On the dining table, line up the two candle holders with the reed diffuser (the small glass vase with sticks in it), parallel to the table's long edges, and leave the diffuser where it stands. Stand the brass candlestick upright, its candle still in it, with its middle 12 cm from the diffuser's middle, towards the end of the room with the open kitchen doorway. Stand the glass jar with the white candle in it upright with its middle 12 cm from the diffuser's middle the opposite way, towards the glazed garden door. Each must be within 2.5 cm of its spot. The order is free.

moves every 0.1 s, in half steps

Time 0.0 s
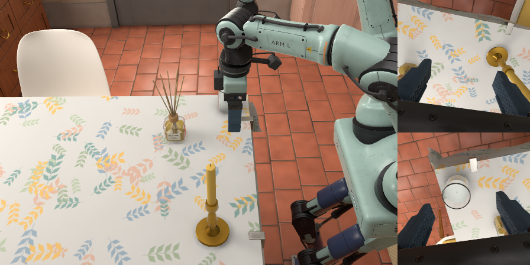C545 R531672502500600500497500400094e604594500 L518656421500600500497500400094e581597381

hold
R499504502499500502500
R498510504500500504500
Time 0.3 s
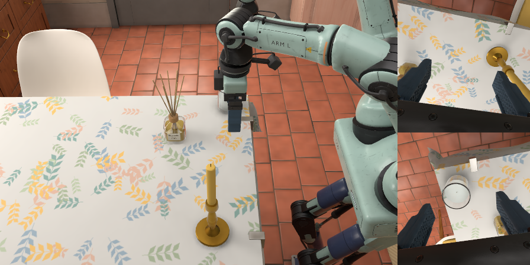C545 R531672502500600500497500400094e604594500 L518656421500600500497500400094e581597381

R497520507500500509500
R495530511501500512500
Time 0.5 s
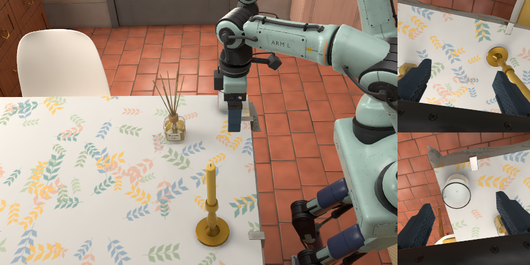C545 R531674502498600500497500400094e604594500 L518656421500600500497500400094e581597381

R492540512501500516500
R489548513500500518500
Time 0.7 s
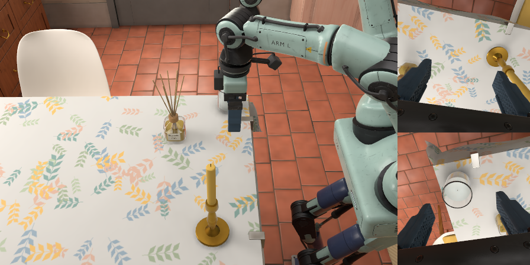C545 R530677504493600500497500400094e605594500 L518656421500600500497500400094e581597381

R489554513501500521500
R490556515501500521500
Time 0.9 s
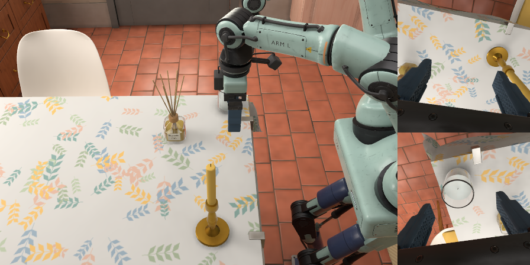C545 R529682505487599500497500400094e606594500 L518656421500600500497500400094e581597381

R492554516500500522500
R491552518500500522500
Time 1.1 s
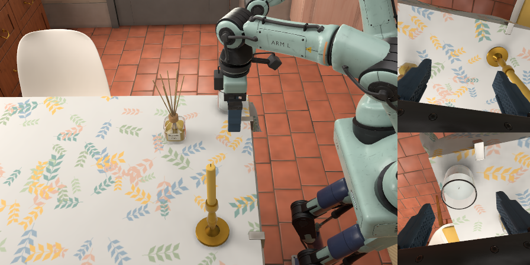C545 R528687506480598501497500400094e606594500 L518656421500600500497500400094e581597381

R492548516501500521500
R491544514500500518500
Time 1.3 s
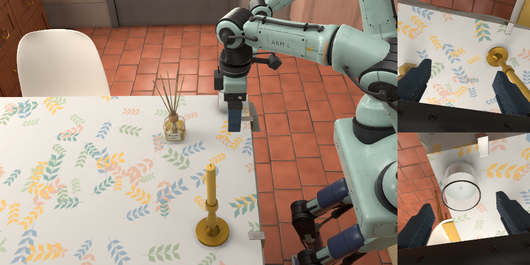C545 R528692508474596501497500400094e606594501 L518656421500600500497500400094e581597381

R493536510501500516500
R494526508501500512500
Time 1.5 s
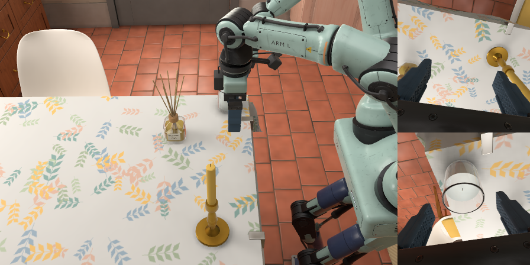C545 R527695509469595501497500400094e605595501 L518656421500600500497500400094e581597381

R497516505501500507500
hold
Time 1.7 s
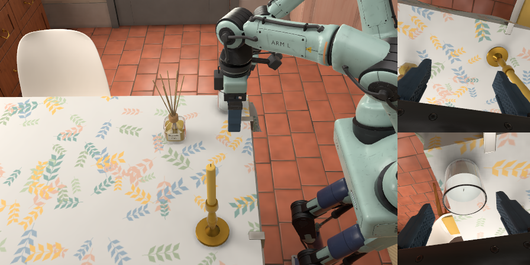C545 R527697509466594501497500400094e605595502 L518656421500600500497500400094e581597381

R500502500
hold
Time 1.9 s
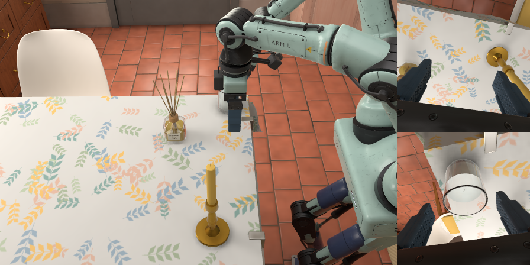C545 R527697509466594501497500400094e605595502 L518656421500600500497500400094e581597381

hold
R498506499
R494512499
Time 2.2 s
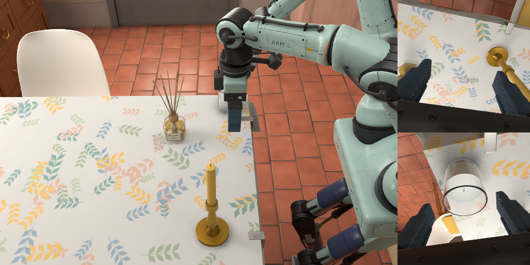C545 R526698509466594501497500400094e604595502 L518656421500600500497500400094e581597381

R491518500
R488524501
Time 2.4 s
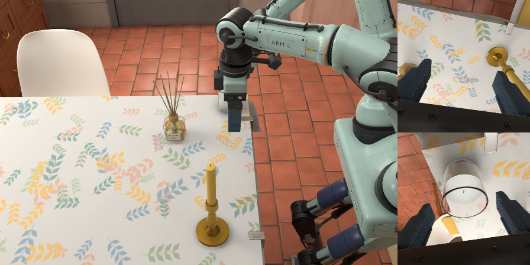C545 R526700509466594501497500400094e603596502 L518656421500600500497500400094e581597381

R486530502
R486534502
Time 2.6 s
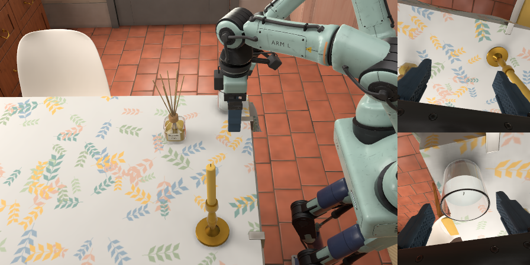C545 R524702509466594501497500400094e601597503 L518656421500600500497500400094e581597381

R487538500
R487542500
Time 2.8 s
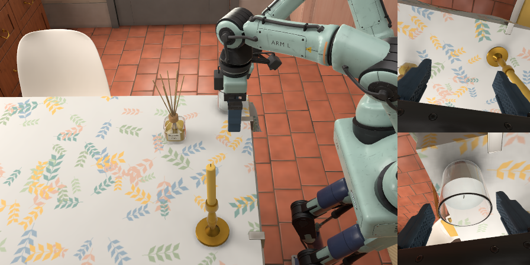C545 R523706509466594501497500400094e598599504 L518656421500600500497500400094e581597381

R487542500
R485542499
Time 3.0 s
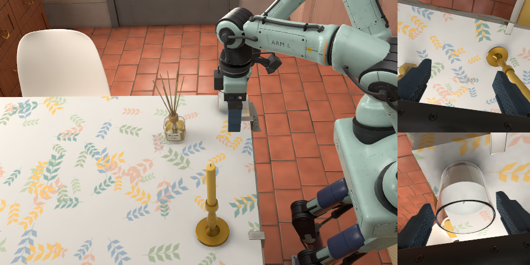C545 R522710510466594501497500400094e595601505 L518656421500600500497500400094e581597381

R487536498
R489532499
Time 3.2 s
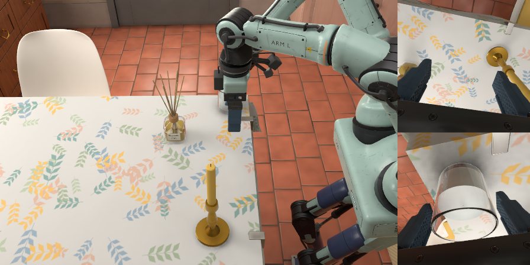C545 R521713509466594501497500400094e592602506 L518656421500600500497500400094e581597381

R493522501
R496516500
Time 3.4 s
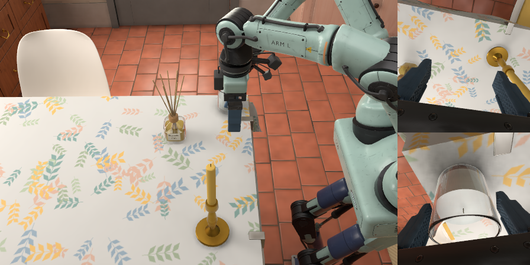C545 R520715509466594501497500400094e590604506 L518656421500600500497500400094e581597381

R498508499
R498504499
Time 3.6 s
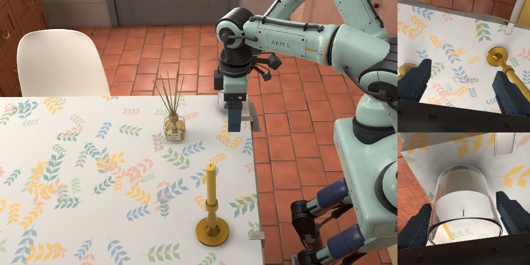C545 R520716509466594501497500400094e589604506 L518656421500600500497500400094e581597381

hold
hold
hold
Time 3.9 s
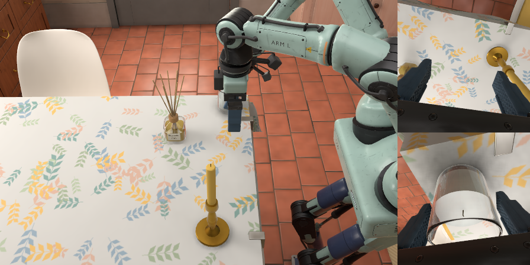C545 R520716509466594501497500400094e589604506 L518656421500600500497500400094e581597381

R500500500500500500494
hold
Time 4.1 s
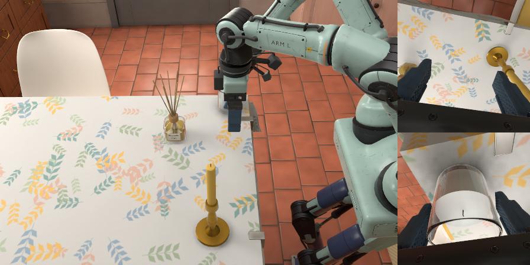C545 R520716509466594501497500400088e589604506 L518656421500600500497500400094e581597381

R500500500500500500494
hold
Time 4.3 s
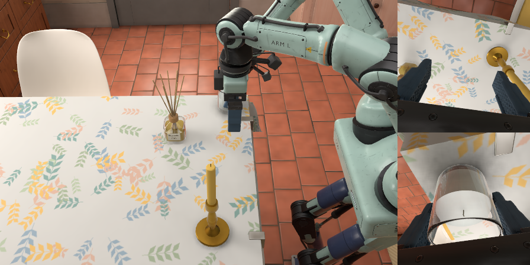C545 R520716509466594501497500400084e589604506 L518656421500600500497500400094e581597381

R501500498500500500494
hold
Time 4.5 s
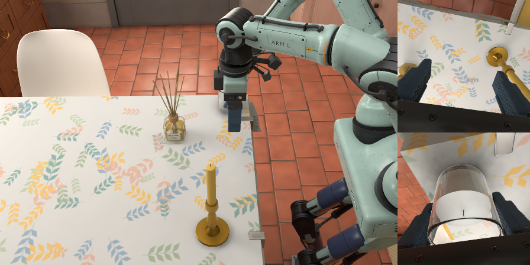C545 R520716509466594501497500400084e589604506 L518656421500600500497500400094e581597381

hold
hold
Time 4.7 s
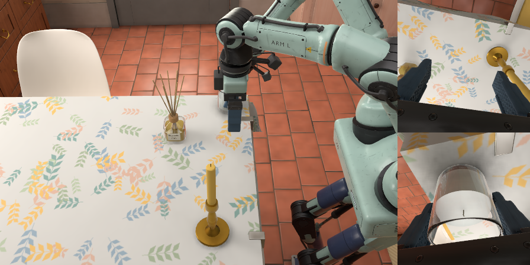C545 R520716509466594501497500400084e589604506 L518656421500600500497500400094e581597381

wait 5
R500498500
R500492500
R498486499
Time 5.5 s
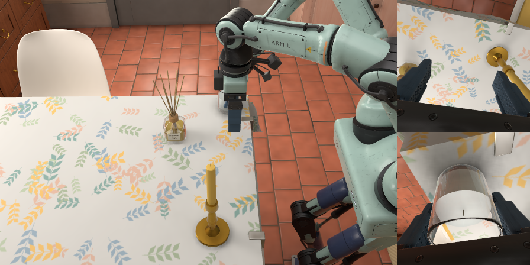C545 R520716509466594501497500400084e589604506 L518656421500600500497500400094e581597381

R496478498
R494476499499500502500
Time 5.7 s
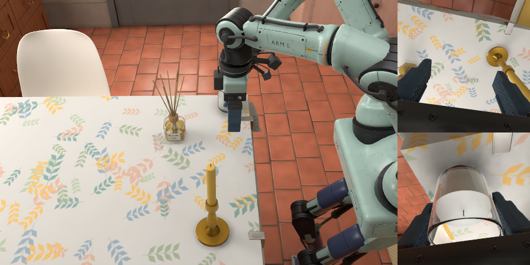C545 R519714509466594501497500400084e590604506 L518656421500600500497500400094e581597381

R494472499
R489472499
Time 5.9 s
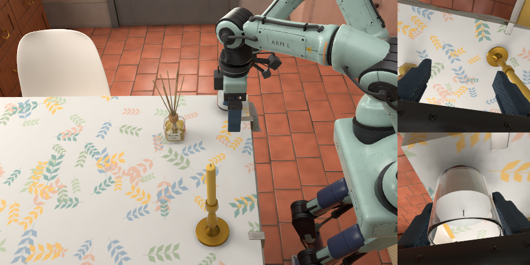C545 R519712509466594501497500400084e591603506 L518656421500600500497500400094e581597381

R488476501
R488482501
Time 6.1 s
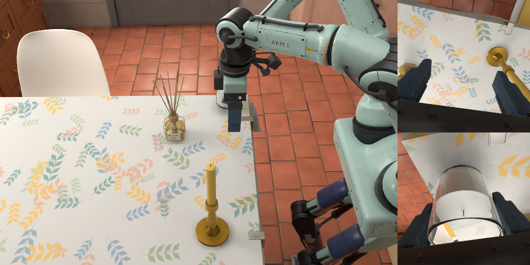C545 R518710509466594501497500400084e591602506 L518656421500600500497500400094e581597381

R491486500
R494490499
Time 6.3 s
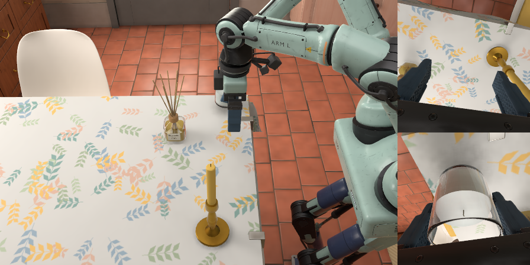C545 R517709509466594501497500400084e591602506 L518656421500600500497500400094e581597381

hold
R500496500
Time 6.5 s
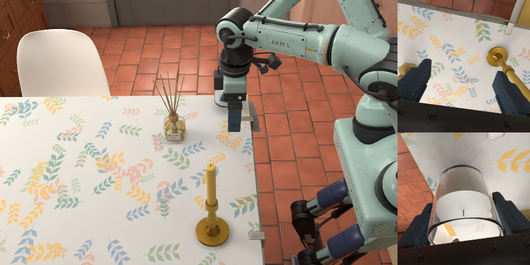C545 R516708509465594501497500400084e592602505 L518656421500600500497500400094e581597381

hold
hold
R494498499
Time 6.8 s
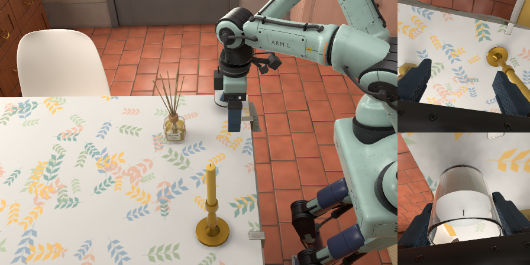C545 R516708509465594501497500400084e592602505 L518656421500600500497500400094e581597381

R487496498
R478494496
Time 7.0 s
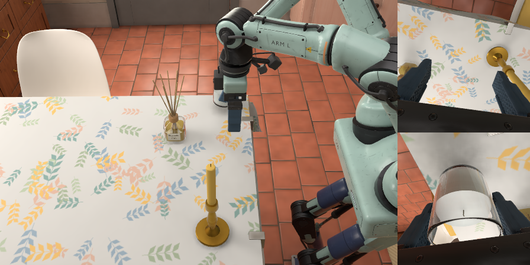C545 R515708509466594501497500400084e591603505 L518656421500600500497500400094e581597381

R471494495
R463494493
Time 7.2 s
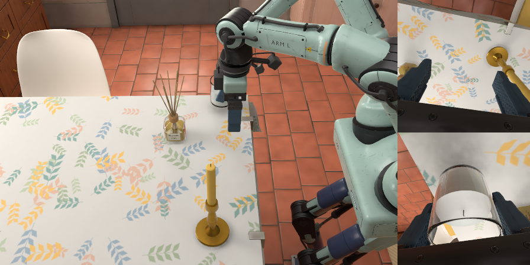C545 R513708508466594501497500400084e590603505 L518656421500600500497500400094e581597381

R457494493502500501500
R456496490
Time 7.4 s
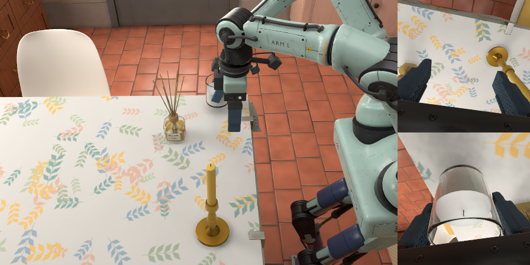C545 R508708508466594501497500400084e587605505 L518656421500600500497500400094e581597381

R457498493
R457498493
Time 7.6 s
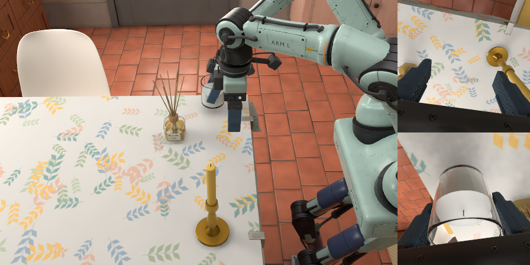C545 R504708507466594501497500400084e584606505 L518656421500600500497500400094e581597381

R456496494
R456494494
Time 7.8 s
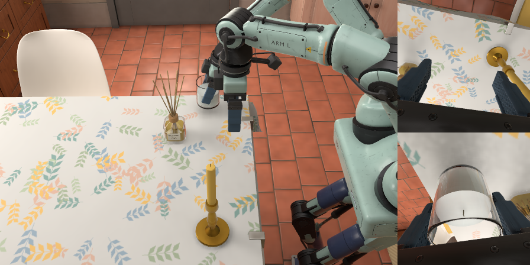C545 R500708506466594501497500400084e582608505 L518656421500600500497500400094e581597381

R456494494
R454496493
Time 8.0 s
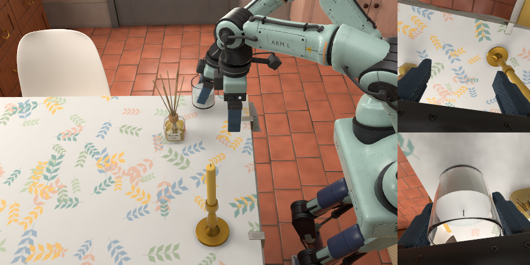C545 R496707506466594501497500400084e579610505 L518656421500600500497500400094e581597381

R454498493
R453498495
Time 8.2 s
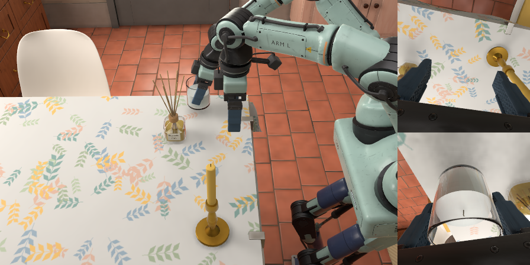C545 R493707506466594501497500400084e576612504 L518656421500600500497500400094e581597381

R453498495
R454502493
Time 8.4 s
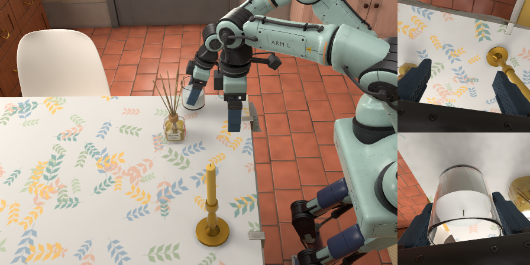C545 R488708505466594501497500400084e574615504 L518656421500600500497500400094e581597381

R454504493
R454506493
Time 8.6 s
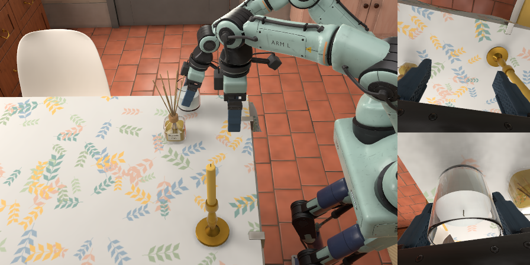C545 R483708504466594501497500400084e571617503 L518656421500600500497500400094e581597381

R455508496
R459514498
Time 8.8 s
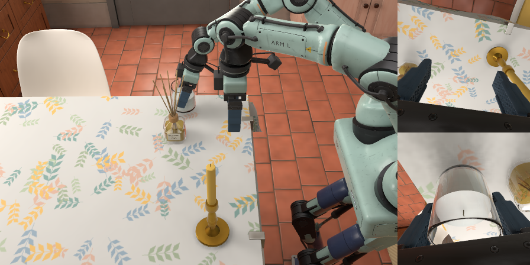C545 R479709504466594501497500400084e568621502 L518656421500600500497500400094e581597381

R463520498
R473524496
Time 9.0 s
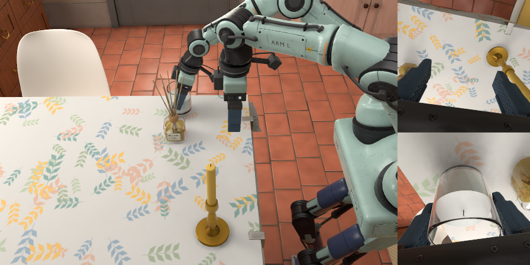C545 R477711504466594501497500400084e565624502 L518656421500600500497500400094e581597381

R484526497
R494524499
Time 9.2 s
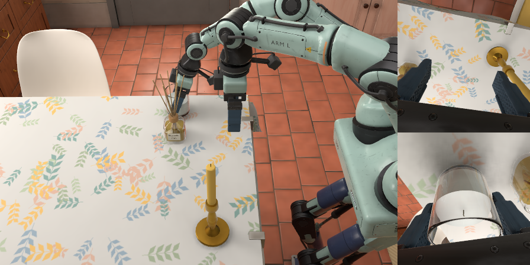C545 R475714504466594501497500400084e563626501 L518656421500600500497500400094e581597381

R498518499
R500510500
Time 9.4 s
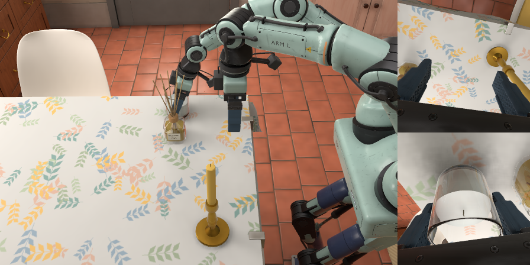C545 R474716504465594501497500400084e562628501 L518656421500600500497500400094e581597381

hold
hold
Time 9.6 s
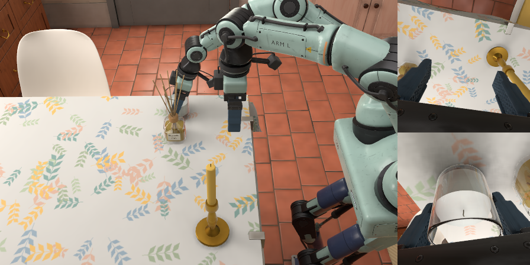C545 R474716504465594501497500400084e562628501 L518656421500600500497500400094e581597381

R503504499501500498514
hold
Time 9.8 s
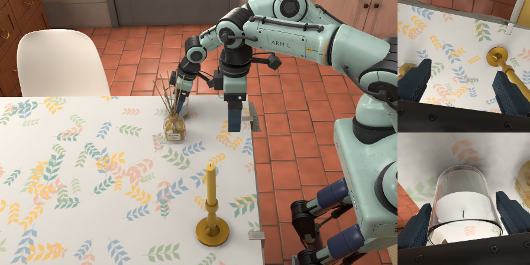C545 R475716503466594502497500400094e562628501 L518656421500600500497500400094e581597381

R500502500
hold
hold
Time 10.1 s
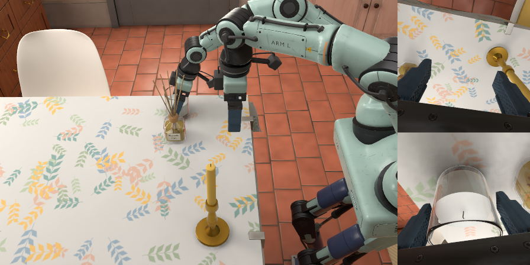C545 R474716504466594502497501400094e562628501 L518656421500600500497500400094e581597381

hold
R504494502
R505486503
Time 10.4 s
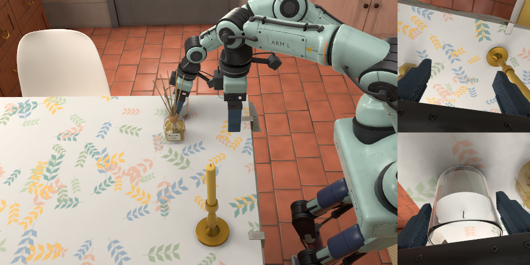C545 R475716504466594502497501400094e562628501 L518656421500600500497500400094e581597381

R510476503
R511468501
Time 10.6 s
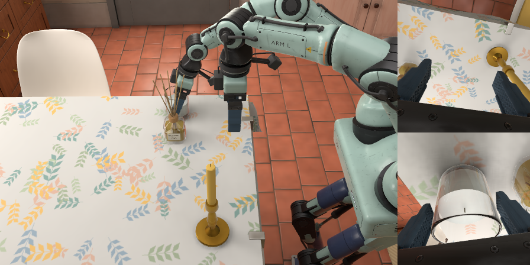C545 R476714504466594502497501400094e563626501 L518656421500600500497500400094e581597381

R514458498498498499500
R515450496
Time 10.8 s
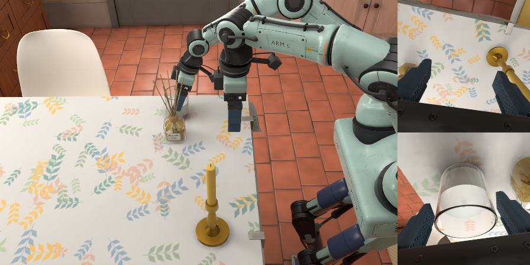C545 R477711504466594502497501400094e565624502 L518656421500600500497500400094e581597381

R517446497
R517446497
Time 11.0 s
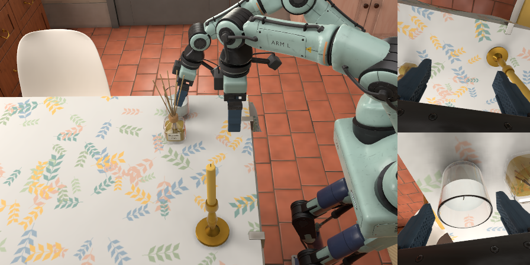C545 R478705503466594501498500400094e567621502 L518656421500600500497500400094e581597381

R520448496
R521450499
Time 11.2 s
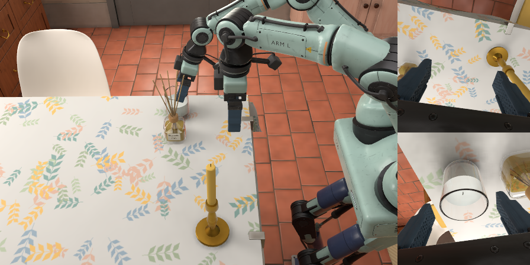C545 R480700503466594501498500400094e569618502 L518656421500600500497500400094e581597381

R522456500
R526460501
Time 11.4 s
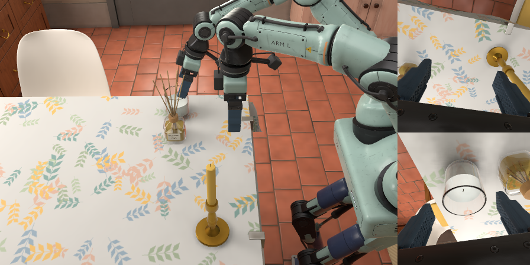C545 R482697503466594501498500400094e572615502 L518656421500600500497500400094e581597381

R530460503
R532460507
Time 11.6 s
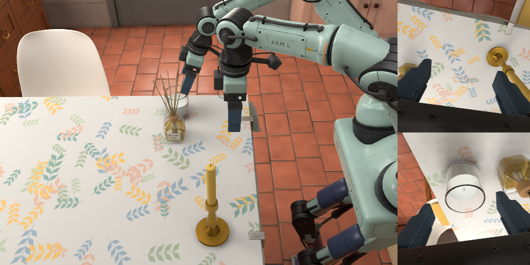C545 R484693503466594501498500400094e575612502 L518656421500600500497500400094e581597381

R534460508
R536460508
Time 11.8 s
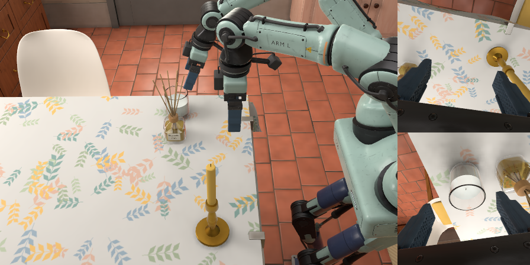C545 R488689504466594501497500400094e578610502 L518656421500600500497500400094e581597381

R540462508500500500500
R544466510
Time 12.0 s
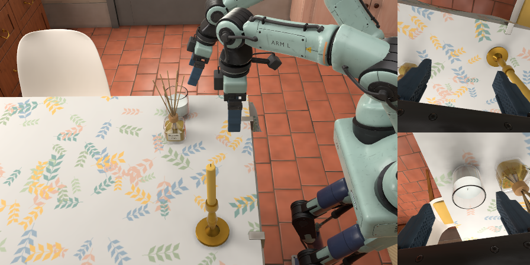C545 R491686505466594501497500400094e582607502 L518656421500600500497500400094e581597381

R548470512
R548474515
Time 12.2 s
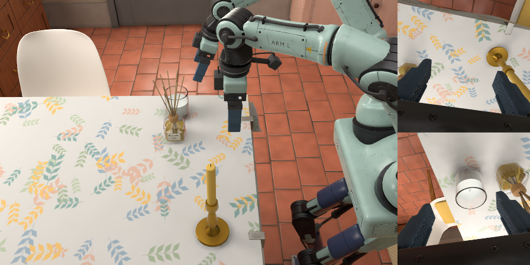C545 R496682506466594501497500400094e586604502 L518656421500600500497500400094e581597381

R544478515
R538482514
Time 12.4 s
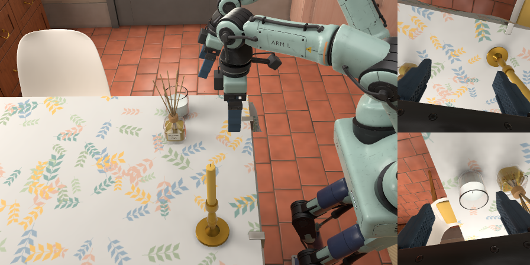C545 R500680508466594501497500400094e590601502 L518656421500600500497500400094e581597381

R531486510
R524490510
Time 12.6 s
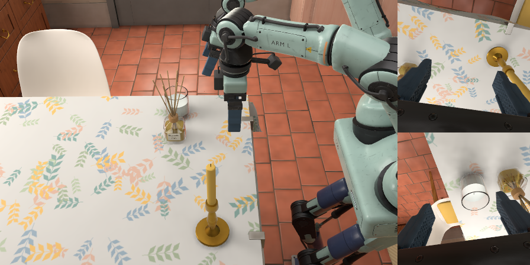C545 R503679508466594501497500400094e593600502 L518656421500600500497500400094e581597381

R514494507
hold
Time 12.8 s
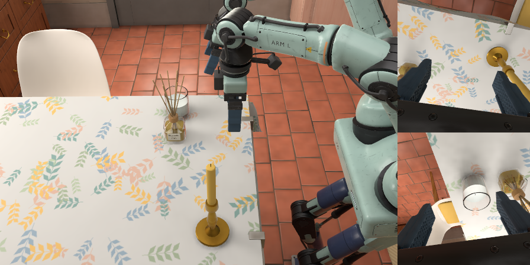C545 R504679509466594501497500400094e595599502 L518656421500600500497500400094e581597381

hold
hold
L501502498500498504500
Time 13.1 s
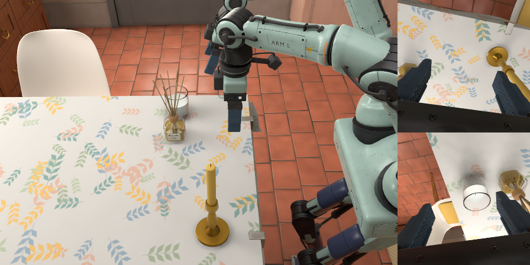C545 R504679509466594501497500400094e595599502 L518656421500600500497500400094e581597381

L502506496498496508500
L503512495498494514500
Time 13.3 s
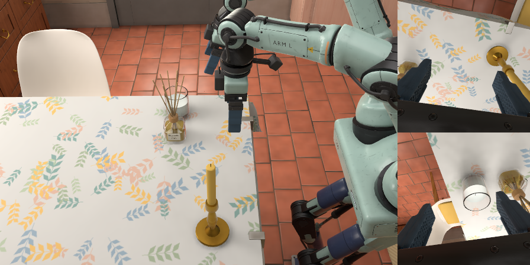C545 R504679509466594501497500400094e595599502 L518657421499600500497500400094e582597380

L503516493496492518496
L503520490496490522500
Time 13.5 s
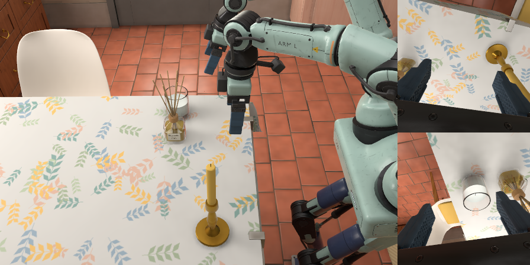C545 R504679509466594501497500400094e595599502 L519658420493600498500498400092e585596379

L502522487496488527496
L502524483495486529500
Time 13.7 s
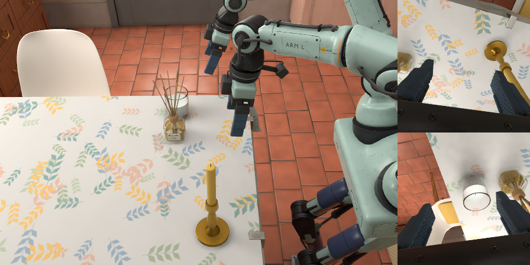C545 R504679509466594501497500400094e595599502 L519660419485599497504497400088e587594377

L501526480494486530500
L501526480494486530500
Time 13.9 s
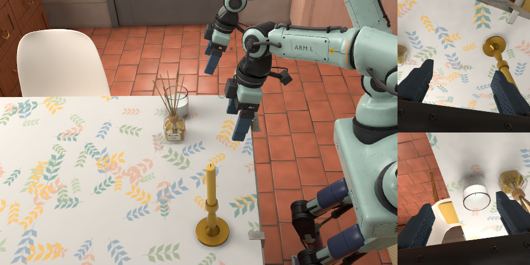C545 R504679509466594501497500400094e595599502 L519663418476597494509496400088e590593375

L501526480494486530496
L499526479494486530500
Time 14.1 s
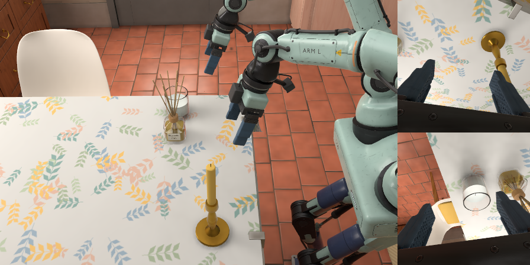C545 R504679509466594501497500400094e595599502 L519665416467594491514495401084e593592373

L500528478494488530500
L499528475494488530500
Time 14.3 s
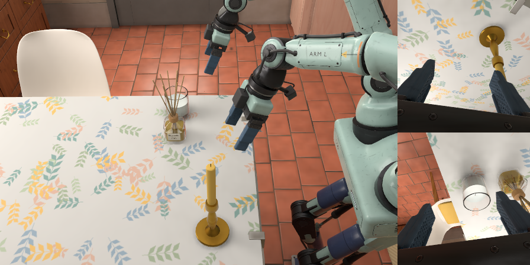C545 R504679509466594501497500400094e595599502 L519668414458590487518495402084e595592372

L501526476494488530496
L499526475495486529500
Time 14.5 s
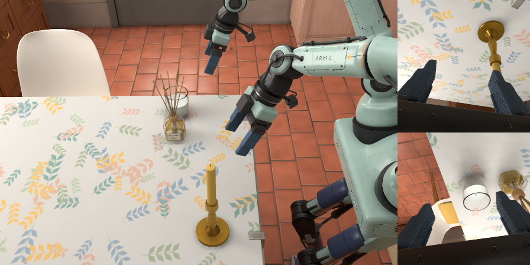C545 R504679509466594501497500400094e595599502 L519670412452587485521495402080e596591371

L496528476495486529500
L494530475494486530500
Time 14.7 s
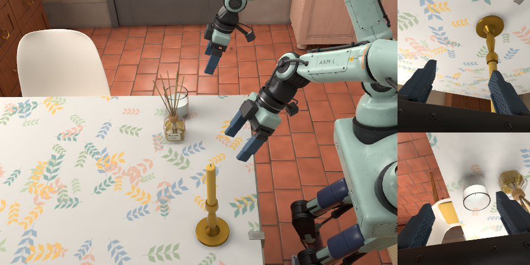C545 R504679509466594501497500400094e595599502 L518673409444580480527495404080e596591371

L494530475494486530496
L494530475494486530500
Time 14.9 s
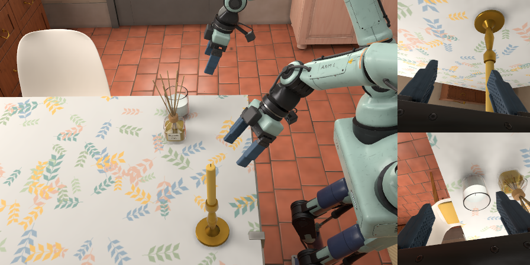C545 R504679509466594501497500400094e595599502 L518675408439576477531496405076e595592372

L494530475494486530500
L495532473494486530500
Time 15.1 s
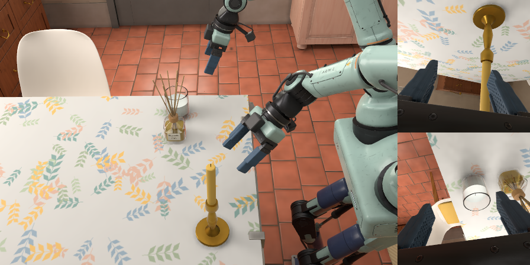C545 R504679509466594501497500400094e595599502 L517678405432567472536498407076e593592375

L497532470492486530497
L496532467489486528500
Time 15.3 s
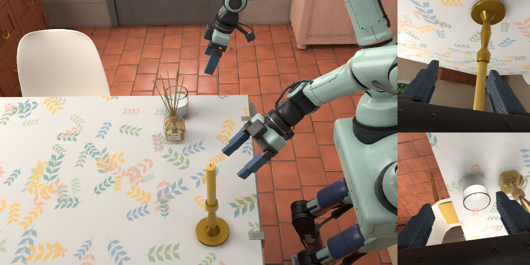C545 R504679509466594501497500400094e595599502 L517681402427560467540499408073e591593378

L496530467487486527500
L492530465487486527500
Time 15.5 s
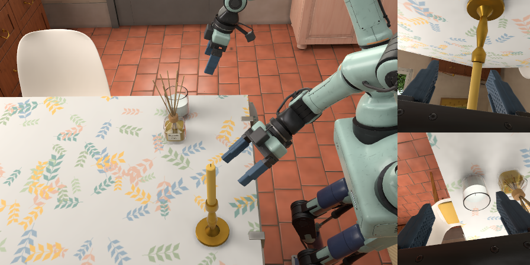C545 R504679509466594501497500400094e595599502 L517684399424552462544499410073e587594383

L491530464487486527500
L490528466489486523500
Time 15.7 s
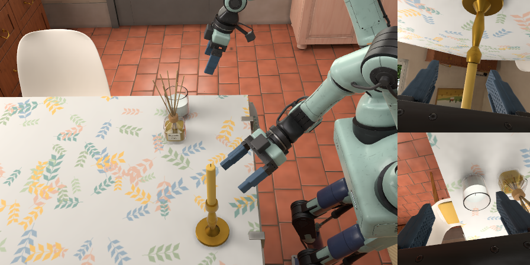C545 R504679509466594501497500400094e595599502 L516687396421544456548499412073e583597389

L492524471488488521497
L493518477490490515500
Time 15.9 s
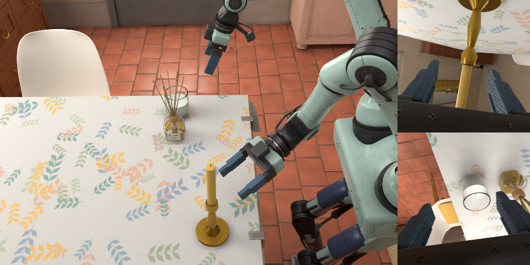C545 R504679509466594501497500400094e595599502 L515689393421537452552500415071e578600394

L497514483494494513500
L498508490
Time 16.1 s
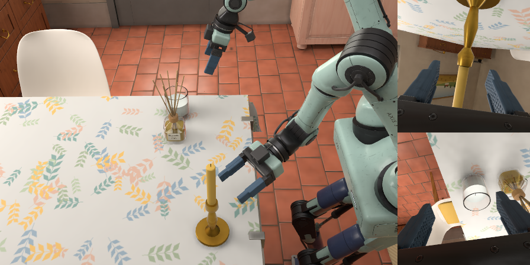C545 R504679509466594501497500400094e595599502 L514690391420532449554500416070e576602397

hold
hold
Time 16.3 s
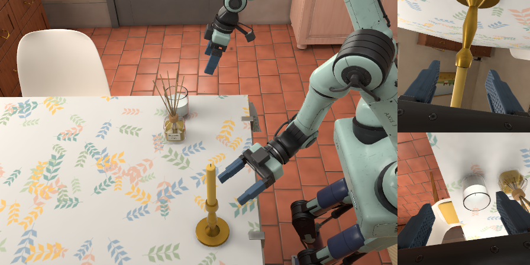C545 R504679509466594501497500400094e595599502 L514691391420531449554500416070e575603397

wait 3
L497502496
L493504492
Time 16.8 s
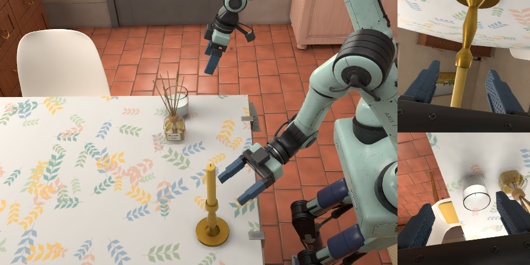C545 R504679509466594501497500400094e595599502 L514691391420531449554500416070e575603397

L485506486
L479508483
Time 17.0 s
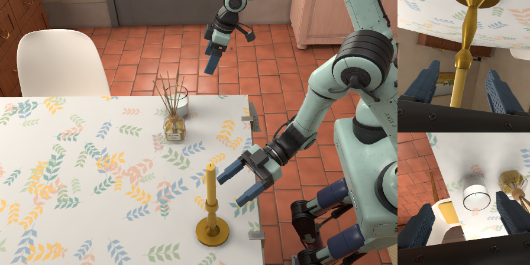C545 R504679509466594501497500400094e595599502 L514691390420531449554500416070e575603397

L473512482498498499500
L469514481498498499497
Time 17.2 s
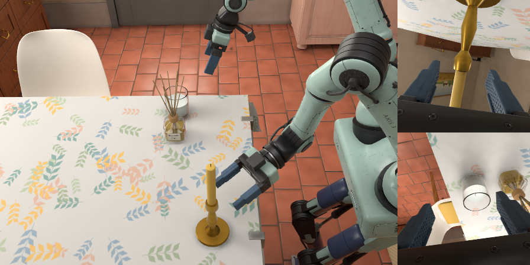C545 R504679509466594501497500400094e595599502 L512692388420531449554500416070e573604396

L466516479
L463516475500500500500
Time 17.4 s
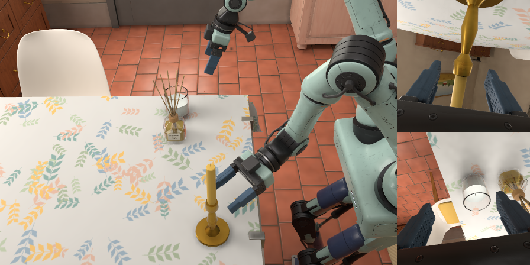C545 R504679509466594501497500400094e595599502 L508694386421531447555499417067e571606396

L462516477e484514501
L464514478
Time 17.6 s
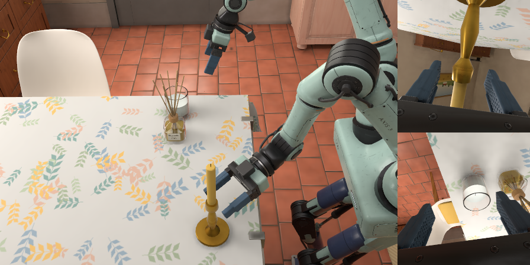C545 R504679509466594501497500400094e595599502 L504695384421531448555500417067e570607396

L468512483
L474510485
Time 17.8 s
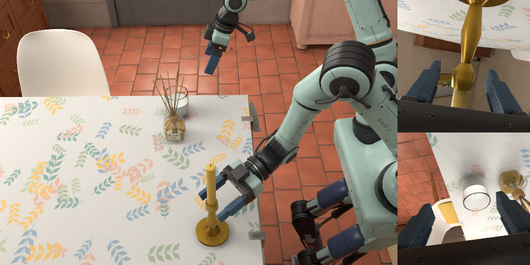C545 R504679509466594501497500400094e595599502 L501696382421531448555500416067e568608396

L480508486
L486506491
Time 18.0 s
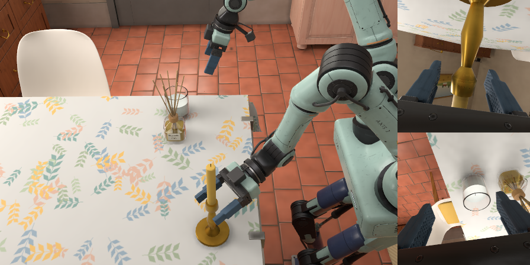C545 R504679509466594501497500400094e595599502 L499697381421531448555500416067e567609396

L491504496
hold
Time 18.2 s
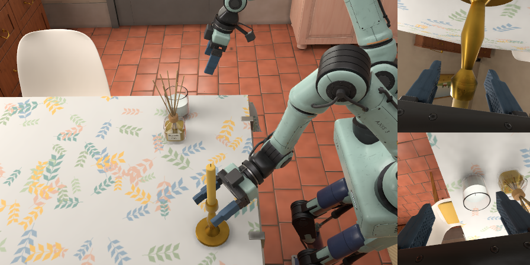C545 R504679509466594501497500400094e595599502 L498698380421531448555500416067e567610396

hold
hold
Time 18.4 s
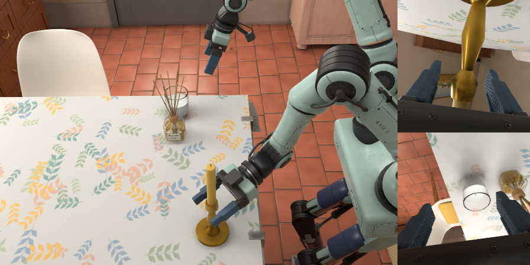C545 R504679509466594501497500400094e595599502 L498698380421531448555500416067e567610396

L502500501500500500493
hold
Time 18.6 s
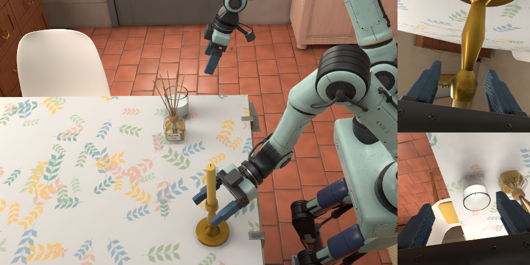C545 R504679509466594501497500400094e595599502 L498698380421531448555500416060e567610396

L500500500500500500493
hold
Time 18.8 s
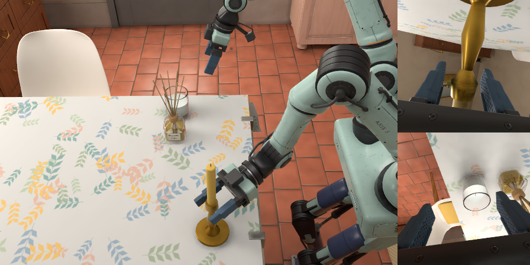C545 R504679509466594501497500400094e595599502 L498698380421531448555500416053e567610396

L501500498500500500493
hold
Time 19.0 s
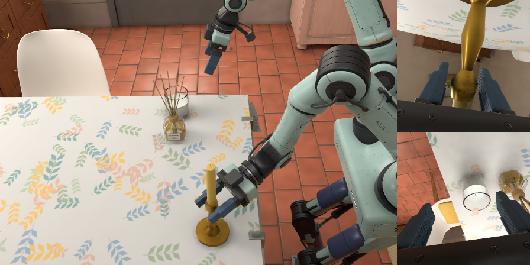C545 R504679509466594501497500400094e595599502 L498698380421531448555500416046e567610396

L500500500500500500493
hold
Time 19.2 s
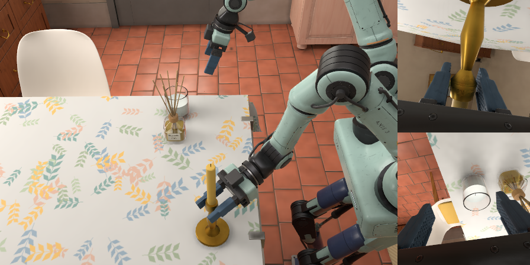C545 R504679509466594501497500400094e595599502 L498698380421531448555500416039e567610396

L500500500500500500493
L500500500
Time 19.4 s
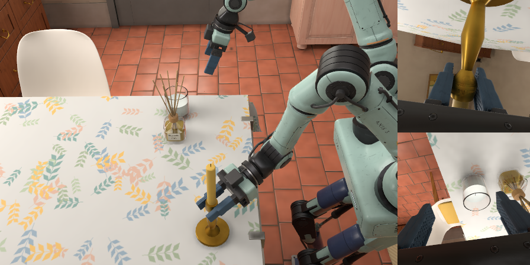C545 R504679509466594501497500400094e595599502 L498698380421531448555500416032e567610396

L500500500500500500493
hold
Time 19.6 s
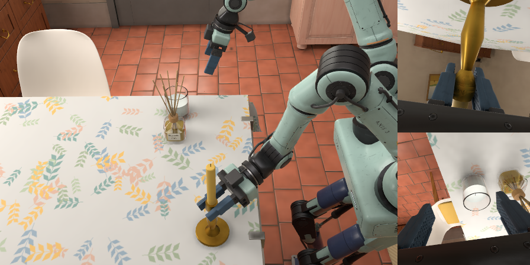C545 R504679509466594501497500400094e595599502 L498698380421531448555500416028e567610396

L500500500500500500493
hold
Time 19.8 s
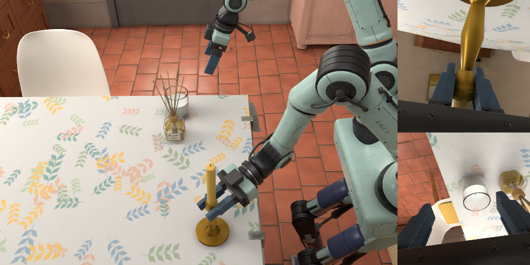C545 R504679509466594501497500400094e595599502 L498698380421531448555500416028e567610396

hold
L500500500500500500504
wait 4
L500496500
L500492500
L500486500
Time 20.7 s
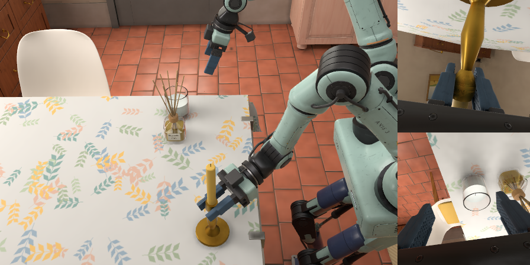C545 R504679509466594501497500400094e595599502 L498698380421531448555500416028e567609395

L501480498
L499476502
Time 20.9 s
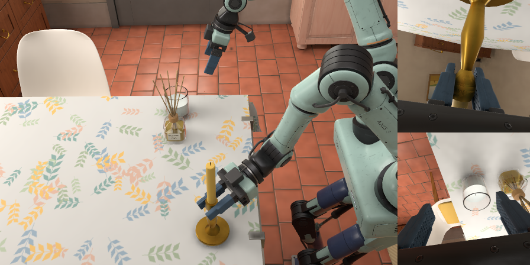C545 R504679509466594501497500400094e595599502 L498696380421531448555500416028e568608395

L496474505500502500500
L493474510
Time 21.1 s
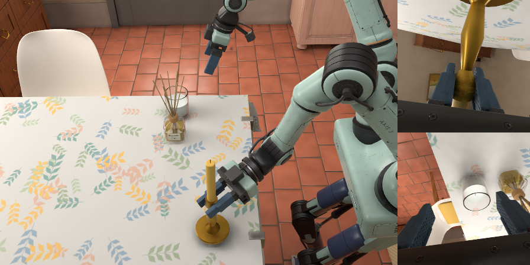C545 R504679509466594501497500400094e595599502 L498694380421531448555499416028e569607394

L492476512499502502500
L494482513499502502500
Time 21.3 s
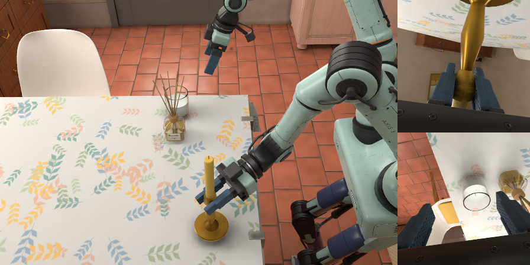C545 R504679509466594501497500400094e595599502 L497692381420531449554499416028e570606393

L495488511
L497492505
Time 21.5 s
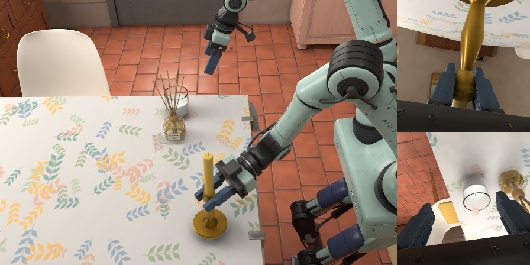C545 R504679509466594501497500400094e595599502 L497691382420531449554500416028e571605393

hold
hold
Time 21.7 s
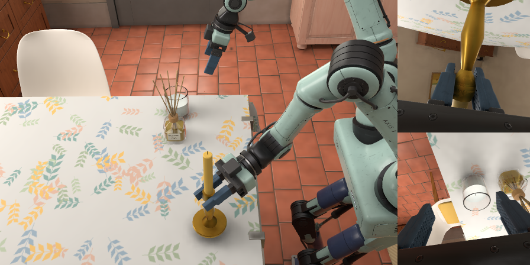C545 R504679509466594501497500400094e595599502 L497690382420531449553500416028e571605393

hold
L497498505500502500500
L494498513
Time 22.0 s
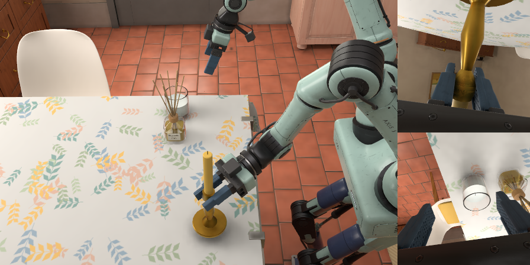C545 R504679509466594501497500400094e595599502 L497690383420531449553500415028e571605393

L490496522500504500500
L486496529500506500500
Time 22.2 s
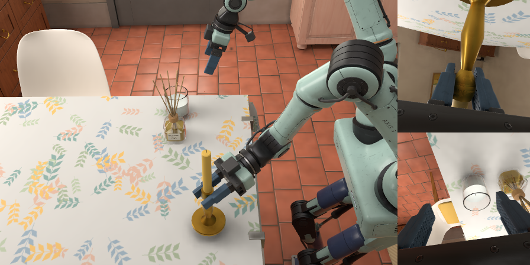C545 R504679509466594501497500400094e595599502 L496690384419531450552500415028e571606394

L483496534500508500500
L479498539500510500500
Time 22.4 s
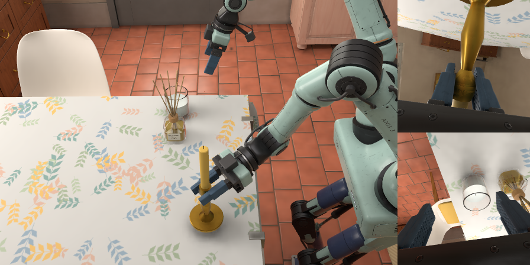C545 R504679509466594501497500400094e595599502 L494690387418531452550500414028e571606394

L478498541500510500500
L477498542500512500500
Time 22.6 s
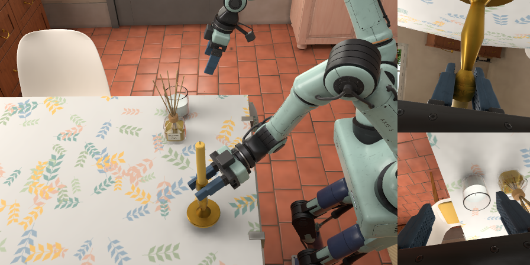C545 R504679509466594501497500400094e595599502 L492690391416531454548499412028e570606395

L479496543500512500500
L479496543500512500500
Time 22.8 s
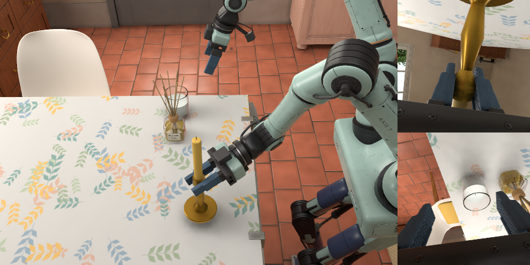C545 R504679509466594501497500400094e595599502 L490690394415531458545500410028e570607396

L479496543500510500500
L477496542500510500500e498506519
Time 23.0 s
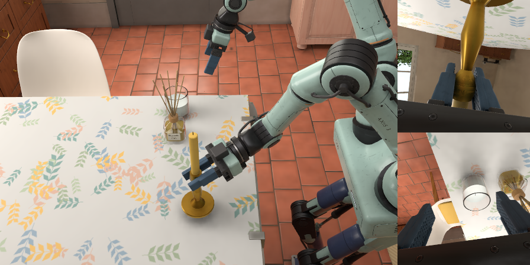C545 R504679509466594501497500400094e595599502 L488690398414531460541499409028e569608398

L478496541500510500500e500506518
L479496539500510500500e499506515
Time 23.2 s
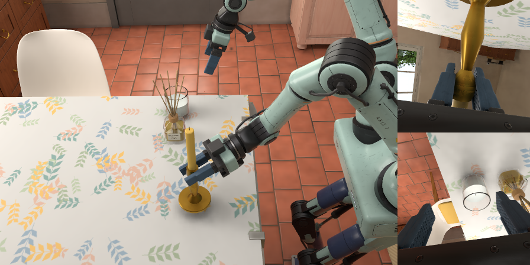C545 R504679509466594501497500400094e595599502 L486689402412531463539500408028e569608399

L480496537500510500500
L481496540500510500500
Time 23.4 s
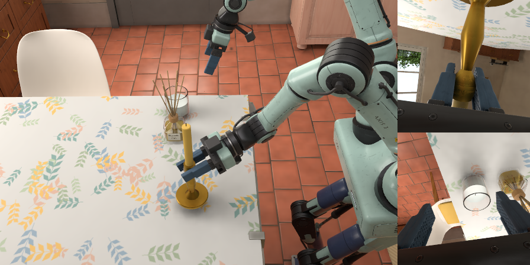C545 R504679509466594501497500400094e595599502 L484689406411531466536499407028e569609400

L480498541500510500500
L480500541500510500500
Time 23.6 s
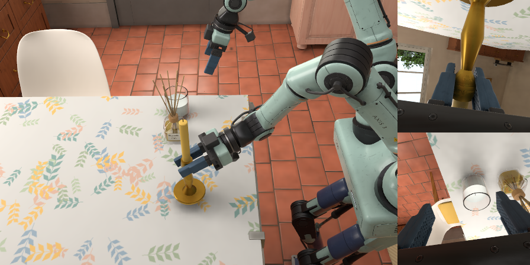C545 R504679509466594501497500400094e595599502 L482689409410531468533499406028e569610402

L480500541500510500500
L480500541500510500500
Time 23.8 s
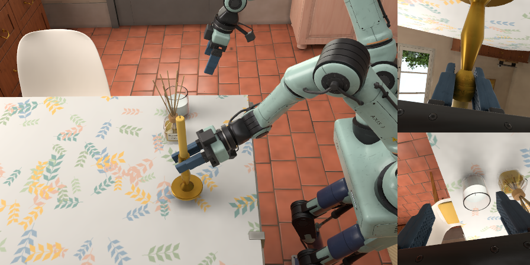C545 R504679509466594501497500400094e595599502 L481689412410531471531499405028e568611403

L481500544500510500500
L480500546500510500500
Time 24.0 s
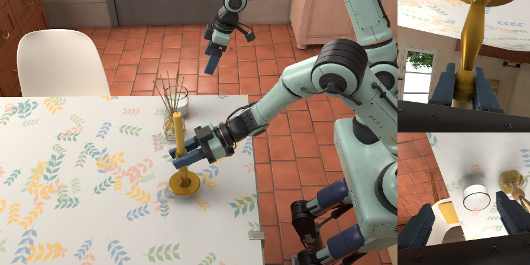C545 R504679509466594501497500400094e595599502 L478690417409531474527499404028e567612404

L480498546500510500500
L480496546502510501500
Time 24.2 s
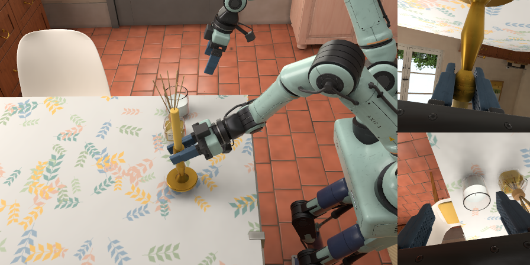C545 R504679509466594501497500400094e595599502 L476690421408531477524499403028e567613405

L480500546500510500500
L481500544500510500500
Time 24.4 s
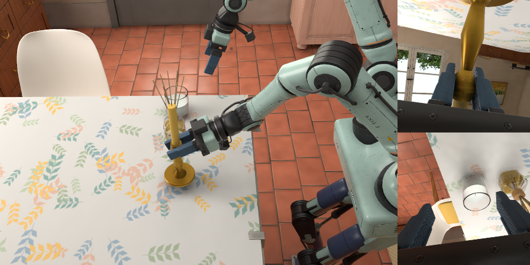C545 R504679509466594501497500400094e595599502 L474690425407531480521500402028e566614407

L481500544500510500500
L481502544500510500500e497512521
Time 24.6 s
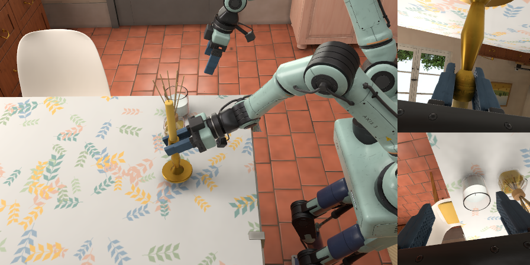C545 R504679509466594501497500400094e595599502 L472690429407531483518500402028e565615408

L484502543500510500500
L486504542500510500500
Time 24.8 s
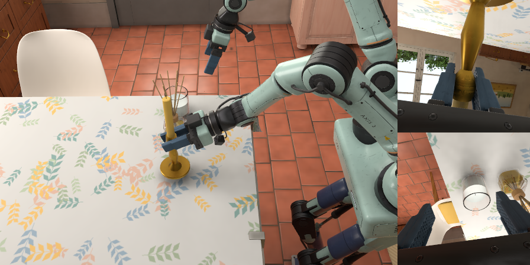C545 R504679509466594501497500400094e595599502 L471690433406531485515500401028e565617410

L488504539500510500500
L489506537500510500500
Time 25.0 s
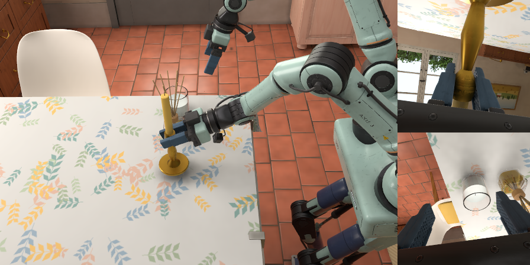C545 R504679509466594501497500400094e595599502 L470691437406531488512500401028e565618411

L490512535
L491518533
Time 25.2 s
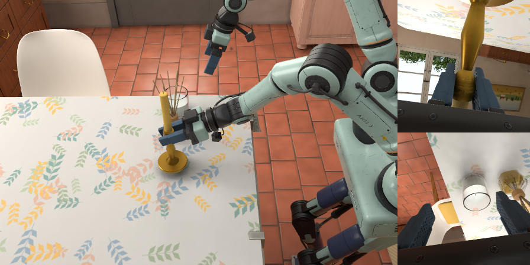C545 R504679509466594501497500400094e595599502 L468692440405531491509500400028e564619412

L494524526
L495524515
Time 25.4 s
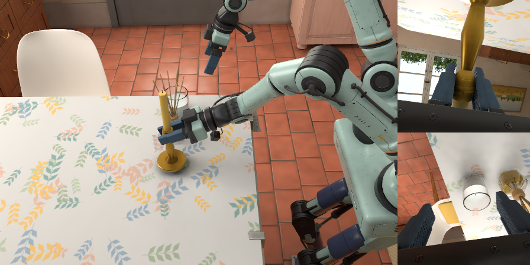C545 R504679509466594501497500400094e595599502 L468694443405531491509500400028e563622414

L499524506
L501516503
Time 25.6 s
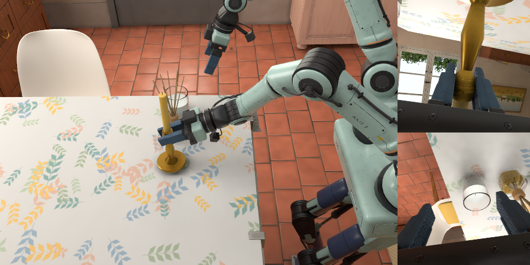C545 R504679509466594501497500400094e595599502 L467696444405531491509500400028e562624415

L502510501
hold
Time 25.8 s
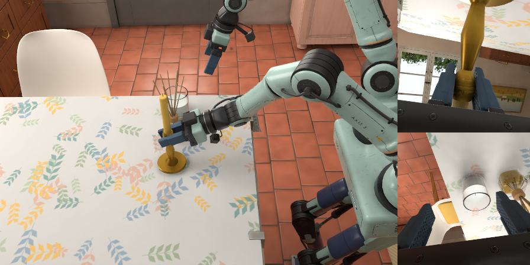C545 R504679509466594501497500400094e595599502 L467698444405531491509500400028e562624416

hold
hold
L501500498500500500515
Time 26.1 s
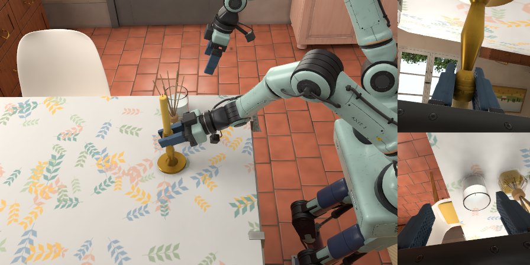C545 R504679509466594501497500400094e595599502 L467698444405531491509500400028e562625416

L503500499500500500503
L503500499500500500506
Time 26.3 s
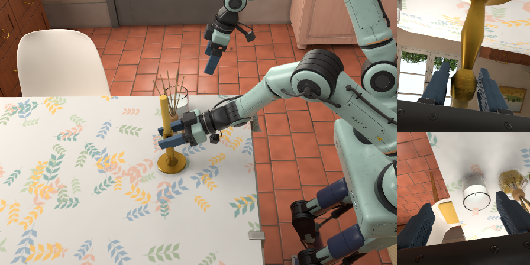C545 R504679509466594501497500400094e595599502 L467697444405531491509500400032e562624416

L502502501
hold
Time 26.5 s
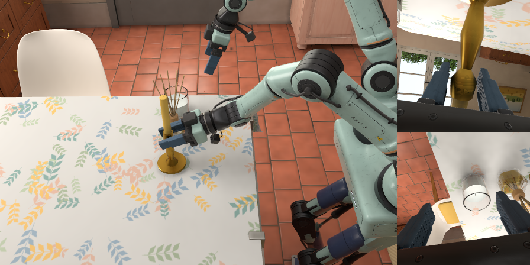C545 R504679509466594501497500400094e595599502 L468698444405531491509500400043e562624416

hold
L500500500500500500518
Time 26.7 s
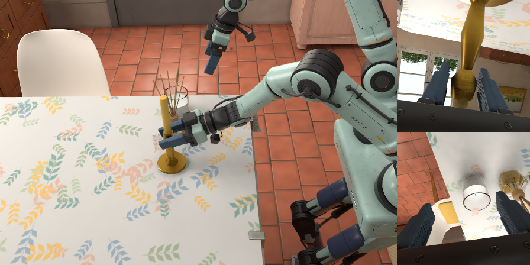C545 R504679509466594501497500400094e595599502 L468698444405531491509500400043e562624416

hold
hold
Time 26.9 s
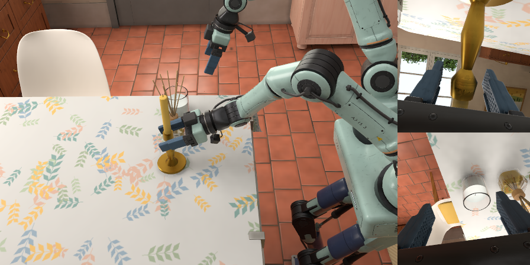C545 R504679509466594501497500400094e595599502 L468698444405531491509500400061e562624416

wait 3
L506500501
L513498502
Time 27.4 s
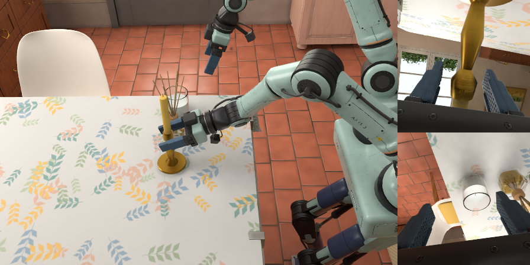C545 R504679509466594501497500400094e595599502 L468698444405531491509500400061e562624416

L522496504
L530492506
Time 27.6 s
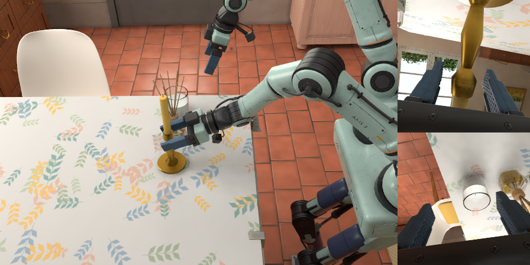C545 R504679509466594501497500400094e595599502 L470697444405531491509500400061e562623416

L539490506
L543486507
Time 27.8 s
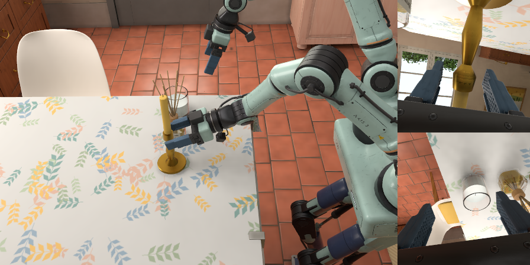C545 R504679509466594501497500400094e595599502 L473697445405531491509500400061e564622416

L547484505
L547484505500500500504e526472501
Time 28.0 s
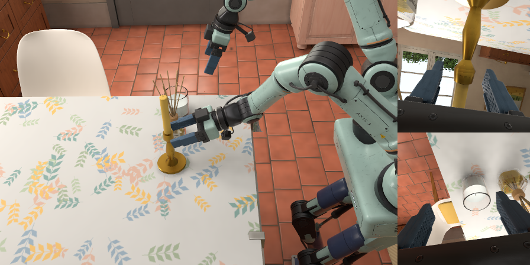C545 R504679509466594501497500400094e595599502 L477695445405531491509500400061e566619415

L547484503
L548482501500500500509
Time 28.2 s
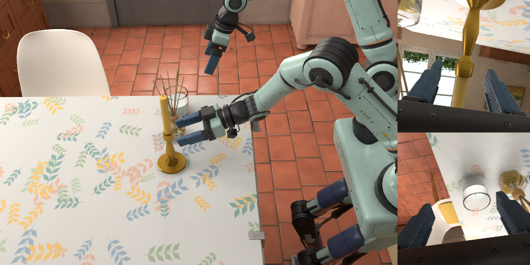C545 R504679509466594501497500400094e595599502 L482694446405531492509500400065e568617416

L547480498
L546478498500500500510
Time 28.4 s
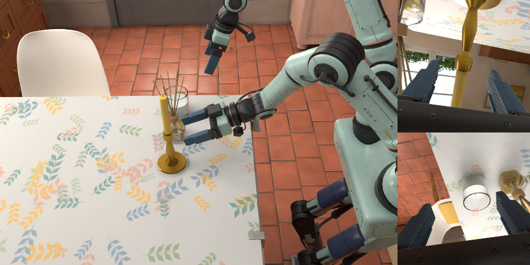C545 R504679509466594501497500400094e595599502 L486692446405531492509500400074e570614415

L544476497
L543474499500500500507
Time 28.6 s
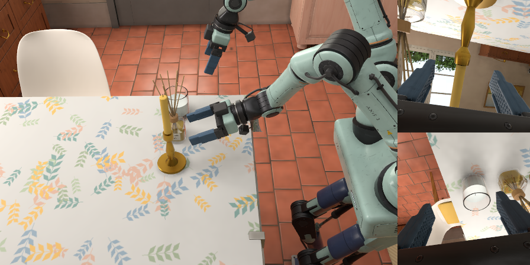C545 R504679509466594501497500400094e595599502 L490690445405531492509500400084e572612414

L538474499
L532478498500500500503
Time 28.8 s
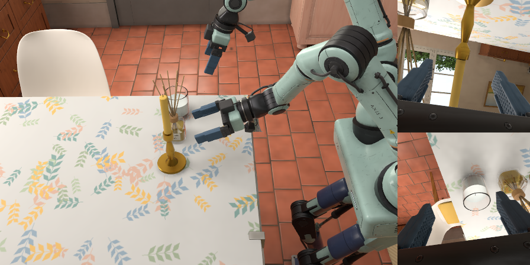C545 R504679509466594501497500400094e595599502 L494687445405531492509500400091e574609413

L526482497
L519486498
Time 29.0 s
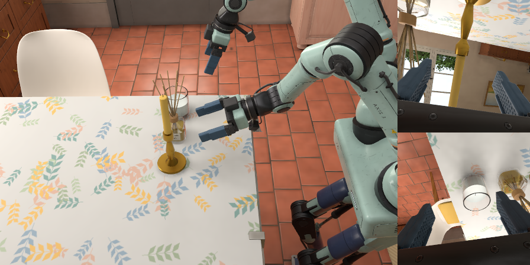C545 R504679509466594501497500400094e595599502 L496685445405531492508500400094e576607412

L510492498
L504496500
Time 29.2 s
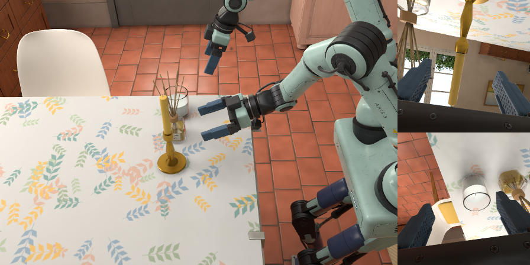C545 R504679509466594501497500400094e595599502 L498684445405531492508500400094e576606411

hold
hold
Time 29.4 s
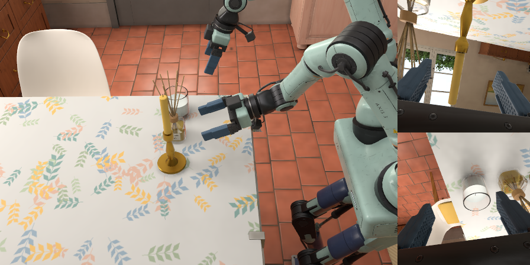C545 R504679509466594501497500400094e595599502 L498684445405531492509500400094e577606411

hold
hold
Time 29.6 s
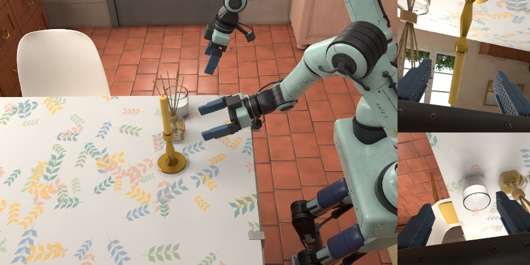C545 R504679509466594501497500400094e595599502 L498684445405531492509500400094e577606411

hold
hold
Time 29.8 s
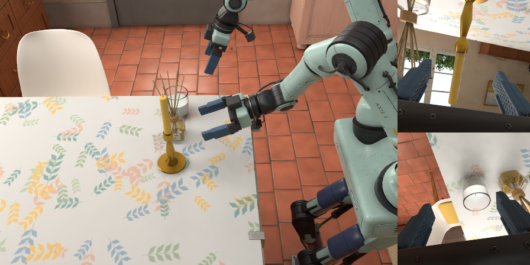C545 R504679509466594501497500400094e595599502 L498684445405531492509500400094e577606411

hold
hold
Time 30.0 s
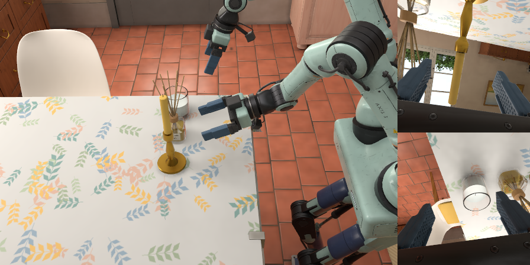C545 R504679509466594501497500400094e595599502 L498684445405531492509500400094e577606411

done
